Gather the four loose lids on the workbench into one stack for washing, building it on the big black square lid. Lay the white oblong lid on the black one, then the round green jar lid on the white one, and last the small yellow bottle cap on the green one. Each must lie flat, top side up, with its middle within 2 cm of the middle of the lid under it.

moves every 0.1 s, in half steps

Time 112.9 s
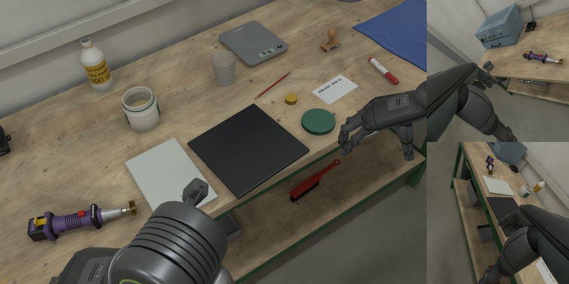C549 R576680394500600500403500523114t518487647i525624648m505625649r485625645l467623622e672586418 L461628296500600500597500476114t518513647i525376648m505376649r485375645l467377622e525639252

R504496497 L502498498
hold
Ri501500500r500488501l500497501
Ri502500500m502500500r500451492l502474508 L503498495
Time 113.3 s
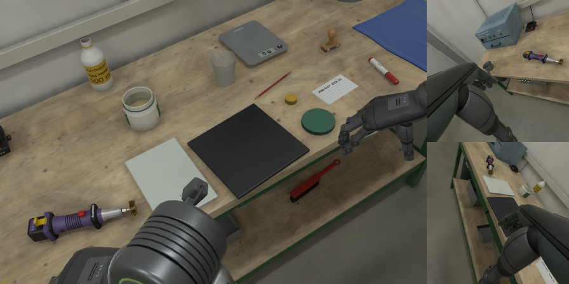C549 R576680394500600500403500523114t518487647i526624649m505625649r485617645l467620624e672585418 L461628296500600500597500476114t518513647i525376648m505376649r485375645l467377622e525639252

Ri503500500r502430465l507437495
Rm502500500r503441437l509428462
Rr503473445l506453446
Rm501500500r501495470l502487457
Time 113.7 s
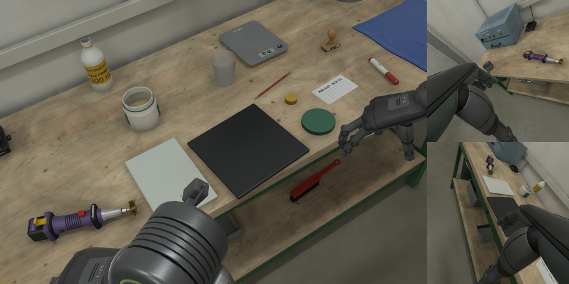C549 R576680394500600500403500523114t518487647i528624648m507625649r488548583l475544583e672585418 L461628296500600500597500476114t518513647i525376648m505376649r485375645l467377622e525639252

Rl499502481
Ri500499500r500500498l500502493
R494496499t500503501i500494501m500496500r500500499
R480494501500502500500t500507501i500491501m500493500
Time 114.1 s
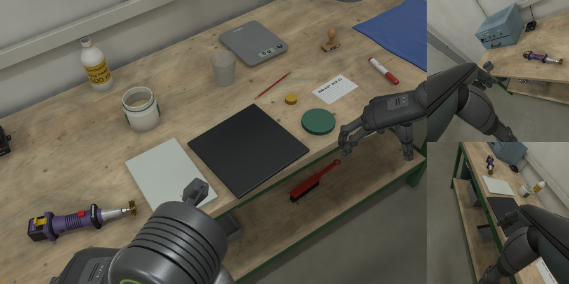C549 R576680394500600500403500523114t518489647i528620649m508622649r488548579l474547572e672586418 L461628296500600500597500476114t518513647i525376648m505376649r485375645l467377622e525639252

R460490505500504500500t500510501i500489500m500490500
R442488506500506500500t500511500i500489500m500489500 L502498498
R424484507500506502500t500510500i500490500m500489500
R412482507500506502500t500510500i500490500m500489500
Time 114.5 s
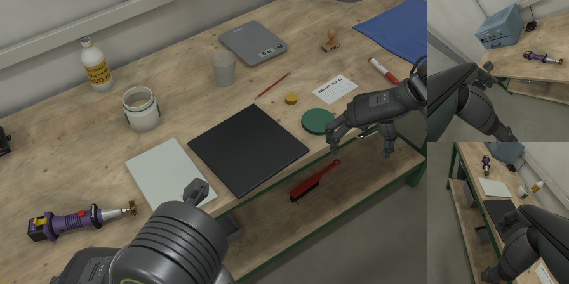C549 R565678396500600499404500527087t518502648i528606649m507609649r488548579l474547571e671602418 L461628296500600500597500476114t518513647i525376648m505376649r485375645l467377622e525639252

R404480509502506500500t500511500i500490500m500489500
R396480510502508500500t500511500i500489500m500489500
R388480510502508500500t500511500i500489500m500489500
R382480511500510502500t500510500i500495500m500494500
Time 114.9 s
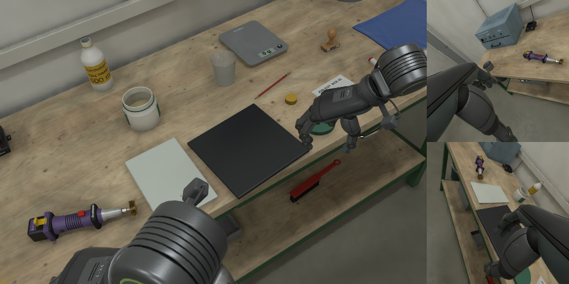C549 R546675398501600500405501531060t518516648i528592649m507595649r488548579l474547571e656628415 L461628296500600500597500476114t518513647i525376648m505376649r485375645l467377622e525639252

R380478511500510502500t500503500i500496500m500495500
R380476511502510502500t500502500m500496500
R380476511502510500500t500499500i500499500m500499500
R378476513502510500500t500510499i500495499m500496499r500500498l501500498
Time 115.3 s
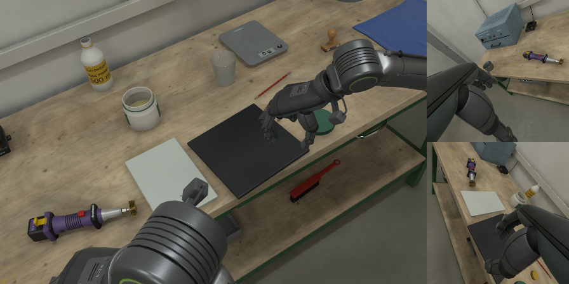C549 R525672401501600499407501537054t518519648i528590649m507591649r488548579l474547571e632647409 L461628296500600500597500476114t518513647i525376648m505376649r485375645l467377622e525639252

R379476515502510502500t500501500i501500500m500499500r500500499l501500500
R379474515502510502500t500503500i500499500m500498500
R381474517502510502500t500498500i500502500m500501500r500500501
R381474515502510502500
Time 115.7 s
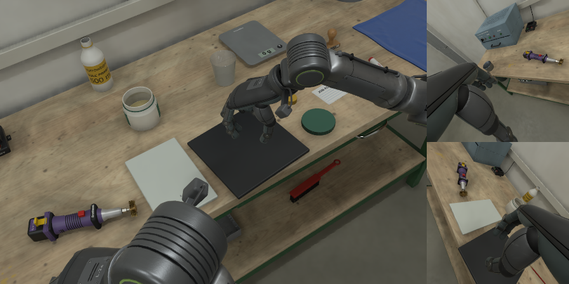C549 R504668404501600499409501542049t518522648i528589649m507590649r488548578l475547571e606653401 L461628296500600500597500476114t518513647i525376648m505376649r485375645l467377622e525639253

R381476515502510502500i500501500
R381476515502510502500
R379478517502512502500
R381478519504512501500
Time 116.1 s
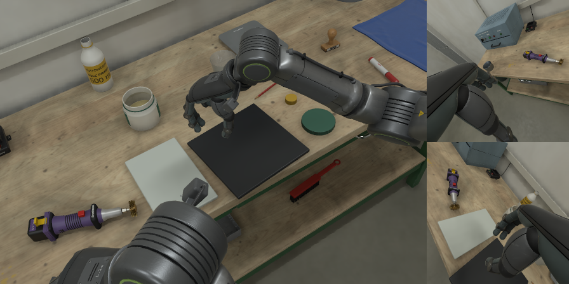C549 R485665406501600498411502546051t518522648i528590649m507590649r488548579l475547571e583651393 L461628296500600500597500476114t518513647i525376648m505376649r485375645l467377622e525639253

R381478519505510503500
R383478516505510503500
R385480516505510503500
R397482516503510504500
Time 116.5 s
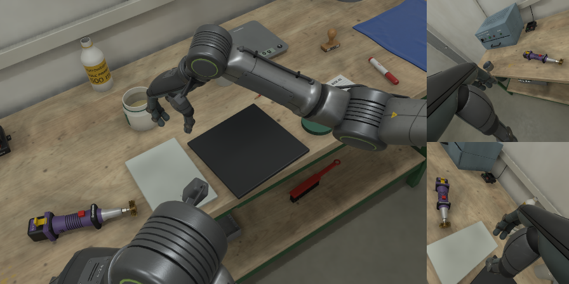C549 R461661409501600499414502551051t518522648i528590649m507590649r488548579l475547571e563643385 L461628296500600500597500476114t518513647i525376648m505376649r485375645l467377622e526639253

R413484513503510504500
R435486511
R455490510505506503500
R477492508
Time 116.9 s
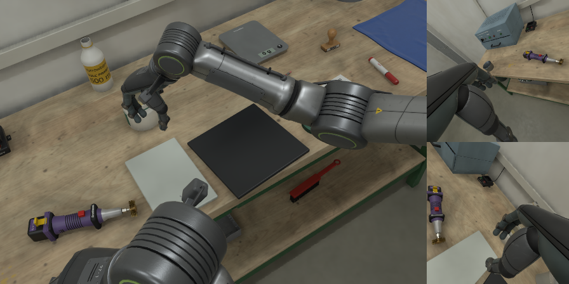C549 R449659411501600499416501554051t518522648i528590649m507590649r488548579l475547571e551634379 L461628296500600500597500476114t518513647i525376648m505376649r485375645l467377622e526639253

hold
hold
hold
hold
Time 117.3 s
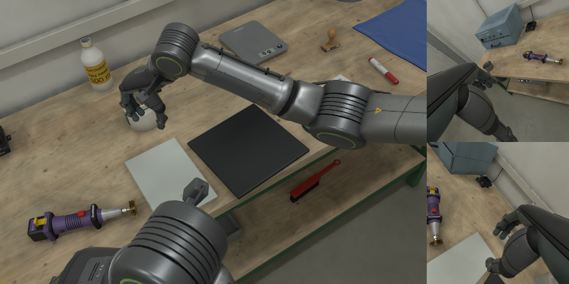C549 R449659411500600500416500555051t518522648i528590649m507590649r488548579l475547571e550633379 L461628296500600500597500476114t518513647i525376648m505376649r485375645l467377622e526639253

hold
hold
R504496497
R505496495
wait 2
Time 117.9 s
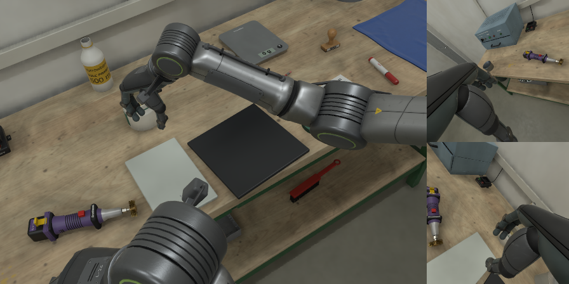C549 R449659411500600500417500555051t518522648i528590649m507590649r488548579l475547571e551633379 L461628296500600500597500476114t518513647i525376648m505376649r485375645l467377622e526639253

hold
hold
R502502498e491498497 L501504496e495504497
R502512498e491508497 L501514496e495514497
R504526497e491522497 L501530496e495530497
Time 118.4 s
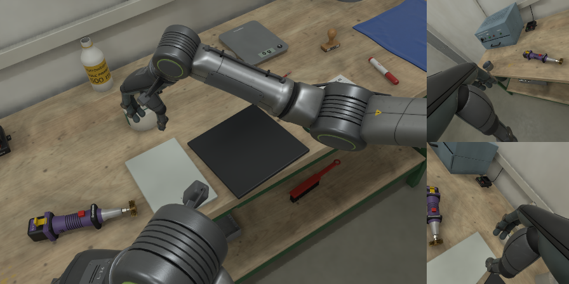C549 R449661411500600500417500555051t518522648i528590649m507590649r488548579l475547571e551634379 L461629296500600500597500476114t518513647i525376648m505376649r485375645l467377622e526640253

R504540497e493536497 L502542498e498542498
R502554498e495546495 L502556498e502552498
R502560498e495548495 L504560497e504556497
R504554497e493546495 L504554497e500552498
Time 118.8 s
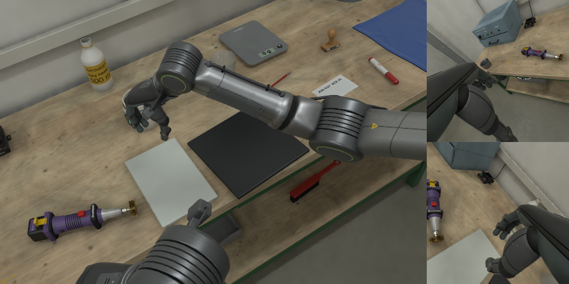C549 R449671411500600500417500555051t518522648i528590649m507590649r488548579l475547571e551642379 L461639296500600500597500476114t518513647i525376648m505376649r485375645l467377622e526649253

R503550495e493546497 L504550497e498550498
R503546495e493544497 L504548497e496548499
R504546497e493544497 L504548497e495548497
R502546498e493544497 L501548496e495548497
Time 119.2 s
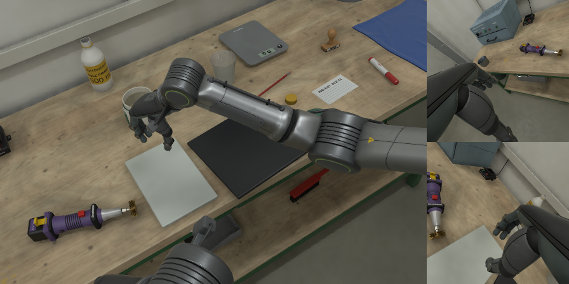C549 R449679411500600500417500555051t518522648i528590649m507590649r488548579l475547571e551652379 L461648296500600500597500476114t518513647i525376648m505376649r485375645l467377622e527658253

R502544498e491542497 L502546498e493546497
R502546498e491544497 L501548496e495548497
R504546497e493544497 L502548498e495548497
R504548497e493544497 L501548496e495548497
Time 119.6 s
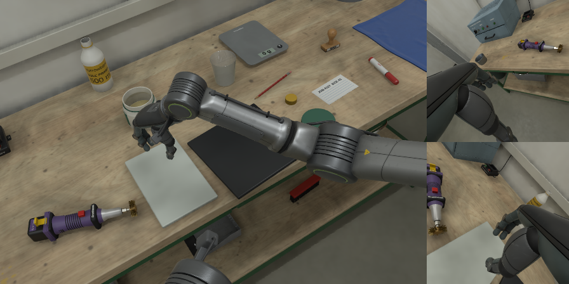C549 R449688411500600500417500555051t518522648i528590649m507590649r488548579l475547571e551660379 L461657296500600500597500476114t518513647i525376648m505376649r485375645l467377622e526666253

R504546497e493544497 L504546497e496548499
R501546496e493544497 L504548497e496548499
R501548496e493544497 L504548497e496550499
R501546496e493544497 L502548498e495548497
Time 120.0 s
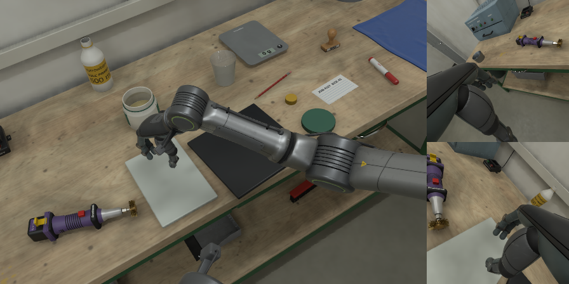C549 R449697411500600500417500555051t518522648i528590649m507590649r488548579l475547571e551669379 L461665296500600500597500476114t518513647i525376648m505376649r485375645l467377622e526675253

R504546497e493544497 L502546498e495548497
R504538497e492540499 L502540498e491542497
R504528497e492532499 L501528496e489534498
Re492516499 L501514496e489518498
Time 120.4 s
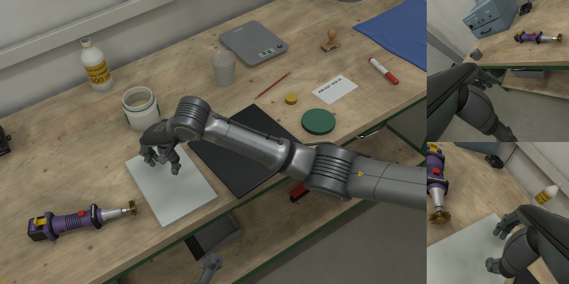C549 R449704411500600500417500555051t518522648i528590649m507590649r488548579l475547571e551677379 L461672296500600500597500476114t518513647i525376648m505376649r485375645l467377622e526683253

R502502498
hold
hold
hold
hold
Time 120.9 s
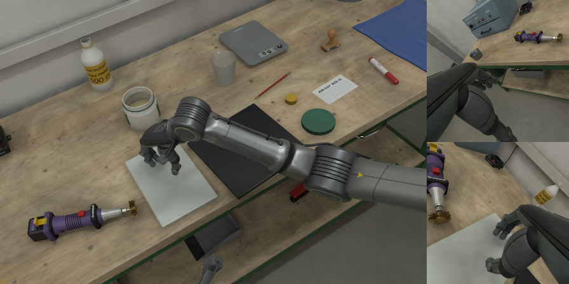C549 R449704411500600500417500555051t518522648i528590649m507590649r488548579l475547571e551678379 L461672296500600500597500476114t518513647i525376648m505376649r485375645l467377622e525684253

R501502496
R503506495
R503512495
R504516497
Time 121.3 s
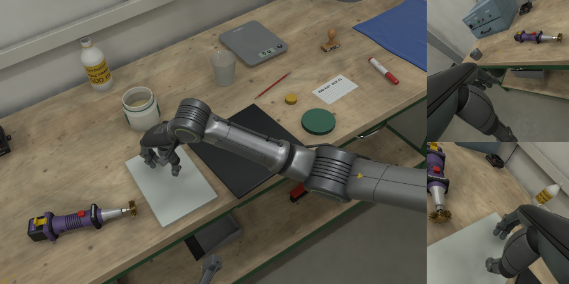C549 R449705411500600500417500555051t518522648i528590649m507590649r488548579l475547571e551679379 L461673296500600500597500476114t518513647i525376648m505376649r485375645l467377622e525684253

R504520497
R503524495
R503522495
R503520495
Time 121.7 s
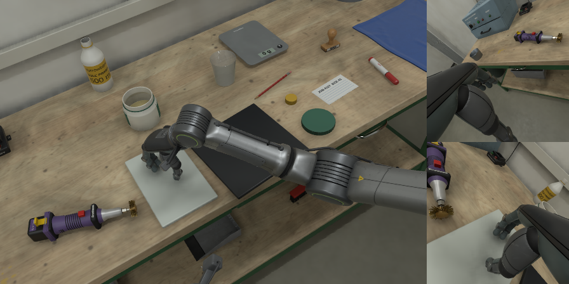C549 R449710411500600500417500555051t518522648i528590649m507590649r488548579l475547571e552681378 L461673296500600500597500476114t518513647i525376648m505376649r485375645l467377622e525684253

R504514497
R504512497
hold
hold
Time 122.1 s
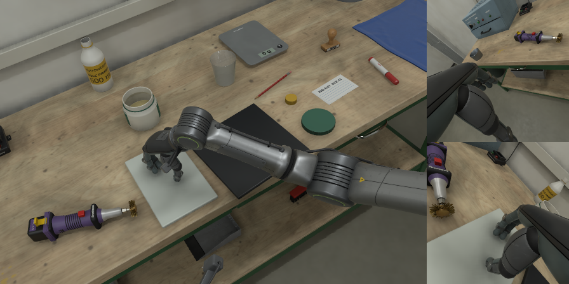C549 R449711411500600500417500555050t518522648i528590649m507590649r488548579l475547571e552681378 L461672295500600500597500476114t518513647i525376648m505376649r485375645l467377622e525684253

hold
R505510495
R508508490t500500501
R512508486
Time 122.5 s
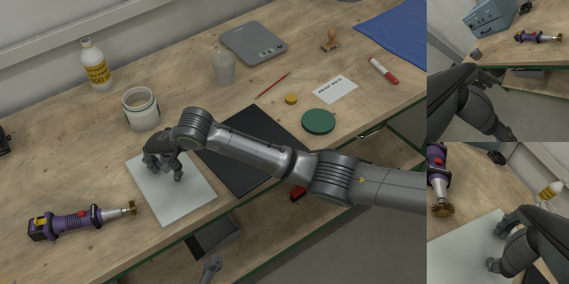C549 R450711410500600500417500555049t517524648i528590649m507590649r488548579l475547571e552682378 L461673296500600500597500476114t518513647i525376648m505376649r485375645l467377622e525684253

R513506481t500498501
R516508477
R519508470t501493501
R521508468t502492501
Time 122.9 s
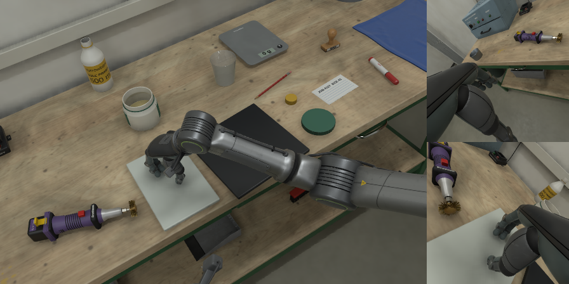C549 R452710407500600500417500555046t517526648i528590649m507590649r488548579l475547571e554684377 L461673296500600500597500476114t518513647i525376648m505376649r485375645l467377622e525684253

R522508466
R521508468t502491501
R521508468t502491501
R521508468t502491501
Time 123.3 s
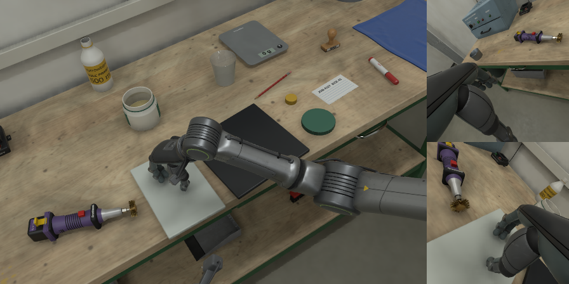C549 R455710402500600501417499555049t517523648i528590649m507590649r488548579l475547571e556688376 L461673296500600500597500476114t518513647i525376648m505376649r485375645l467377622e525684253

R523508468
R522508466t502492500
R520508466
R520508466
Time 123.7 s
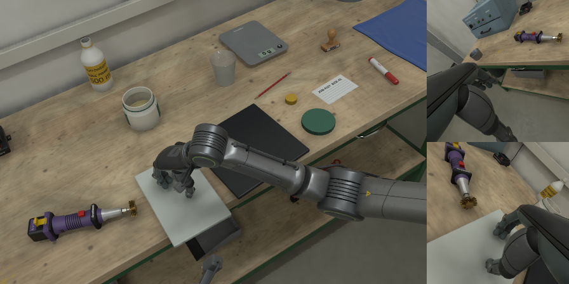C549 R458711397500600500417500555052t518520648i528590649m507590649r488548579l475547571e558692374 L461673296500600500597500476114t518513647i525376648m505376649r485375645l467377622e525684253

R521508468
R519506470t501502500i500498500m500499500l500500499
R516506475t501510499i500495499m500496499r500500497l500500497
R513508480t501516498i499492499m500493499r500500496
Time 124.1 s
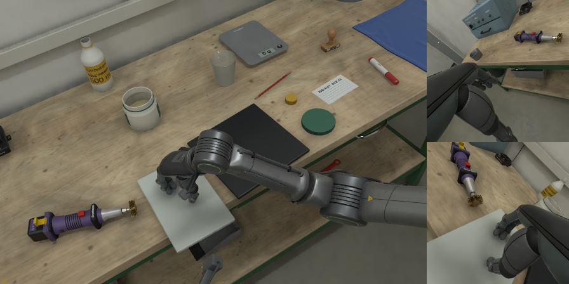C549 R461711393500600501417500555045t516525647i528587649m507588648r488548577l475547570e559695373 L461673296500600500597500476114t518513647i525376648m505376649r485375645l467377622e525684253

R509506482t502512499i499494499l501500497
R506506489t502506500i500499500m500498500r500500497l501501497
Rt501498501i500502501m500502501r500500497l501501497
Rt501494501i501503501m500503501r500500497l500501497 L502500498
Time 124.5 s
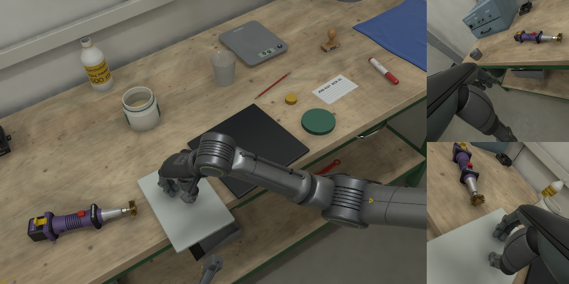C549 R461711392500600501417499555033t517533646i527584649m507585648r488548573l475548566e560696372 L461673296500600500597500476114t518513647i525376648m505376649r485375645l467377622e525684253

Rt501493501m500503500r500501497l500500497
R503506495t501492501i501504500m500503500l500501499
R503504495r500502500 L502498498
R503496495t500493501i500505500r500500502l501500502
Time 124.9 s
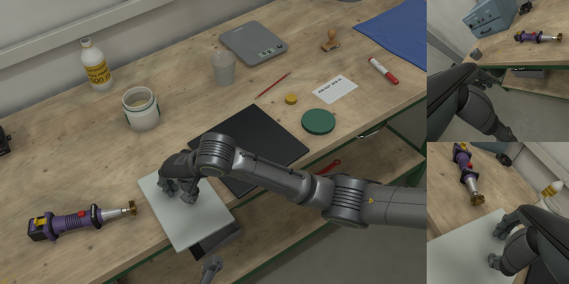C549 R461711391500600500417499555040t518530647i528586648m507588648r489549571l475549564e560696372 L461673296500600500597500476114t518513647i525376648m505376649r485375645l467377622e525684253

R503486495t500491502i500505501m500502501l500499502
R505470495500500502500t500491502m500503501r500500502l501497504
R511454492503500506500t500494500i500503500r500500502l501498504
R526452483511500514500i500501500r500500502
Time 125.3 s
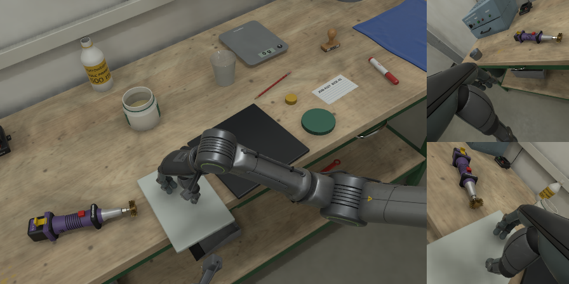C549 R462706391498600501417498555053t518520648i528591649m507591649r489548574l475546569e559696373 L461673296500600500597500476114t518513647i525376648m505376649r485375645l467377622e525684253

R542458472519500525500r499500502l500500502
R553470466522500533500r499500502
R557478464522500535500r500500502l500501501
R559484463522500535500r500500502l500501501
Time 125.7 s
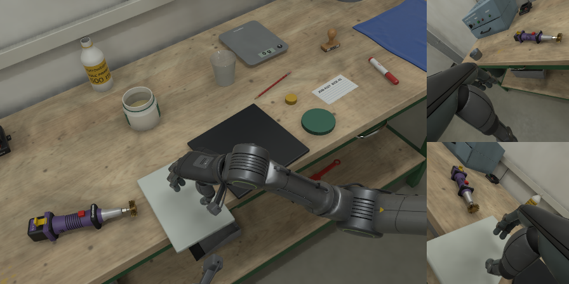C549 R470701386479597514419475554054t518520648i528592649m507591649r488548577l475546570e569706371 L461673296500600500597500476114t518513647i525376648m505376649r485375645l467377622e525684253

R556490462524500534500r500500502
R556494462524500534500
R554496462525500536500
R557500464525500536500
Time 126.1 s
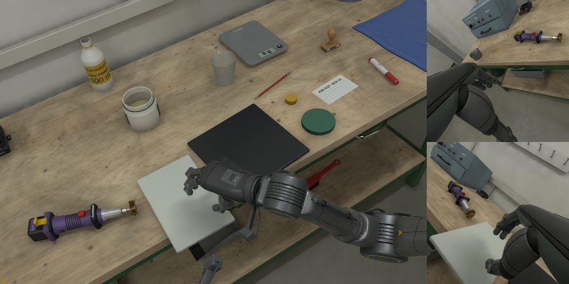C549 R478699381459587527427451548054t518520648i528591649m507591649r488548578l474547571e582720361 L461673296500600500597500476114t518513647i525376648m505376649r485375645l467377622e525684253

R557506464525500536500
R558512461524500534500
R558516459523500537500
R558522459523500537500
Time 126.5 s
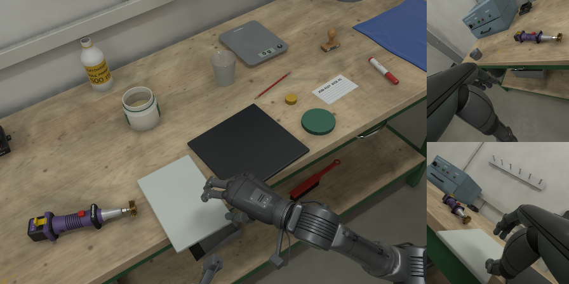C549 R487701375442572538440431540054t518520648i528591649m507591649r488548578l474547571e599732345 L461673296500600500597500476114t518513647i525376648m505376649r485375645l467377622e525684253

R556526462525500536500
R551528465525500536500
R545528470525500536500
R532528476522500533500
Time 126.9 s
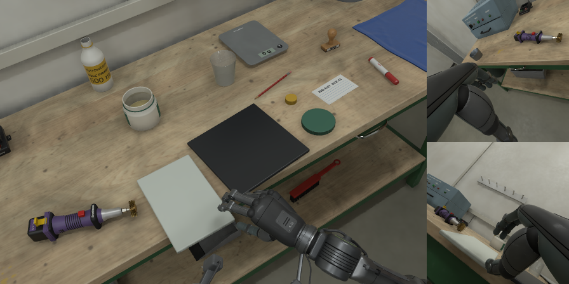C549 R495704370429552548457415529054t518519648i528591649m507591649r488548578l474547571e617739327 L461673296500600500597500476114t518513647i525376648m505376649r485375645l467377622e525684253

R522524484519500527500
R514522487516500524500
R510518490514500520500
R506516491511498516500
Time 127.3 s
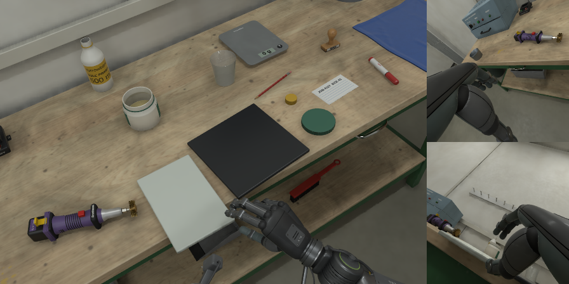C549 R497707369423537552469407521054t518519648i528591649m507591649r488548578l474547571e625740319 L461673296500600500597500476114t518513647i525376648m505376649r485375645l467377622e525684253

R505512493509498515500
R503514495508498513500
R504512497508500513500
R503512495508500513500
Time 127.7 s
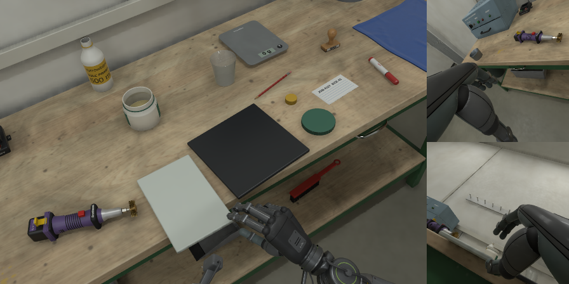C549 R498710369421529554476404516054t518519648i528591649m507591649r488548578l474547571e628740318 L461673296500600500597500476114t518513647i525376648m505376649r485375645l467377622e525684253

R504514497508500513500
R503514495511500514500
R504516497511500514500
R503516495511498516500
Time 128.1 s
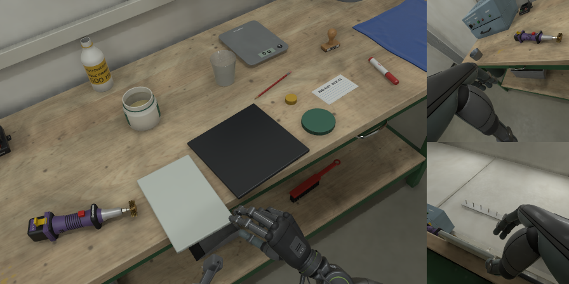C549 R498712368419519555484402511054t518519648i528591649m507591649r488548578l474547571e628740318 L461673296500600500597500476114t518513647i525376648m505376649r485375645l467377622e525684253

R503518495511498518500
R501520496514498522500
R501520494514500520500
R499518496513500518500
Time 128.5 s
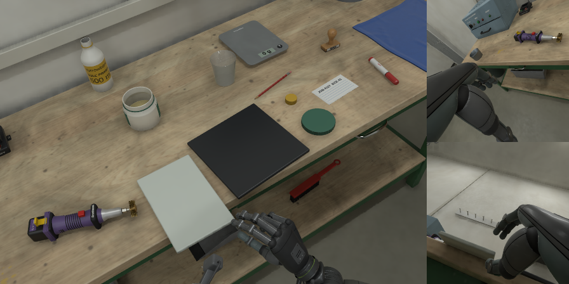C549 R498715368417505556496400503054t518519648i528591649m507591649r488548578l474547571e627740320 L461673296500600500597500476114t518513647i525376648m505376649r485375645l467377622e525684253

R501512496
hold
R502500498
hold
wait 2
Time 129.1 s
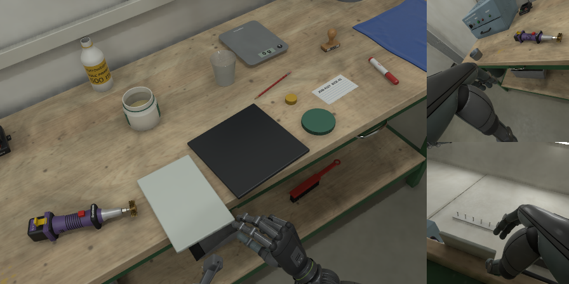C549 R498716368417501556500400500054t518519648i528591649m507591649r488548578l474547571e626740321 L461673296500600500597500476114t518513647i525376648m505376649r485375645l467377622e525684253

Rm500499500
R496498501t500503501i500496500m500496500
R489498506t500505501i500495500m500494500
R480496512t500505500i500495500m500494500
R471496517t500505500i500495500m500495500
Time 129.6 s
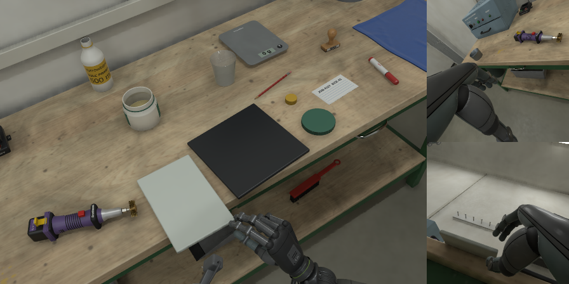C549 R496716369417500556500400500044t518524648i528586649m507585649r488548578l474547571e624740323 L461673296500600500597500476114t518513647i525376648m505376649r485375645l467377622e525684253

R463494523t500505500i500496500
R458496526t500505499m500497499
R458494526t501515497i499493499m500492498r500500498l501500497
R463496523500500500500t500501500i500499500m500499500r500500501l501500500
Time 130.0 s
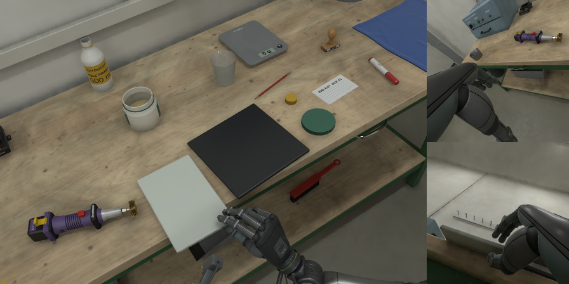C549 R488716374417500556500400500027t518535647i528580649m507579648r488548577l475547570e617739329 L461673296500600500597500476114t518513647i525376648m505376649r485375645l467377622e525684253

R473496517m500502501
R480496512
R489496506m500502500
Ri500501500
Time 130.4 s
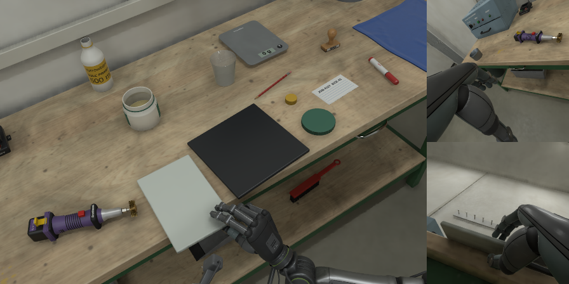C549 R485716377417500556500400500035t518529648i528582649m507582649r488548579l475547571e613738332 L461673296500600500597500476114t518513647i525376648m505376649r485375645l467377622e525684253

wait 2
R502496498t500502500i500498500m500498500
Rt500505500i500495500m500495500
Rt500505500
Rt500505500i500495500m500495500
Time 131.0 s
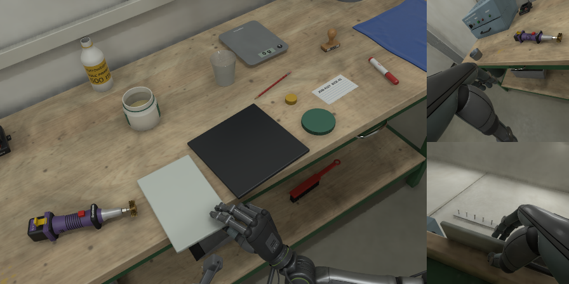C549 R485716377417500556500400500028t518533648i528579649m507578649r488548579l475547571e613738332 L461673296500600500597500476114t518513647i525376648m505376649r485375645l467377622e525684253

Rt500504500i500495500m500495500
Rt500504500i500495500m500495500
Rt500504500i500495500m500495500
Rt500504500i500495500m500495500
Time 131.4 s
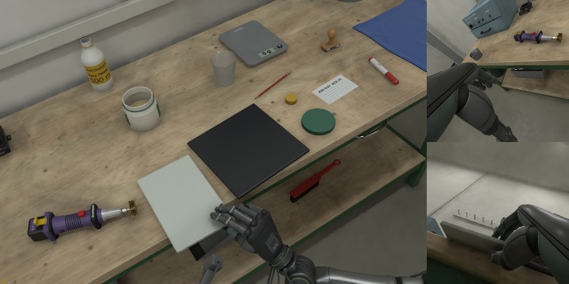C549 R485716377417500556500400500017t518538648i528573649m507572649r488548579l475547571e613738332 L461673296500600500597500476114t518513647i525376648m505376649r485375645l467377622e525684253

Rt500504500i500495500m500495500
Rt499500500i500494500m500495500
Rt500499500i500494500m500495500
Ri500494500m500495500
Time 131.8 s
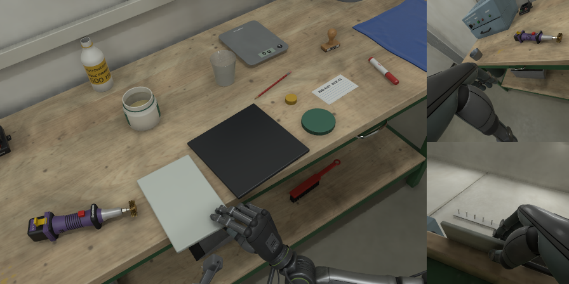C549 R485716377417500556500400500010t518539648i528567650m507567649r488548579l475547571e613738332 L461673296500600500597500476114t518513647i525376648m505376649r485375645l467377622e525684253

Rt501509498i499497499m500497499r500500499
Rt502524492i498491496m499492495r500500497l500500497
Rt504537484i496485492m499486491r500500496
Rt505539482i496481491m499483490l501500497
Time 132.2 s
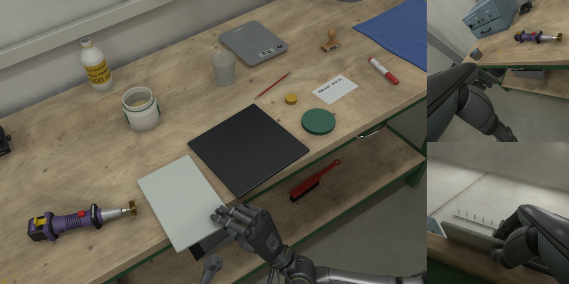C549 R485716377417500556500400500006t518542648i528565649m507566649r488548576l475547569e613738332 L461673296500600500597500476114t518513647i525376648m505376649r485375645l467377622e525684253

Ri496480491m498482490r500500497l501501497
Rr500500497l501501497
Rt503538482r500500497l500500497
Ri494481492r500501497l500500497
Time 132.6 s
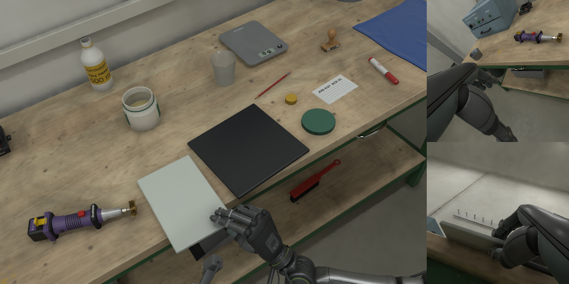C549 R485716377417500556500400500005t520542648i530565649m511565648r488548572l475548565e613738332 L461673296500600500597500476114t518513647i525376648m505376649r485375645l467377622e525684253

Rr500501497
Rr500501497l500501497
hold
R502494498i494481491r499501497l500501498
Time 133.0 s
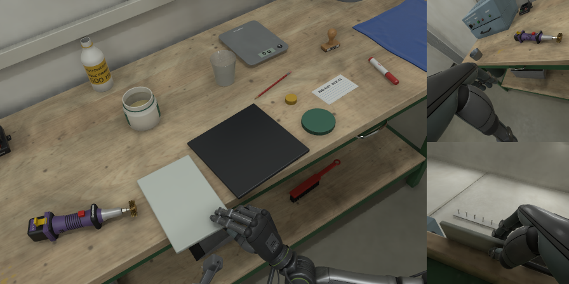C549 R485716377417500556500400500005t519542648i530565649m511565648r488549569l474548562e613738332 L461673296500600500597500476114t518513647i525376648m505376649r485375645l467377622e525684253

R502490498502500502500
R502486498
R502480498503500504500t504538482r500502499l500501499
R502476498
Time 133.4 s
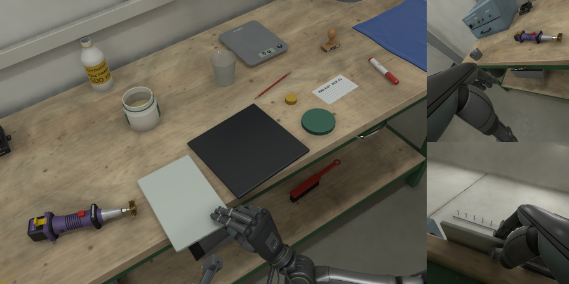C549 R485714377417499556501400500005t519542648i527565649m511565648r488550567l474549561e613738332 L461673296500600500597500476114t518513647i525376648m505376649r485375645l467377622e525684253

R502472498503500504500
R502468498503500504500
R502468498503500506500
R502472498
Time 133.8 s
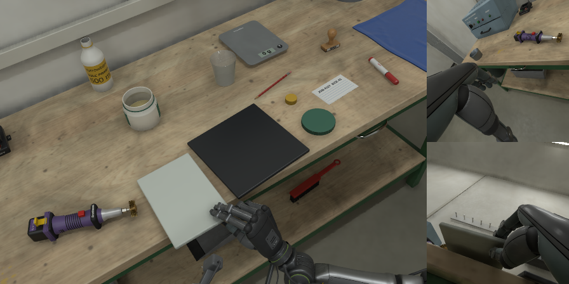C549 R485710377417497556503400498005t518542648i527565649m511565649r488551567l474550560e612738333 L461673296500600500597500476114t518513647i525376648m505376649r485375645l467377622e525684253

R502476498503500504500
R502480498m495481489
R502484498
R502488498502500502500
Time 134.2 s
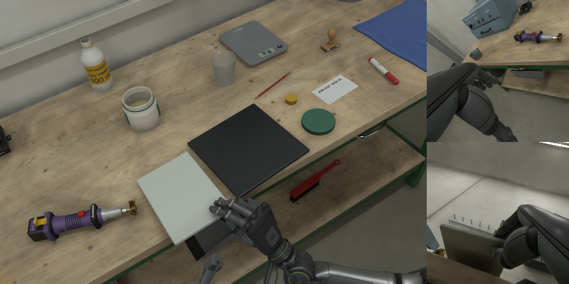C549 R485706377417496555504400498005t517542647i526565649m506566649r488551567l474550560e612738334 L461673296500600500597500476114t518513647i525376648m505376649r485375645l467377622e525684253

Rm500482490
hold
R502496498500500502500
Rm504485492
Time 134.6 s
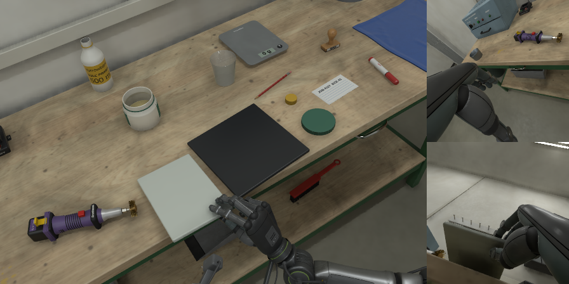C549 R485706377417495555504400497005t518542647i526566649m501564648r488551567l474550560e612738334 L461673296500600500597500476114t518513647i525376648m505376649r485375645l467377622e525684253

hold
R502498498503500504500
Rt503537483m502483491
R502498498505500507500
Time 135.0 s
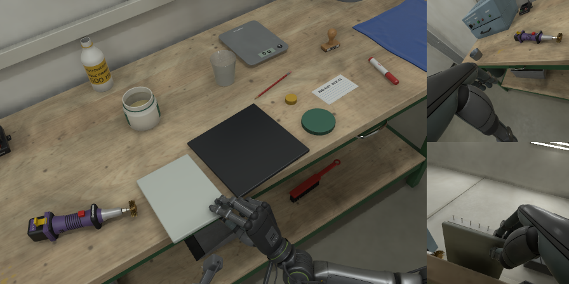C549 R485706377417494555505400497005t519543647i527566650m504565649r488551567l474550560e612738334 L461673296500600500597500476114t518513647i525376648m505376649r485375645l467377622e525684253

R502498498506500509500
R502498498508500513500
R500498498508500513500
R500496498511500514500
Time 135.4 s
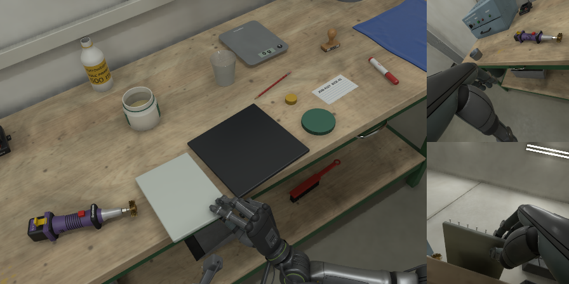C549 R485706377418487555511401493005t518543647i526566650m503565649r488551567l474550560e610737335 L461673296500600500597500476114t518513647i525376648m505376649r485375645l467377622e525684253

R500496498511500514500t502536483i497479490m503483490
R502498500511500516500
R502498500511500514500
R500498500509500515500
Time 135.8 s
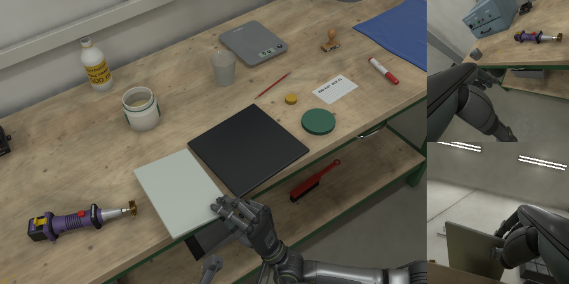C549 R485706377419476554520403487005t518543647i525567650m501564648r488551567l474550560e606736337 L461673296500600500597500476114t518513647i525376648m505376649r485375645l467377622e525684253

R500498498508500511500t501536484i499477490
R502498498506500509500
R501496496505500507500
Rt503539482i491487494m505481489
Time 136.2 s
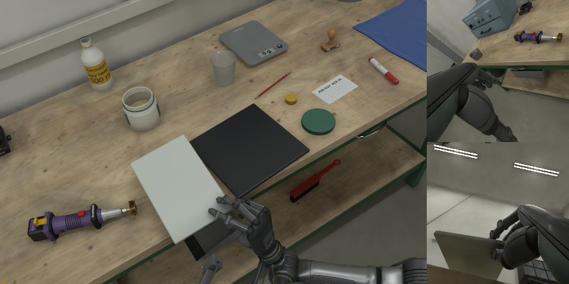C549 R485705377421470553525405484005t514540648i533560648m501565649r488551567l474550560e603735339 L461673296500600500597500476114t518513647i525376648m505376649r485375645l467377622e525684253

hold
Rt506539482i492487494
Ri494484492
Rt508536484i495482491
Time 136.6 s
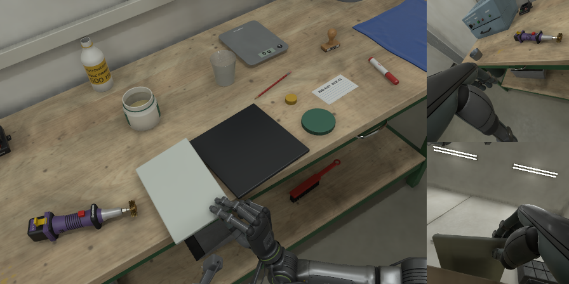C549 R485705377421469553526405483005t512543647i528564649m506568650r488551567l474550560e602735339 L461673296500600500597500476114t518513647i525376648m505376649r485375645l467377622e525684253

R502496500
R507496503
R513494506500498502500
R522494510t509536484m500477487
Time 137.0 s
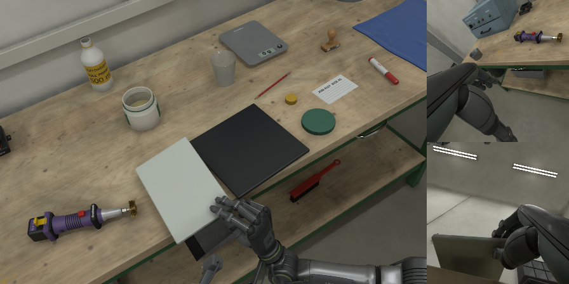C549 R485705377421469553526405483005t513543647i529563649m506568650r488551567l474550560e603735339 L461673296500600500597500476114t518513647i525376648m505376649r485375645l467377622e525684253

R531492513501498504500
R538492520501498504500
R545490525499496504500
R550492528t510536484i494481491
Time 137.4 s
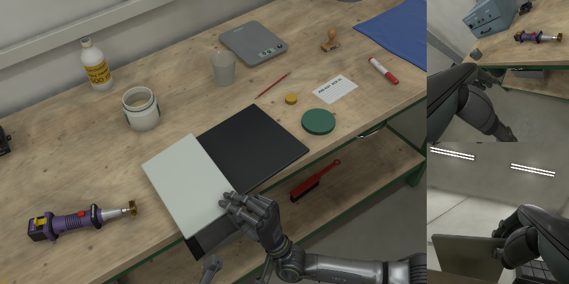C549 R491704381420469552527405484005t513543647i529563649m507568650r488551567l474550560e608736342 L461673296500600500597500476114t518513647i525376648m505376649r485375645l467377622e525684253

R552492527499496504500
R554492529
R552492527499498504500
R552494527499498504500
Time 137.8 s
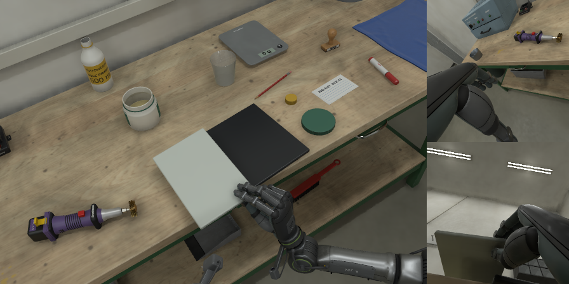C549 R500704386420468550528405486005t514543647i526565649m507567650r488551567l474550560e617736346 L461673296500600500597500476114t518513647i525376648m505376649r485375645l467377622e525684253

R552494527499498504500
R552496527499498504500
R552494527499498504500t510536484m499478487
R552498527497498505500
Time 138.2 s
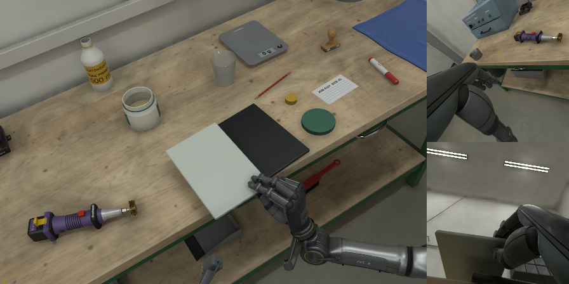C549 R508703391419468549530405488005t514543647i526565649m507567650r488551567l474550560e625736350 L461673296500600500597500476114t518513647i525376648m505376649r485375645l467377622e525684253

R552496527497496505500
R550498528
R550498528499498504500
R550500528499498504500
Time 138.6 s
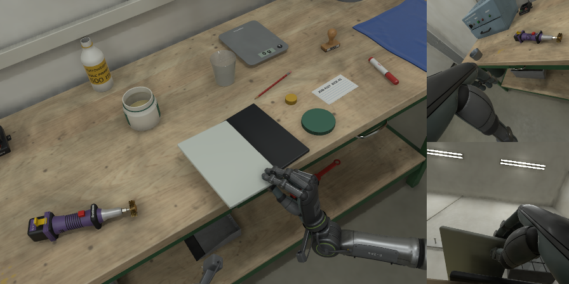C549 R517703397419468548532406490005t516542647i526566649m506566649r488551567l474550560e633735354 L461673296500600500597500476114t518513647i525376648m505376649r485375645l467377622e525684253

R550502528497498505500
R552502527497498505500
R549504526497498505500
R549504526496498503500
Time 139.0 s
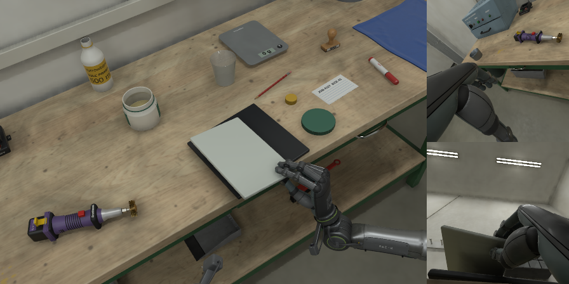C549 R526704402418467548534406493005t516542647i526566649m506565649r488551567l474550560e640733357 L461673296500600500597500476114t518513647i525376648m505376649r485375645l467377622e525684253

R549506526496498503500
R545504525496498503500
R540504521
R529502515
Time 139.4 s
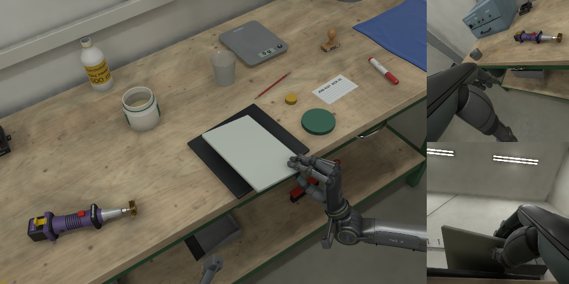C549 R533706406418468547534406496005t517542647i526566650m506565649r488551567l474550560e646731360 L461673296500600500597500476114t518513647i525376648m505376649r485375645l467377622e525684252

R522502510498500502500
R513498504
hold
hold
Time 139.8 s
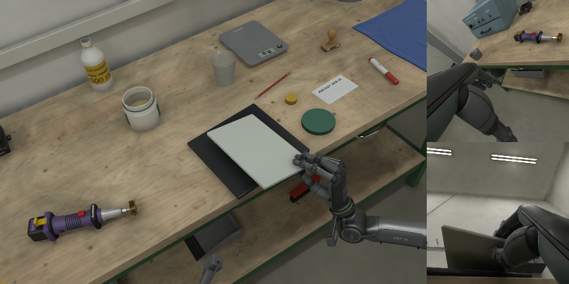C549 R536706408418468547535406497005t517542647i526566650m506565649r488551567l474550560e648730361 L461673296500600500597500476114t518513647i525376648m505376649r485375645l467377622e525684252

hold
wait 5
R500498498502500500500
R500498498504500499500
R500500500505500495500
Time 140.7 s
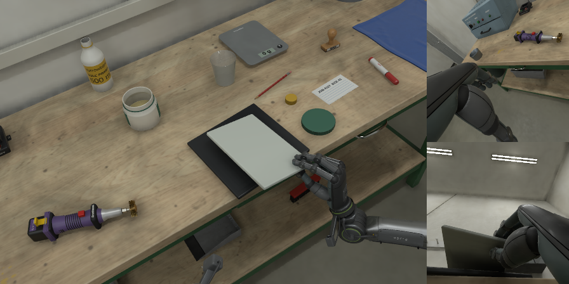C549 R536707408418468547534406496005t517542647i526566650m506565649r488551567l474550560e648730361 L461673296500600500597500476114t518513647i525376648m505376649r485375645l467377622e525684252

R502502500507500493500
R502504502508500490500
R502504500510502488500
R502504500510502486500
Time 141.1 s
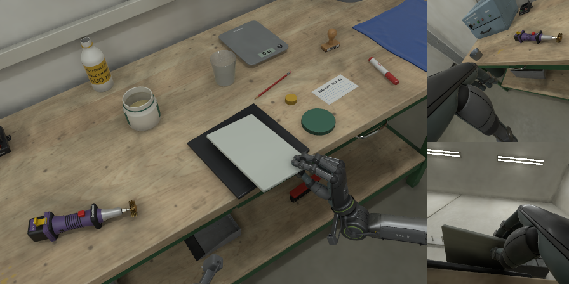C549 R536708408416471546529405492005t517542647i526566650m506565649r488551567l474550560e650729363 L461673296500600500597500476114t518513647i525376648m505376649r485375645l467377622e525684252

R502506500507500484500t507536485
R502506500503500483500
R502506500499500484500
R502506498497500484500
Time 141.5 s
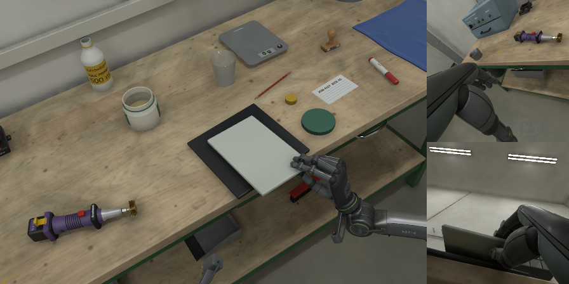C549 R535710409414479546519402490006t517542648i526566649m506565649r488551567l474550560e654728364 L461673296500600500597500476114t518513647i525376648m505376649r485375645l467377622e525684252

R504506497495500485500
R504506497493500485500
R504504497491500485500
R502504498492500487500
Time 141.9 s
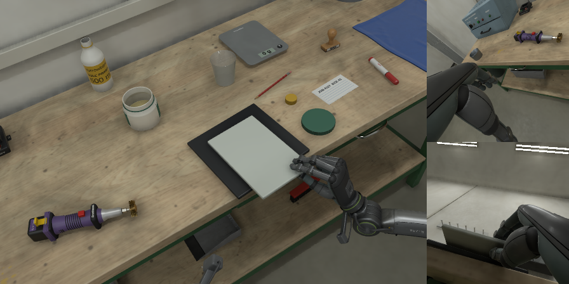C549 R536712409412489547509401494005t516541648i526565649m506564649r488551567l474550560e659726364 L461673296500600500597500476114t518513647i525376648m505376649r485375645l467377622e525684252

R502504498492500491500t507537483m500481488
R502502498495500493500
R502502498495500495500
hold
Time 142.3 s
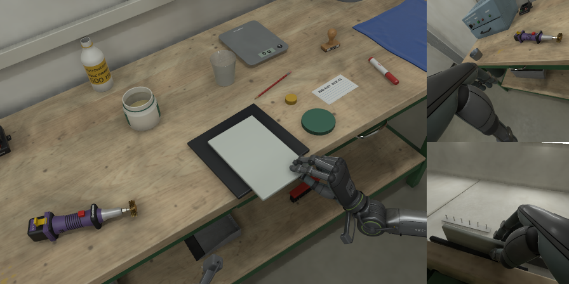C549 R536713409412495547504400497005t516541648i525564649m505564648r488551567l474550560e661726364 L461673296500600500597500476114t518513647i525376648m505376649r485375645l467377622e525684252

hold
hold
Rt504520493i499490496m501491495
Rt500499500i500499500m500499500
Ri500501500m500501500
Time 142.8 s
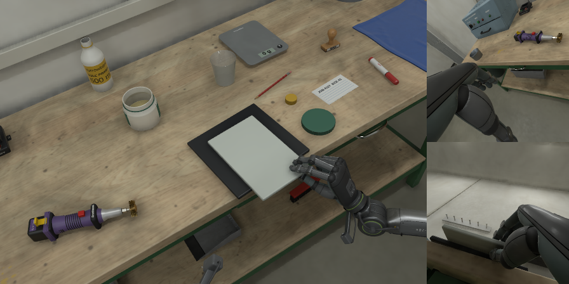C549 R536713409412496547504400498008t515539648i526565649m505565648r488551567l474550560e662726364 L461673296500600500597500476114t518513647i525376648m505376649r485375645l467377622e525684252

hold
Rt500500499i500501500
Rt500499500m500500499
Rt500496500i499505500m499504500r500500501l500500501
Rt501494500i500510499m501510500r500500504l500499502
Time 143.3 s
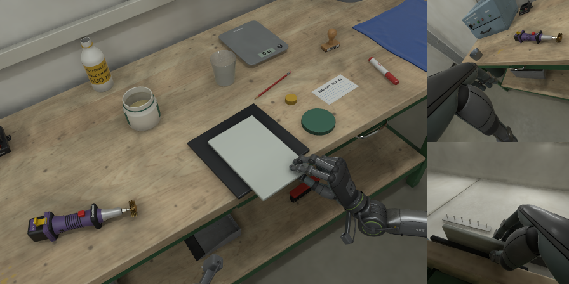C549 R536713409412496547503400498014t515537648i525569649m504569648r488551567l474550561e662726364 L461673296500600500597500476114t518513647i525376648m505376649r485375645l467377622e525684252

Rt502493500i501514499m502515500r500497507l501498506
Rt502492500i502513500m502513501r500498504l502496505
Rt501491500i502511501m502511501r500496505l501498506
Rt501493500i502507501r500498504l500500504
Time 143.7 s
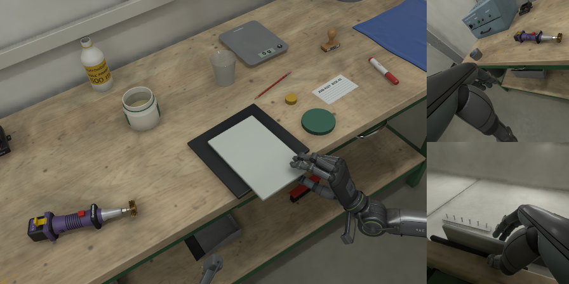C549 R536713409412496547503400498040t517527648i527585649m507585649r488547574l475546567e662726364 L461673296500600500597500476114t518513647i525376648m505376649r485375645l467377622e525684252

Rm501504500l500501504
Rr500500502l501500502
Rr500501502l501500502
hold
hold
Rr500500501
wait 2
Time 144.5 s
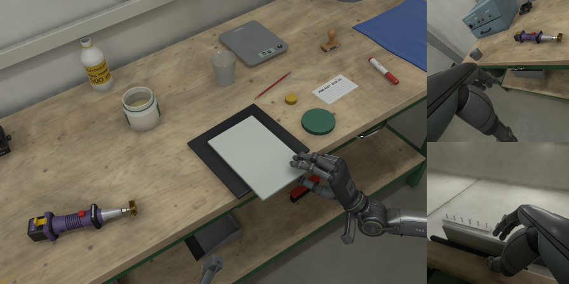C549 R536713409412496547503400498046t518524648i528587650m508588649r488548579l475547571e662726364 L461673296500600500597500476114t518513647i525376648m505376649r485375645l467377622e525684252

R505496491500500498500
R509496484
R516496475500502498500
R519498468500502498500
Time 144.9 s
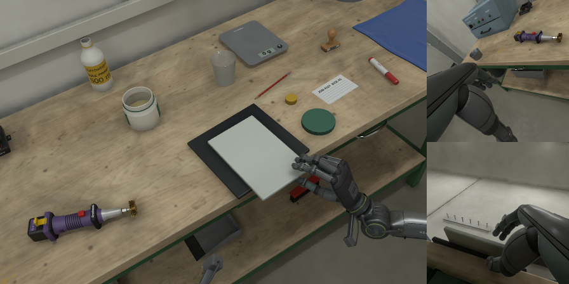C549 R537713406412497548502400499046t518524648i528587650m508588649r488548579l475547571e663726362 L461673296500600500597500476114t518513647i525376648m505376649r485375645l467377622e525684252

R523496459497502496500
R526496451497504492500
R521496446492506489500
R512496443489510486500
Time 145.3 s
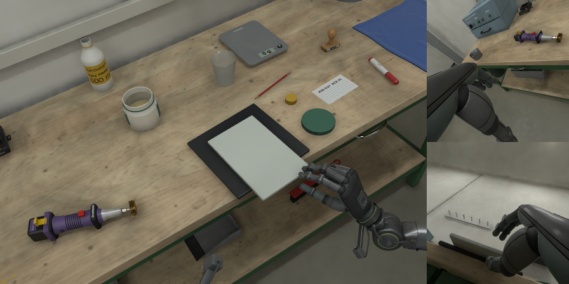C549 R541713400413502550498400501046t518524648i528587650m508588649r488548579l475547571e669727355 L461673296500600500597500476114t518513647i525376648m505376649r485375645l467377622e525684252

R502496451487514482500
R497496460484516478500
R492496469482516477500
R491498473482516477500
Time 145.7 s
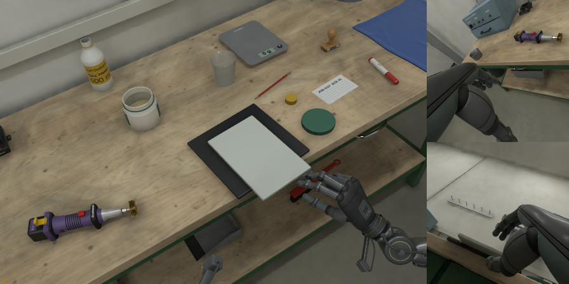C549 R540714392420520557485402513046t518524648i528587650m508588649r488548579l475547571e671730343 L461673296500600500597500476114t518513647i525376648m505376649r485375645l467377622e525684252

R492500477482516479500
R490500479482518481500
R491500483480518481500
R489500486480518479500
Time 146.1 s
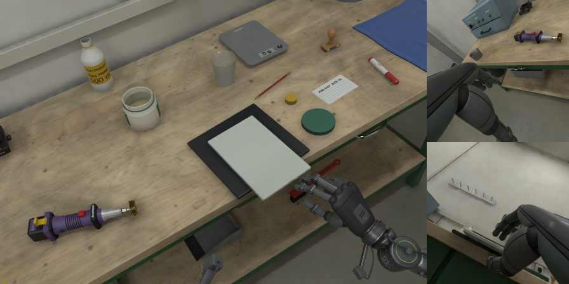C549 R539715390429533562477406524046t518524648i528587650m508588649r488548579l475547571e667733333 L461673296500600500597500476114t518513647i525376648m505376649r485375645l467377622e525684253

R490500488480518477500
R488502490480518477500
R488504492480518477500
R487504494480518479500
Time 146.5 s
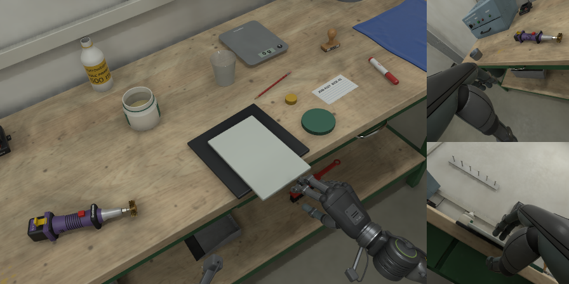C549 R537716389443552564468414541046t518524648i528587650m508588649r488548579l475547571e658737327 L461673296500600500597500476114t518513647i525376648m505376649r485375645l467377622e525684253

R489504496482516481500
R489502496485514482500
R491500497489512486500
R494500499492510489500
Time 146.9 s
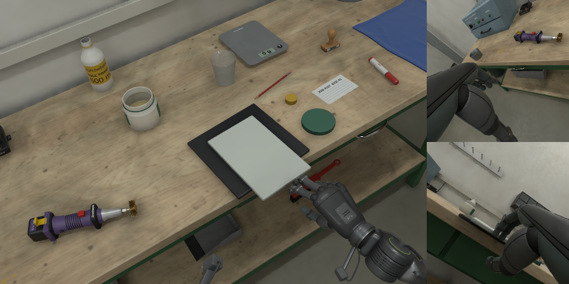C549 R536718388454562563463422551046t518524648i528587650m508588649r488548579l475547571e649739324 L461673296500600500597500476114t518513647i525376648m505376649r485375645l467377622e525684253

hold
hold
hold
R500496500
R498496502
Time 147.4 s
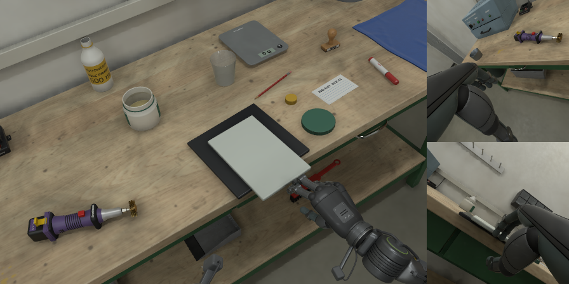C549 R535718388456564563463423552046t518524648i528587650m508588649r488548579l475547571e646739324 L461673296500600500597500476114t518513647i525376648m505376649r485375645l467377622e525684253

R495498507
R494498509
R492498514
R491496516
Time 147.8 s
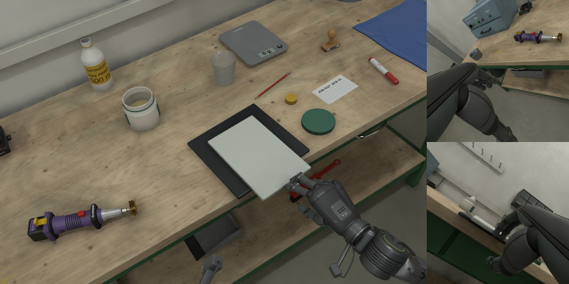C549 R534718390456564563463423552046t518524648i528587650m508588649r488548579l475547571e645739327 L461673296500600500597500476114t518513647i525376648m505376649r485375645l467377622e525684253

R489498516
R487498517
R487498517
R487496519
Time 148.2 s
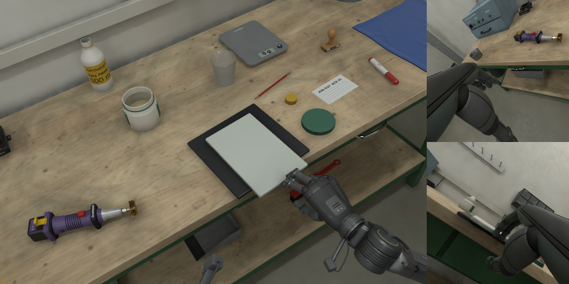C549 R532718394456564563463423552046t518524648i528587649m508588649r488548579l475547571e644739333 L461673296500600500597500476114t518513647i525376648m505376649r485375645l467377622e525684253

R487496519
R487498519
R487498519
R489498516
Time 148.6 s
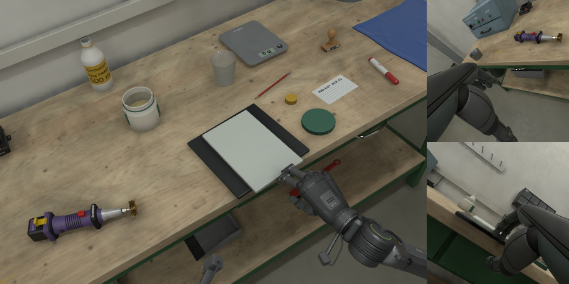C549 R529718397456564563463423552046t518524648i528587649m508588649r488548579l475547571e642738339 L461673296500600500597500476114t518513647i525376648m505376649r485375645l467377622e525684253

R490496514
R492496512
R494496509
R495496507i500501499
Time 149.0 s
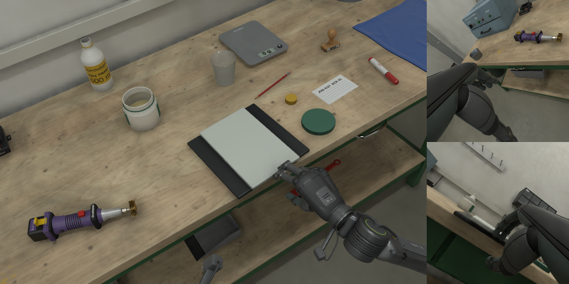C549 R528718400456564563463423552046t518524648i528587649m508588649r488548579l475547571e641737343 L461673296500600500597500476114t518513647i525376648m505376649r485375645l467377622e525684253

hold
R500498500
Ri500500501
hold
hold
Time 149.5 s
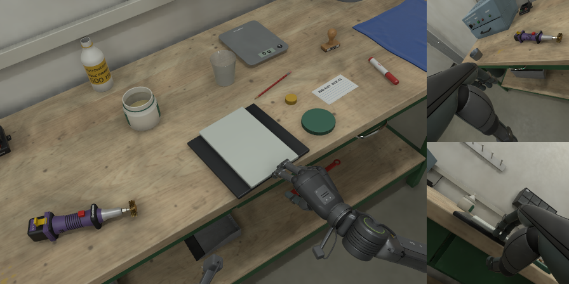C549 R527718401456564563463423552046t518524648i528587650m508587649r488548579l475547571e640737344 L461673296500600500597500476114t518513647i525376648m505376649r485375645l467377622e525684253

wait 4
Ri500500499
hold
hold
R502498498
Ri500500501
R503494493498500500500t500496500i500504501m500504500
R508488486498500498500t500493500i500507500m500507500
R515478479493500495500t500490500i500510500m500510500
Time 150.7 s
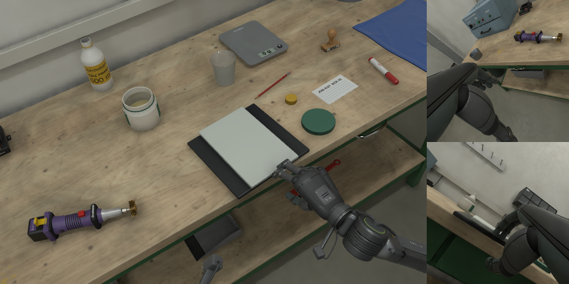C549 R527718400456565562463424553052t518521648i528591649m508591649r488548579l475547571e640737343 L461673296500600500597500476114t518513647i525376648m505376649r485375645l467377622e525684253

R521466472491500494500t500489500i500511500m500510500
R528456477484500489500t500489500i500511500m500511500
R535448492477500484500t500489500i500511500m500511500
R538448510474498480500t500489500i500511500m500511500
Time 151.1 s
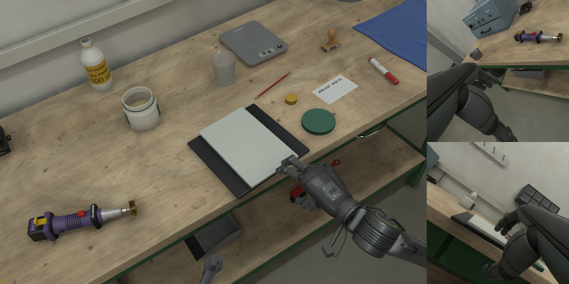C549 R532711396460572557459431559079t518507648i528605649m508605649r488548579l475547571e638736347 L461673295500600500597500476114t518513647i525376648m505376649r485375645l467377622e525684253

R537454524474496480500t500489500i500511500m500511500
R536460530474496480500t500488500i500510500m500511500
R533464535476498482500t500489499i500510500m500511500
R529466536478498481500t500491499i500507500m500509500
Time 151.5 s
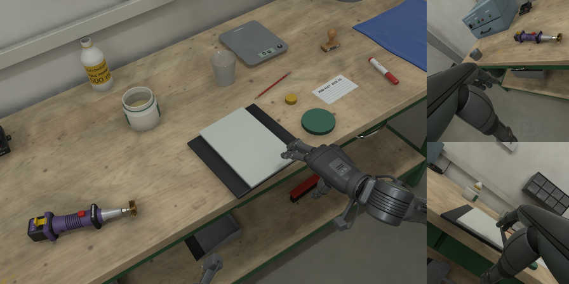C549 R538705401467584544451445568109t518492648i529619649m508619649r488548579l475547571e638723377 L461673296500600500597500476114t518513647i525376648m505376649r485375645l467377622e525684253

R527470538481498483500i500505499m500506500
R525472540481498483500
R526478542479498483500
R524480545479496485500
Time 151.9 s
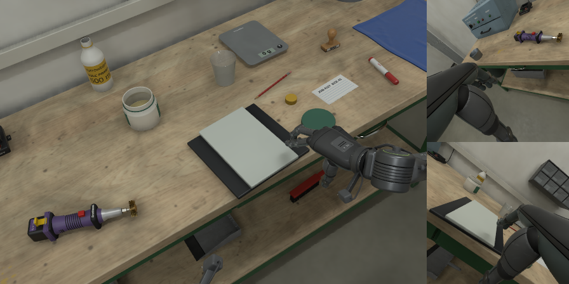C549 R543701407475591533445459572114t518488647i528622649m508625649r488548579l475547571e642700402 L461673296500600500597500476114t518513647i525376648m505376649r485375645l467377622e525684252

R525482548481496485500
R522484553481496485500
R520488555481496485500
R519490562481496485500
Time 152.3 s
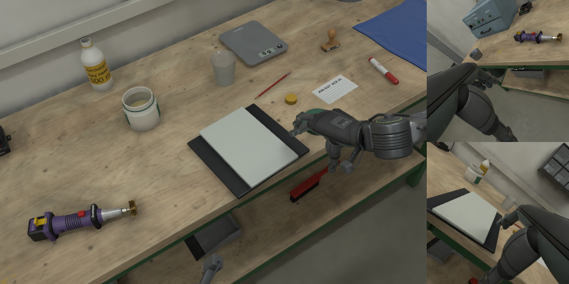C549 R547700416483596522440473575114t518488647i528622649m508625649r488548579l475547571e650669418 L461673296500600500597500476114t518513647i525376648m505376649r485375645l467377622e525684252

R520492570481496485500
R522494579481498487500
R525496585481498487500
R526498589484496489500
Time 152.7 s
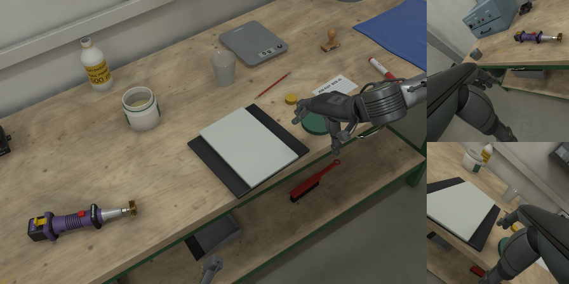C549 R550700429492599510437487576114t518488647i528622649m508625649r488548579l475547571e655638423 L461673296500600500597500476114t518513647i525376648m505376649r485375645l467377622e525684252

R526500591486496488500
R524504589488496492500
R522504579491498494500
R520504568495498495500
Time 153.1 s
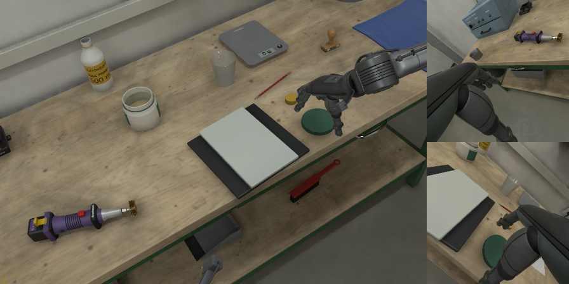C549 R554701444498600502434498576114t518488647i528622649m508625649r488548579l475547571e655619423 L461673296500600500597500476114t518513647i525376648m505376649r485375645l467377622e525684252

R517502550497498496500
R512502534
R509500517
R507498505500500500500
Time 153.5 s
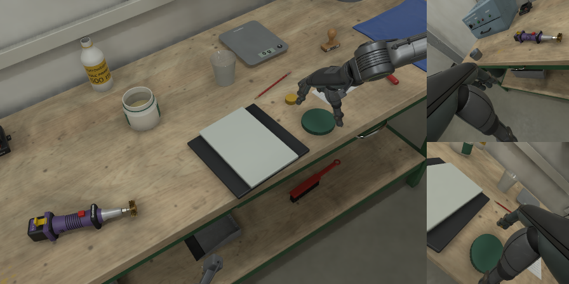C549 R556702452500600500434500575114t518488647i528622649m508625649r488548579l475547571e655619423 L461673296500600500597500476114t518513647i525376648m505376649r485375645l467377622e525684252

hold
hold
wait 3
R505494495
hold
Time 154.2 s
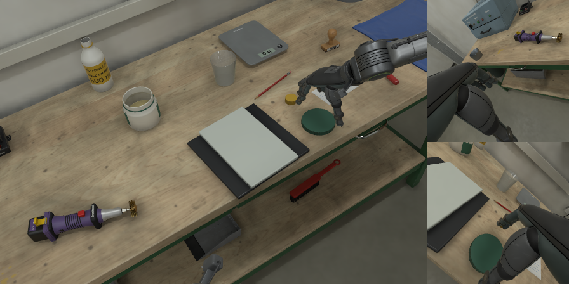C549 R556702452500600500434500575114t518488647i528622649m508625649r488548579l475547571e655619422 L461673296500600500597500476114t518513647i525376648m505376649r485375645l467377622e525684252

hold
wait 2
R506496499
hold
hold
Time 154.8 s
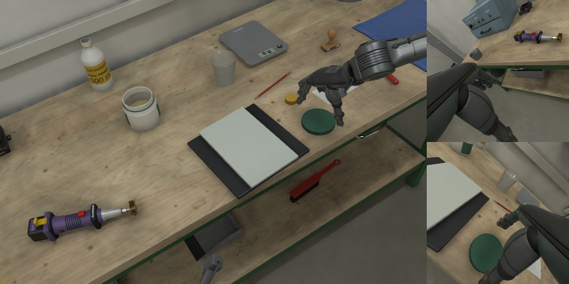C549 R556702452500600500434500575114t518488647i528622649m508625649r488548579l475547571e655618422 L461673296500600500597500476114t518513647i525376648m505376649r485375645l467377622e525684252

hold
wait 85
R506500497
R506506497
R506514497502500502500
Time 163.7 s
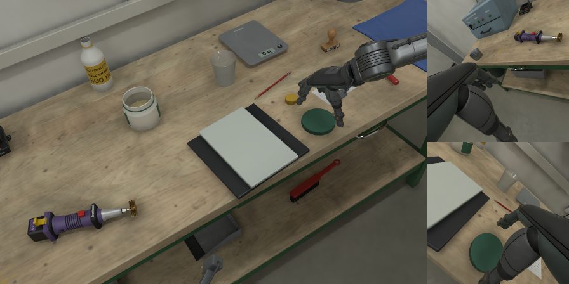C549 R556703452500600500434500575114t518488647i528622649m508625649r488548579l475547571e655619422 L461673296500600500597500476114t518513647i525376648m505376649r485375645l467377622e525684252

R506520499
R504530497
R504536497502500502500
R504536497
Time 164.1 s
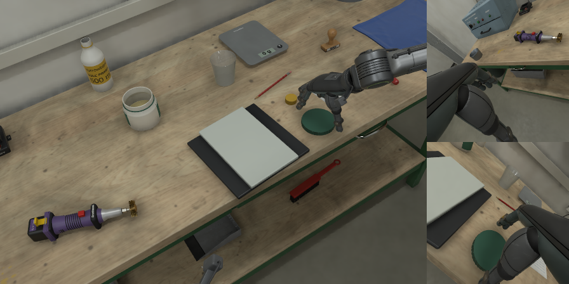C549 R557709452499600501434499575114t518488647i528622649m508625649r488548579l475547571e658630423 L461673296500600500597500476114t518513647i525376648m505376649r485375645l467377622e525684252

R506530499502500502500
R504520499502500502500
R504514497
R504506497
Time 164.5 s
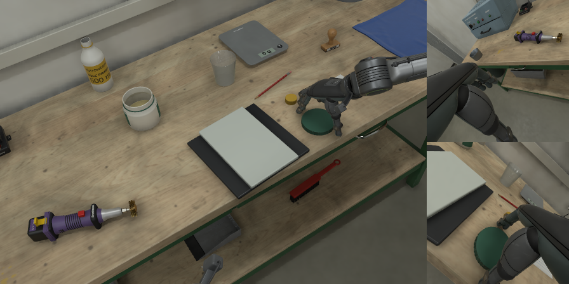C549 R557713452499600502434498575114t518488647i528622649m508625649r488548579l475547571e659638422 L461673296500600500597500476114t518513647i525376648m505376649r485375645l467377622e525684252

R504502497
hold
hold
hold
hold
hold
R502496498
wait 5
Rt500506501i500499500m500498500
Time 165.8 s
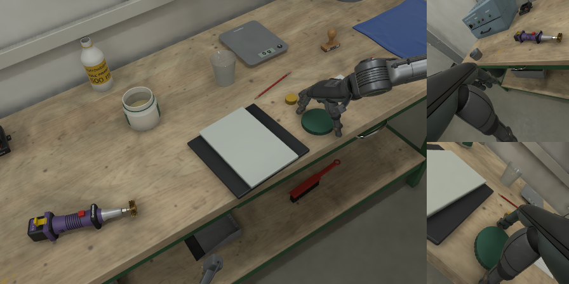C549 R557713452499600502434498575114t518488647i528622649m508625649r488548579l475547571e659639422 L461673296500600500597500476114t518513647i525376648m505376649r485375645l467377622e525684252

Rt500510501i500495500m500495500
Ri500496500
Rt500506501i500500499m500496500
Rt500506500i500504498m500496500
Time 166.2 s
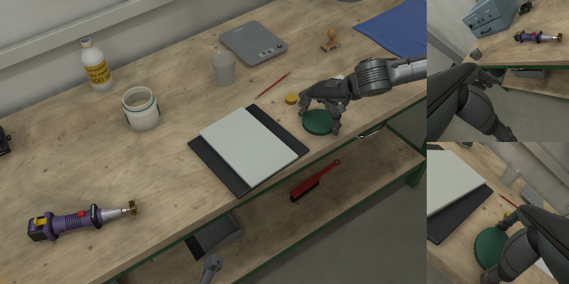C549 R557713452499600502434498575101t518498648i528613652m508620649r488548579l475547571e659639422 L461673296500600500597500476114t518513647i525376648m505376649r485375645l467377622e525684252

Ri500505498m500496500
Ri501505498m500495500
Rt500499500i501509498m500495500
Rm500495500
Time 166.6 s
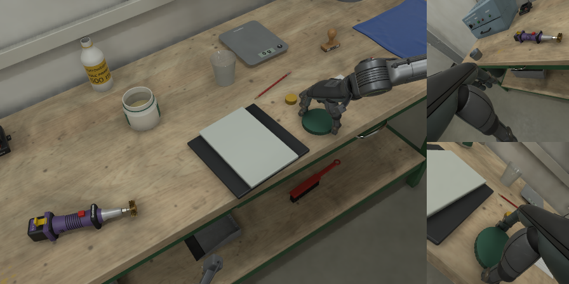C549 R557713452499600502434498575095t518501648i528613652m508615649r488548579l475547571e659639422 L461673296500600500597500476114t518513647i525376648m505376649r485375645l467377622e525684252

Ri500508498m500495500
Rm500495500
Rm500495500
Rt500504501i500499501m500499500
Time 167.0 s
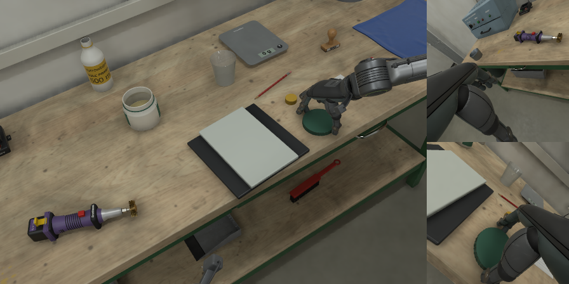C549 R557713452499600502434498575099t518499648i528622649m508609649r488548579l475547571e659639422 L461673296500600500597500476114t518513647i525376648m505376649r485375645l467377622e525684252

Rt500512501i500496501m500498500r500501497l500500498
Rt501518501i500493502m500495500r500500496l500500497
Rt501518500i500495501m500492499l501500497
Rt500514500i500498500m500490499r500500497l501501497
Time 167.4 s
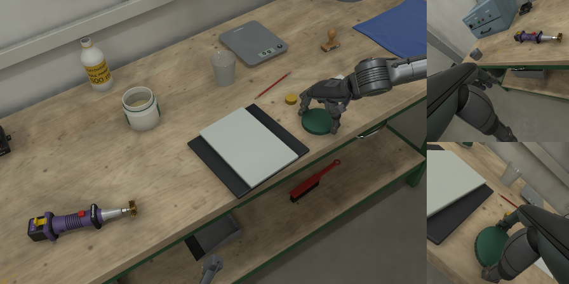C549 R557713452499600502434498575091t518504649i528614651m507612649r488548575l475547568e659639422 L461673296500600500597500476114t518513647i525376648m505376649r485375645l467377622e525684252

Ri500498500m500488499r500500497l501501497
Rt500514500r500500497
Rr500501497l500500497
Ri500501500r500501497
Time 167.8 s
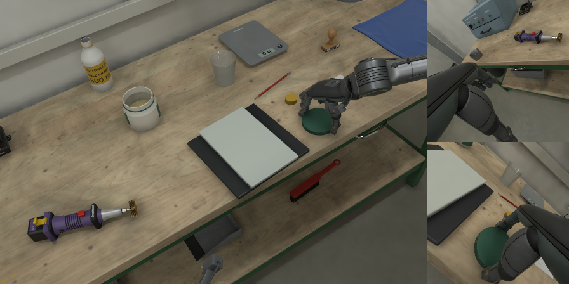C549 R557713452499600502434498575090t518503648i528612652m507610649r489548572l475548565e659639422 L461673296500600500597500476114t518513647i525376648m505376649r485375645l467377622e525684252

Rr500501497l500500497
R502496498
R502490498t499515501r499501498l500501498
R502480498
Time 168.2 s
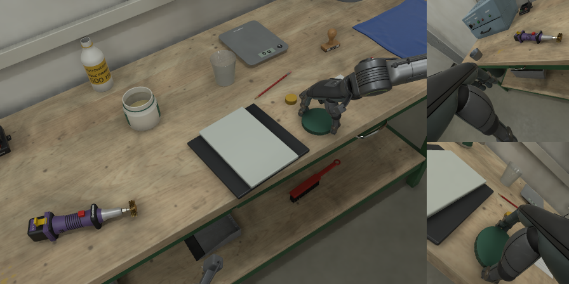C549 R557713452499600502434498575091t518504648i528614652m507611649r489549569l475548562e659639422 L461673296500600500597500476114t518513647i525376648m505376649r485375645l467377622e525684252

R499464496
R497454494t499514500r500502499l500501499
R484446491
R471448487
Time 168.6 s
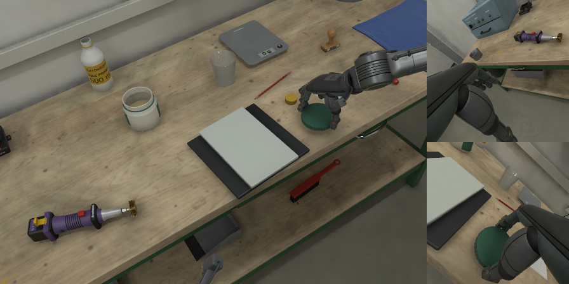C549 R556707452499600502434498575090t518504649i528614651m507611649r488551567l474550561e657630423 L461673296500600500597500476114t518513647i525376648m505376649r485375645l467377622e525684252

R454456482
R443466477
R435476475
R432482473
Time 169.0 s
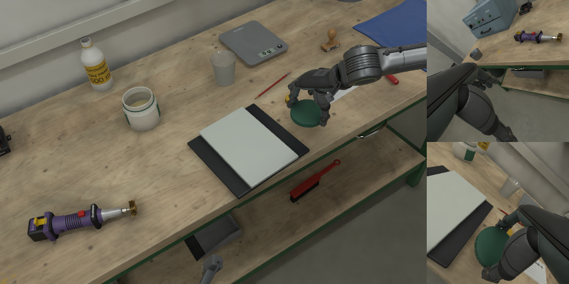C549 R546701449499600502434498575090t518504649i528614651m507611649r488551567l474550561e652641424 L461673296500600500597500476114t518513647i525376648m505376649r485375645l467377622e525684252

R430488472
R430490472
R430494472
R430496472
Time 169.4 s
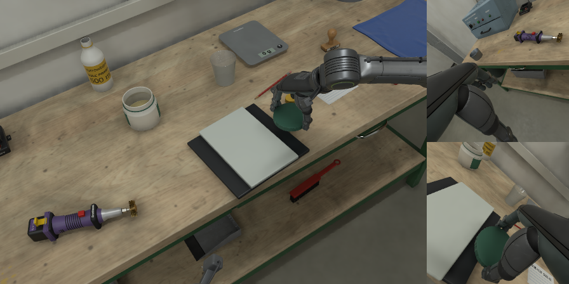C549 R534699445499600502434498575090t518504649i528614651m507611649r488551567l474550561e638660423 L461673296500600500597500476114t518513647i525376648m505376649r485375645l467377622e525684252

R432498471
R432500471
R432504471
R432508473
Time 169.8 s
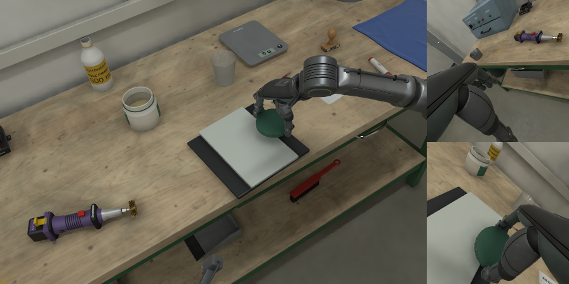C549 R522700440499600502434498575090t518504649i528614651m507611649r488551567l474550561e622673419 L461673296500600500597500476114t518513647i525376648m505376649r485375645l467377622e525684252

R432512473
R435514475
R443514476
R452512480
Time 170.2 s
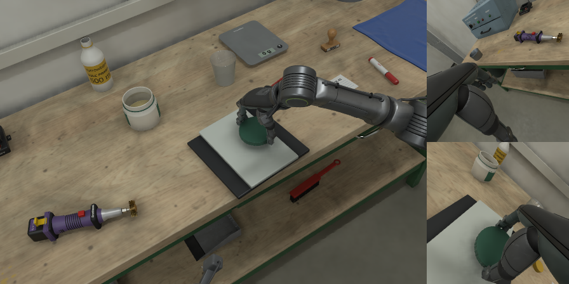C549 R510702436499600502434498575090t518504649i528614651m507611649r488551567l474550561e608682412 L461673296500600500597500476114t518513647i525376648m505376649r485375645l467377622e525684252

R465510484
R476508488
R486504490
hold
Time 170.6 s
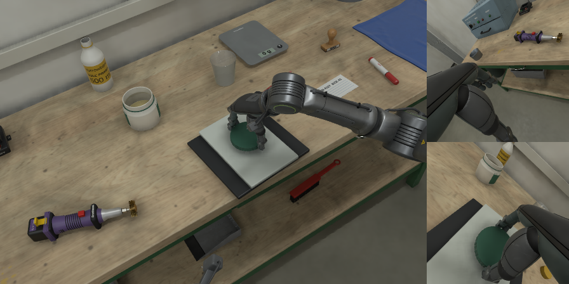C549 R505704434499600502434498575090t518504649i528614651m507611649r488551567l474550561e602686409 L461673296500600500597500476114t518513647i525376648m505376649r485375645l467377622e525684253

hold
hold
R502500498
R502502498
R502506498
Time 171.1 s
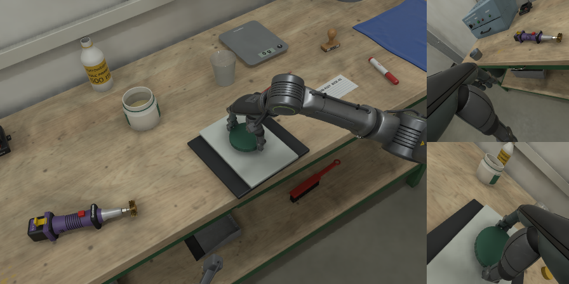C549 R504705434499600502434498575090t518504649i528614651m507611649r488551567l474550561e602686408 L461673296500600500597500476114t518513647i525376648m505376649r485375645l467377622e525684253

R502506500
R502508500
R502508500
R502506498
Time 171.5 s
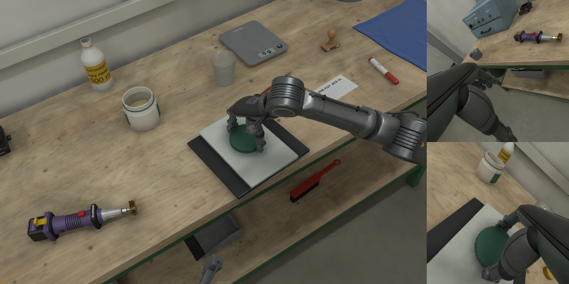C549 R504707434499600502434498575090t518504649i528614651m507611649r488551567l474550561e602687408 L461673296500600500597500476114t518513647i525376648m505376649r485375645l467377622e525684252

R502504498
hold
hold
Rt499510500m500491500r500500499
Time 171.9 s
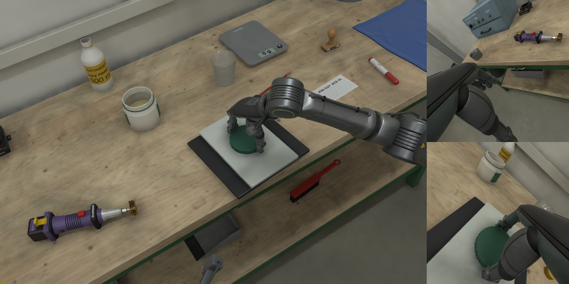C549 R504707434499600502434498575090t518504648i528614651m507611649r488551567l474550561e602688408 L461673296500600500597500476114t518513647i525376648m505376649r485375645l467377622e525684252

Rt500503500m500497500
Rt500499500i500501500m500501500r500500501
Rr500500501
Rt500499500i500501500
Rt500499500i500501500m500501500
Rt500497500i500501500m500503500
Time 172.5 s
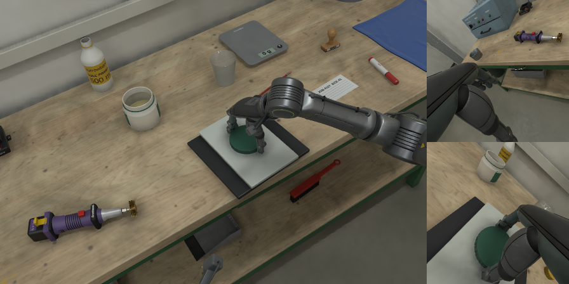C549 R504708434499600502434498575094t518502648i528615651m507613649r488551568l474550561e602688408 L461673296500600500597500476114t518513647i525376648m505376649r485375645l467377622e525684252

Rt500490500i500504499m500509500r500499502l501498502
Rt500486499i500506498r500498505l500499504
Rt500487498i500507498m500505500r500499504l500499503
Rt500495499i500505498r500497505l501499506
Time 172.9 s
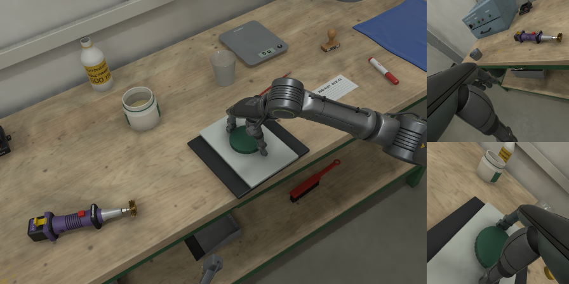C549 R504708434499600502434498575113t518489647i528618650m508621649r488549572l474548564e602688408 L461673296500600500597500476114t518513647i525376648m505376649r485375645l467377622e525684252

Rt500501500i500506498r500497504
Rt500503501r500498504l501499504
Rl500500502
Rr500501502l500500502
Ri500503499
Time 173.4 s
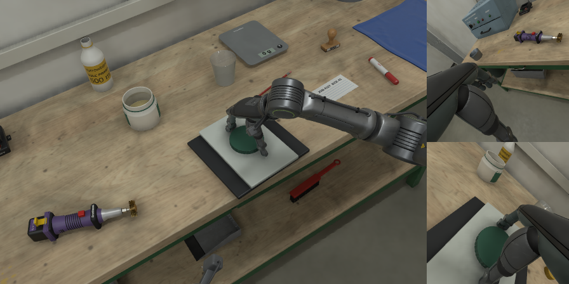C549 R504708434499600502434498575114t518490648i528621650m508621649r489547577l475547570e602688408 L461673296500600500597500476114t518513647i525376648m505376649r485375645l467377622e525684252

Ri500502499r500501502l500499501
R502490498i500501500
R502480498i501500500
R502468498
R503460495
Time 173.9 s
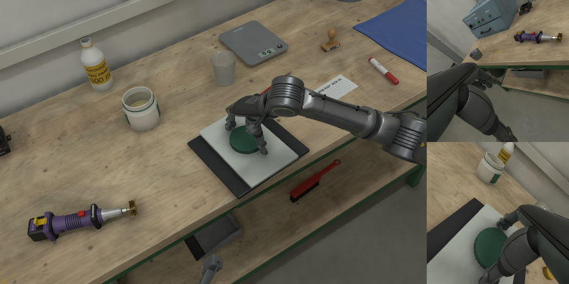C549 R504705434499600502434498575113t518490648i528621650m508621649r489548578l474546571e602687408 L461673296500600500597500476114t518513647i525376648m505376649r485375645l467377622e525684252

R504460497
R502466498
hold
R502488498
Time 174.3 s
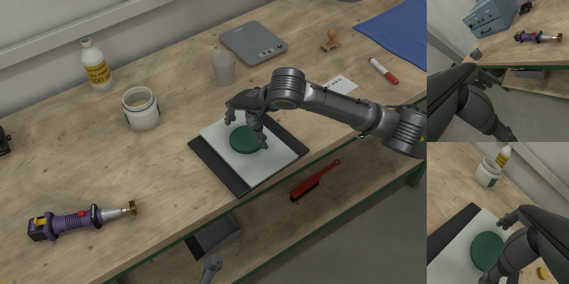C549 R504700434499600502434498575113t518490648i529621650m508621649r489548578l474546571e601684410 L461673296500600500597500476114t518513647i525376648m505376649r485375645l467377622e525684252

hold
hold
R507496505t500503500i500498499m500496500
R514498512t500507500i500494500m500493500
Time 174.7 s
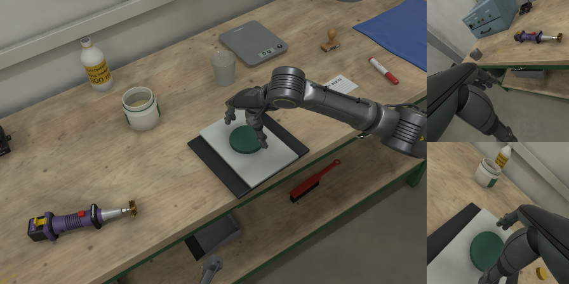C549 R504700434499600502434498575111t518491648i529620650m508621649r489548578l474546571e601683410 L461673296500600500597500476114t518513647i525376648m505376649r485375645l467377622e525684252

R525498524t500510500i500492499m500490500
R534498533t500510500i500491500m500490500
R542498545t500510500i500490500m500489500
R550496554t500510500i500490500m500489500
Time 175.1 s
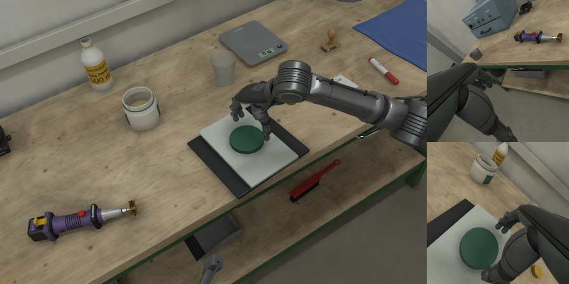C549 R509700440499600502434498575087t518503648i529608649m507608649r489548578l474546571e607680414 L461673296500600500597500476114t518513647i525376648m505376649r485375645l467377622e525684252

R555496559t500511500i500489500m500489500
R555496561t500511500i500489500m500489500
R555496561t500503500i500495500m500495500
R555496561t500502500i500496500m500496500
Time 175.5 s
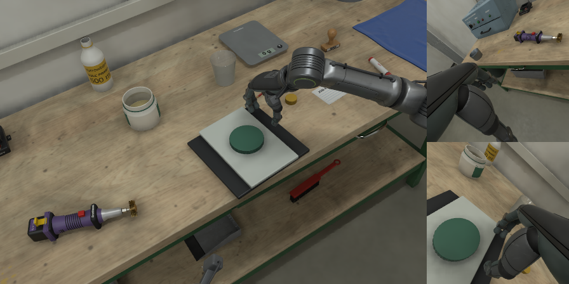C549 R517700449499600502434498575063t518515648i529596649m507596649r489548578l474546571e619672419 L461673296500600500597500476114t518513647i525376648m505376649r485375645l467377622e525684252

R555496561500500500500t500499500i500499500m500499500
R555496561t500505500i499497500m500497500r500500499l501500499
R555498561t500501500i500499500m500499500r499500500l501500500
R553502562
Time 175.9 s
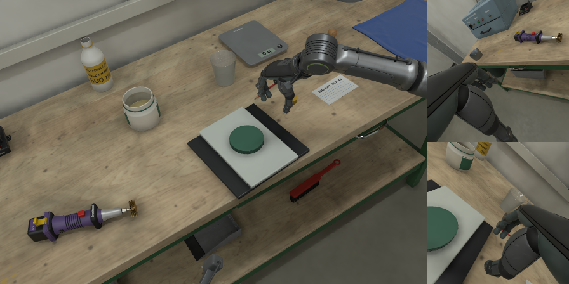C549 R528700462499600502434498575058t518517648i528593649m507593649r488548578l475546570e629664422 L461673296500600500597500476114t518513647i525376648m505376649r485375645l467377622e525684252

R553512560t500501500m500501500r500500501
R551518558
R544522551
R536520542
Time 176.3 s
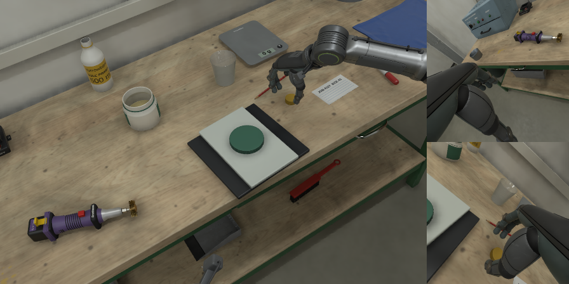C549 R536703472499600501434498575058t518518648i528594649m507594649r488548579l475546571e635659423 L461673296500600500597500476114t518513647i525376648m505376649r485375645l467377622e525684252

R528516532
R522510522
R512504512
hold
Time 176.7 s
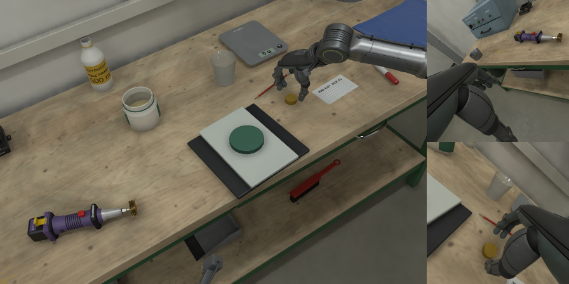C549 R540706478499600501434498575058t518518648i528594649m507594649r488548579l475546571e638658423 L461673296500600500597500476114t518513647i525376648m505376649r485375645l467377622e525684252

R504498499
hold
hold
R501500496
R501504496
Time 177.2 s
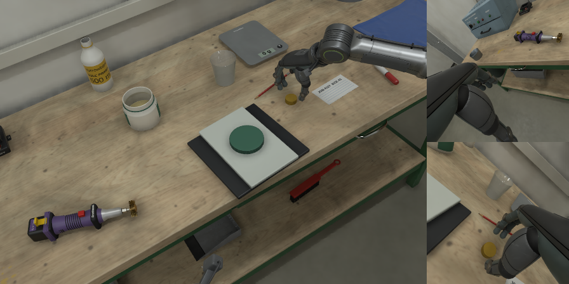C549 R540706478499600502434498575058t518518648i528594649m507594649r488548579l475546571e638658423 L461673296500600500597500476114t518513647i525376648m505376649r485375645l467377622e525684252

R501510496
R502514498
R502520498
R502522498
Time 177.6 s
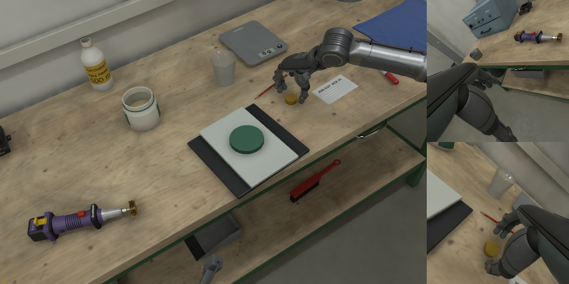C549 R540709478499600502434498575058t518518648i528594649m507594649r488548579l475546571e637660423 L461673296500600500597500476114t518513647i525376648m505376649r485375645l467377622e525684252

R504522497
R504520497
R504514497
R502508498
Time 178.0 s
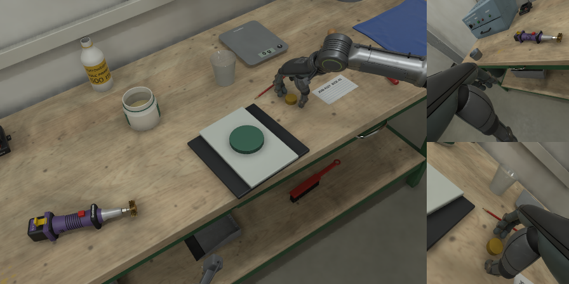C549 R540713478499600502434498575058t518518648i528594649m507594649r488548579l475546571e637663422 L461673296500600500597500476114t518513647i525376648m505376649r485375645l467377622e525684252

R502502498
hold
R502502498
hold
Rt499500500
Rt500502500i500498500m500498500
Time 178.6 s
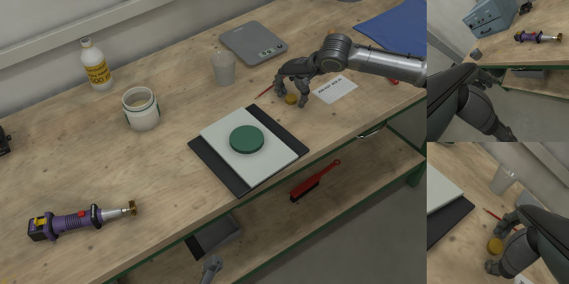C549 R540713478499600501434498575058t518518648i528594649m507594649r488548579l475546571e637664422 L461673296500600500597500476114t518513647i525376648m505376649r485375645l467377622e525684252

Rt500505500i500495500m500495500
Ri500495500
Ri500495500m500495500
Rt500505500i500495500m500495500
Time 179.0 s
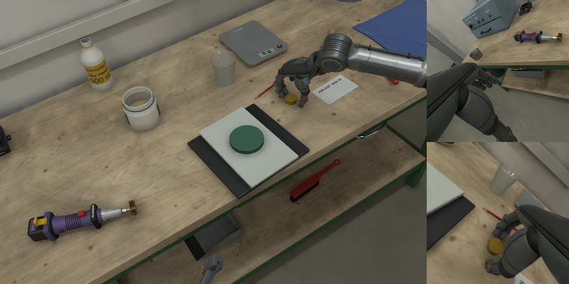C549 R540713478499600501434499575051t518519648i528588649m507588649r488548579l475546571e637664422 L461673296500600500597500476114t518513647i525376648m505376649r485375645l467377622e525684252

Rt500505500i500494500m500495500
Rt500506500i500494500m500495500
Ri500494500m500495500
Rt500507500i500494500m500495500
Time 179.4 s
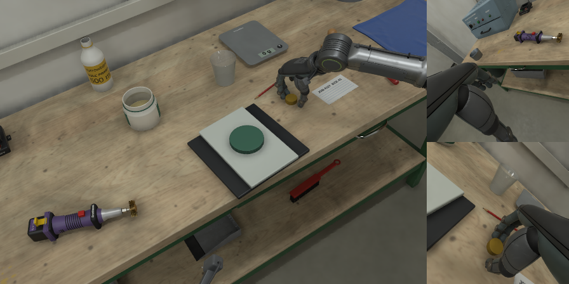C549 R540713478499600501434499575042t518521649i528580649m507581649r488548579l475546571e637664422 L461673296500600500597500476114t518513647i525376648m505376649r485375645l467377622e525684252

Ri500494500m500495500
Rt500508499i500494500m500495500
Rt500509499i500494500m500495500
Ri500494500m500495500
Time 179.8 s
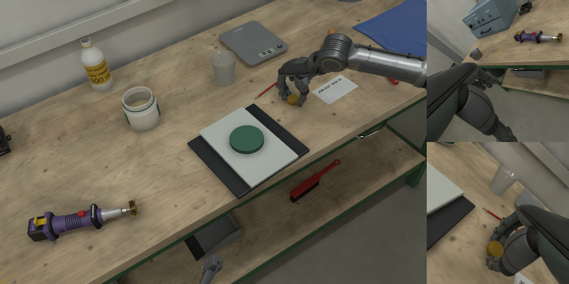C549 R540713478499600501434499575031t518525648i529573650m507575649r488548579l475546571e637664422 L461673296500600500597500476114t518513647i525376648m505376649r485375645l467377622e525684252

Rt500503500i500494500m500495500
Rt500504499i499498499m500499499
Rt501509498i499497498m500498498r500500498l500501499
Rt501514498i499496498m500497498r500500496l500500497
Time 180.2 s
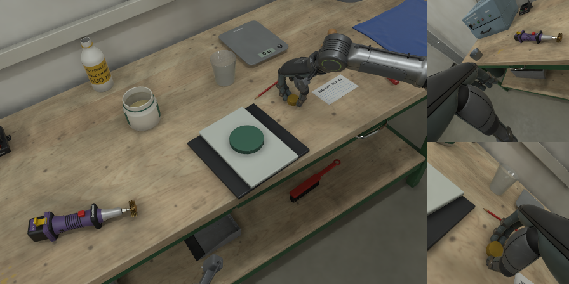C549 R540713478499600501434499575029t518525648i528571649m507574649r488548578l475547570e637664422 L461673296500600500597500476114t518513647i525376648m505376649r485375645l467377622e525684252

Rt501514498l501500497
Ri499495499m500496499r500500496l501501497
Ri499494498m500495498r500500497l501501497
Rt501513498r500500497l501501497
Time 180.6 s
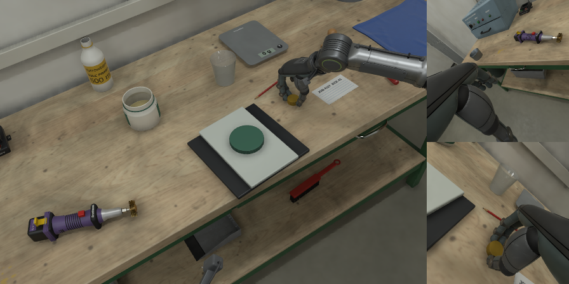C549 R540713478499600501434499575028t518527648i529571649m508574649r489548573l475547566e637664422 L461673296500600500597500476114t518513647i525376648m505376649r485375645l467377622e525684252

Rr500500497l500500497
Rr500501497l500500497
Rr500501497
R502500498r499501497l500501498
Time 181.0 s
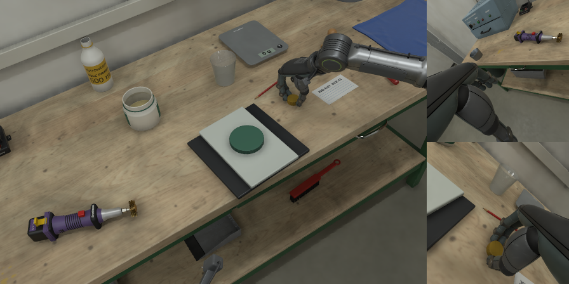C549 R540713478499600501434499575028t518527648i529571649m508574649r489548570l475547563e637664422 L461673296500600500597500476114t518513647i525376648m505376649r485375645l467377622e525684252

R502494498
R502484498
R499468494r500502499l500501499
R496454490
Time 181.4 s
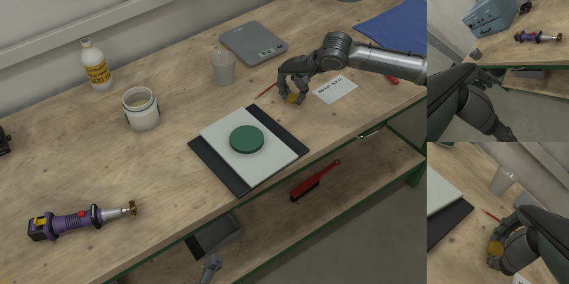C549 R540711478499600502434498575028t518527648i529571649m508574649r488549568l474549561e637662422 L461673296500600500597500476114t518513647i525376648m505376649r485375645l467377622e525684252

R489444482
R479444471500500500500r500502499l500501499
R469452461
R461462452
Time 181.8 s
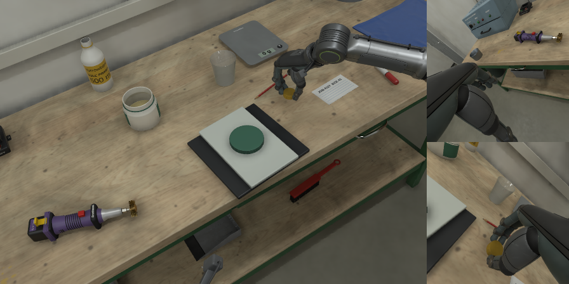C549 R536702473499600502434498575028t518527648i529571649m508574649r488552567l474550560e636659423 L461673296500600500597500476114t518513647i525376648m505376649r485375645l467377622e525684252

R456472445
R453478441
R451484442
R451486442
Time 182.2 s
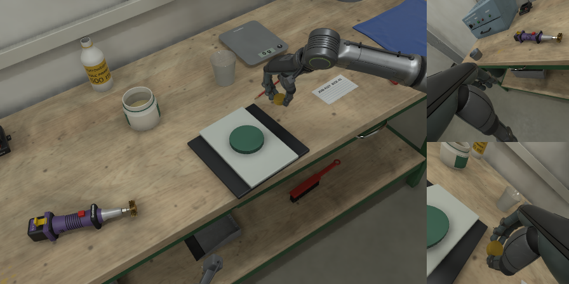C549 R527699463499600502434498575028t518527648i529571649m508574649r488552567l474550560e629662423 L461673296500600500597500476114t518513647i525376648m505376649r485375645l467377622e525684252

R451490442
R453492441
R453494441
R453496441
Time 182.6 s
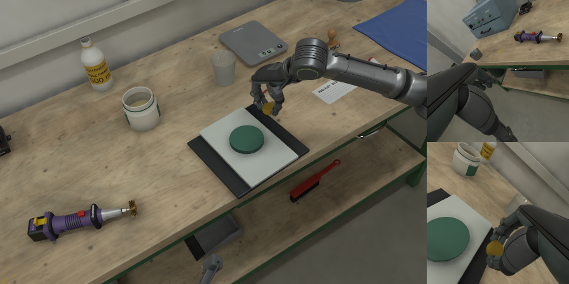C549 R519698454499600502434498575028t518527648i529571649m508574649r488552567l474550560e620669420 L461673296500600500597500476114t518513647i525376648m505376649r485375645l467377622e525684252

R451498442
R451500442
R451502442
R453502441
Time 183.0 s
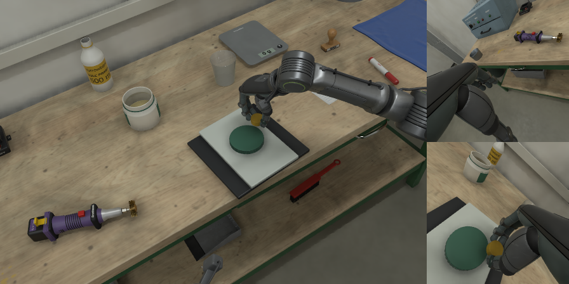C549 R510699444499600502434498575028t518527648i529571649m508574649r488552567l474550560e610676416 L461673296500600500597500476114t518513647i525376648m505376649r485375645l467377622e525684252

R458504446
R466504455
R474506466
R481504475
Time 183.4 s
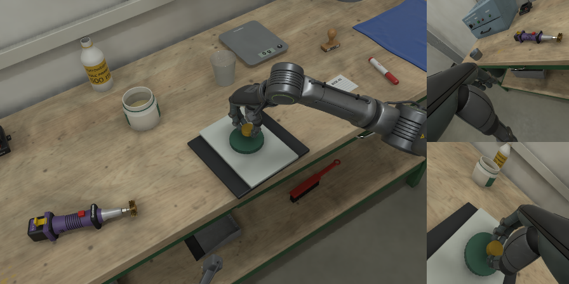C549 R504700437499600502434498575028t518527648i529571649m508574649r488552567l474550560e601682411 L461673296500600500597500476114t518513647i525376648m505376649r485375645l467377622e525684252

R489500484
hold
hold
hold
R502500498
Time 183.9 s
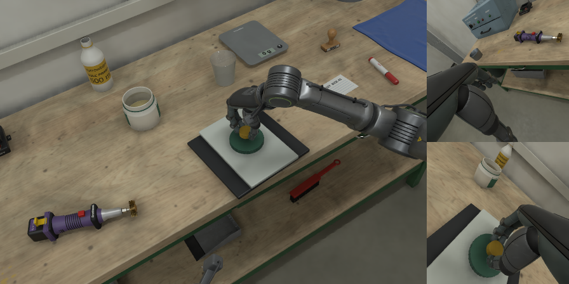C549 R503700435499600502434498575028t518527648i529571649m508574649r488552567l474550560e599683409 L461673296500600500597500476114t518513647i525376648m505376649r485375645l467377622e525684253

R502502498t502513498m500495499
R502506498
R503508495
R503508495
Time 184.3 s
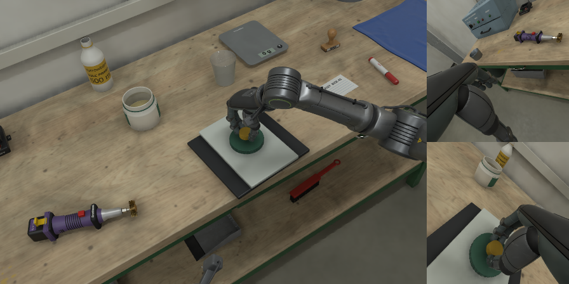C549 R503702435499600502434498575028t518527648i529572649m508574649r488552567l474550560e599684409 L461673296500600500597500476114t518513647i525376648m505376649r485375645l467377622e525684252

R501508496
R502506498
R502504498
hold
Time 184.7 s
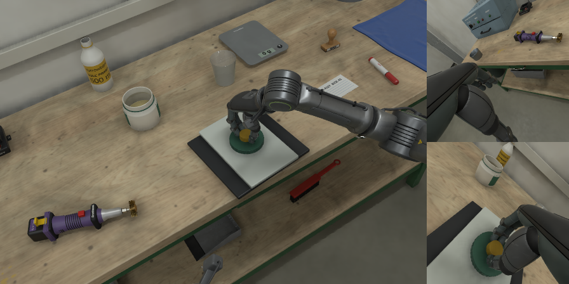C549 R503703435499600502434498575028t518527648i529572649m508574649r488552567l474550560e600685409 L461673296500600500597500476114t518513647i525376648m505376649r485375645l467377622e525684252

R502498498
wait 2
Rt501506499i499497499m500497499
Rt499500500i500499500m500499500
Rt500499500i500501500m500501500
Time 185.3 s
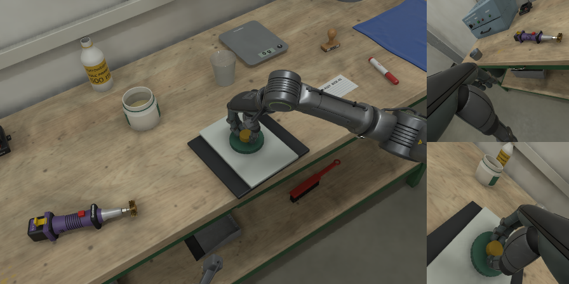C549 R503704435499600502434498575030t518526649i529572649m508575650r488552567l474550560e600685409 L461673296500600500597500476114t518513647i525376648m505376649r485375645l467377622e525684252

hold
Rt501500500i500501500m500502500
Rt500499500i500501500
Rt500495500i500506500m500506500r500500501l500500501
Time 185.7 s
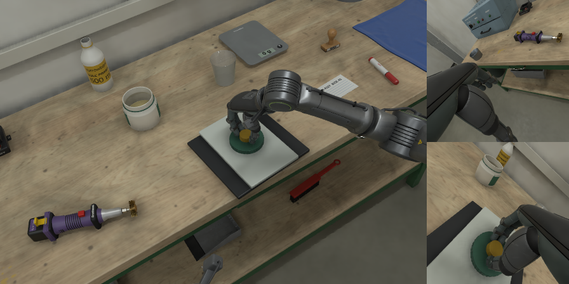C549 R503703435499600502434498575033t518525649i529574649m508577650r488552567l474550560e600685409 L461673296500600500597500476114t518513647i525376648m505376649r485375645l467377622e525684252

Rt500494499i499512499m500510499r500500504l500499502
Rt500493500i499515500m500512500r500497507l501497506
Rt500492500i499514500m500512500r500495506l501497507
Rt500492500i500511500m500510500r500498506l500499504
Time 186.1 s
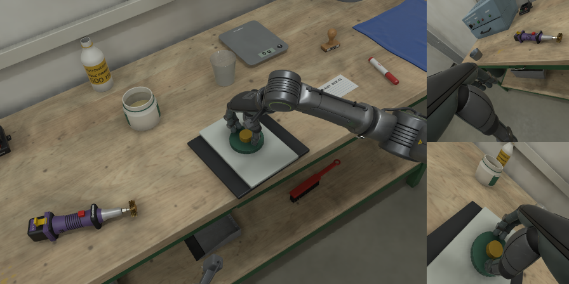C549 R503703435499600502434498575057t518516648i528591649m508591650r488548574l474547567e600685409 L461673296500600500597500476114t518513647i525376648m505376649r485375645l467377622e525684252

Rt500495500r500499505l500500503
Rt500499500r500501504
Rt500502500l501500502
Rt500503500r500500501l501500502
hold
Rl500499501
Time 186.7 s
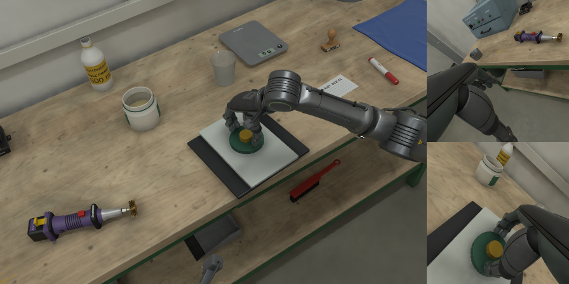C549 R503703435499600502434498575062t518515648i528596649m508596649r489548579l474546571e600685409 L461673296500600500597500476114t518513647i525376648m505376649r485375645l467377622e525684252

Rl500499501
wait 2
R502488498t500497500i500504500m499504500
R502478498t500493500i500507500m499507500
R501464496t500490500i500510500m500510500
R503454495t500489500i500511500m500511500
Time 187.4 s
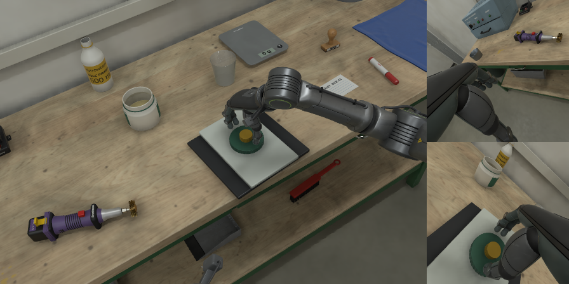C549 R503701435499600502434498575075t518509648i528602649m507602649r489548579l474546571e599684409 L461673296500600500597500476114t518513647i525376648m505376649r485375645l467377622e525684252

R507442495t500489500i500511500m500511500
R513434492t500489500i500511500m500511500
R528436485503500504500t500489500i500510500m500511500
R544448474505500505500t500489499i500509500m500511500
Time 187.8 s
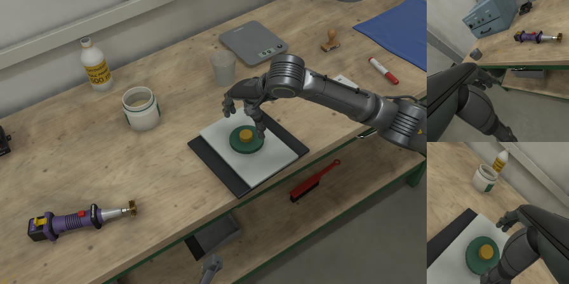C549 R504691434498600502434497575104t518495648i529617649m507617649r489548579l474546571e599678412 L461673296500600500597500476114t518513647i525376648m505376649r485375645l467377622e525684252

R562462469507500505500i500506500m500508500
R567472466507500505500t500496499i500504500
R571480463507500505500
R571484463507500507500
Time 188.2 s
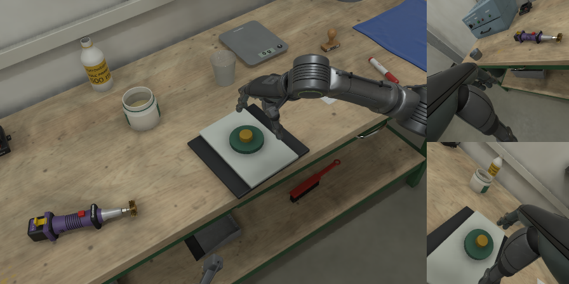C549 R515686429495600507434491575114t518488647i529623649m507624649r489548579l474546571e611673417 L461673296500600500597500476114t518513647i525376648m505376649r485375645l467377622e525684252

R570488461505500507500
R568490462505500505500
R563492465505500505500
R554494470505498503500
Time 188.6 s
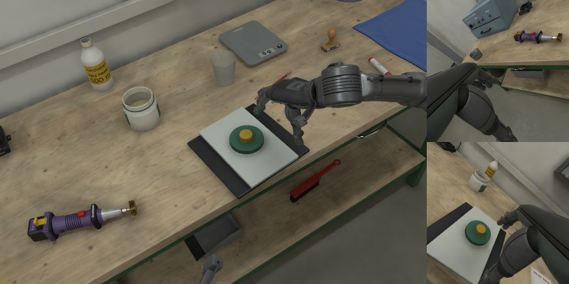C549 R526684423490599511435485574114t517487647i529624648m507625649r489548579l474546571e626666421 L461673296500600500597500476114t518513647i525376648m505376649r485375645l467377622e525684252

R543496476503498504500
R531498482502500502500
R518498489
R509498494500500500500
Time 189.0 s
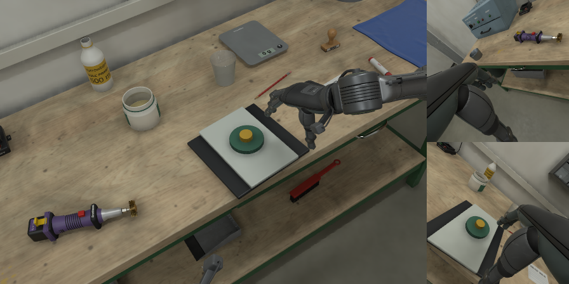C549 R532684420489598513435482574114t517487647i529624648m507625649r489548579l474546571e633661423 L461673296500600500597500476114t518513647i525376648m505376649r485375645l467377622e525684252

hold
hold
hold
hold
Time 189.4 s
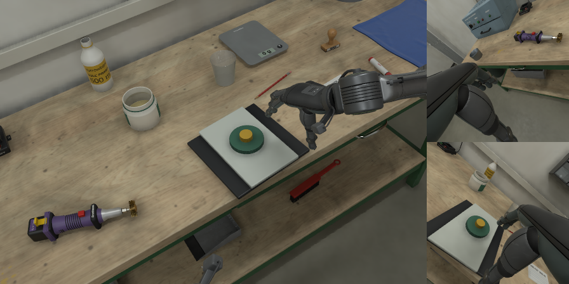C549 R532684420489599513435483574114t517487647i529624648m507625649r489548579l474546571e634660423 L461673296500600500597500476114t518513647i525376648m505376649r485375645l467377622e525684252

hold
hold
hold
hold
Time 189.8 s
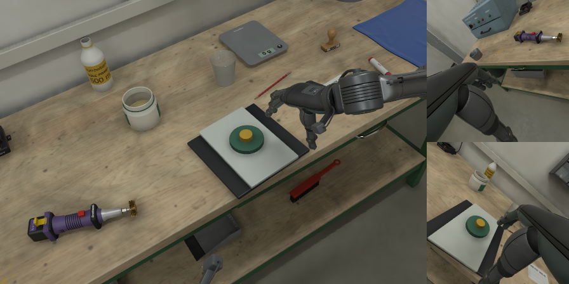C549 R532684420489599513435483574114t517487647i529624648m507625649r489548579l474546571e634660423 L461673296500600500597500476114t518513647i525376648m505376649r485375645l467377622e525684252

hold
hold
hold
hold
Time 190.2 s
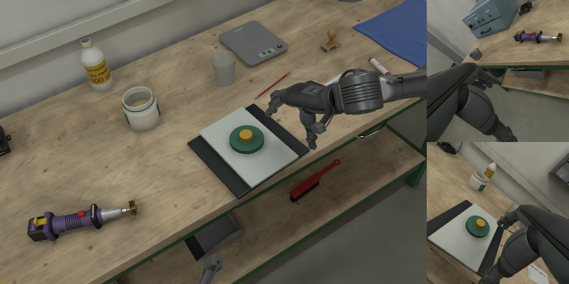C549 R532684420489599513435483574114t517487647i529624648m507625649r489548579l474546571e634660423 L461673296500600500597500476114t518513647i525376648m505376649r485375645l467377622e525684252

done
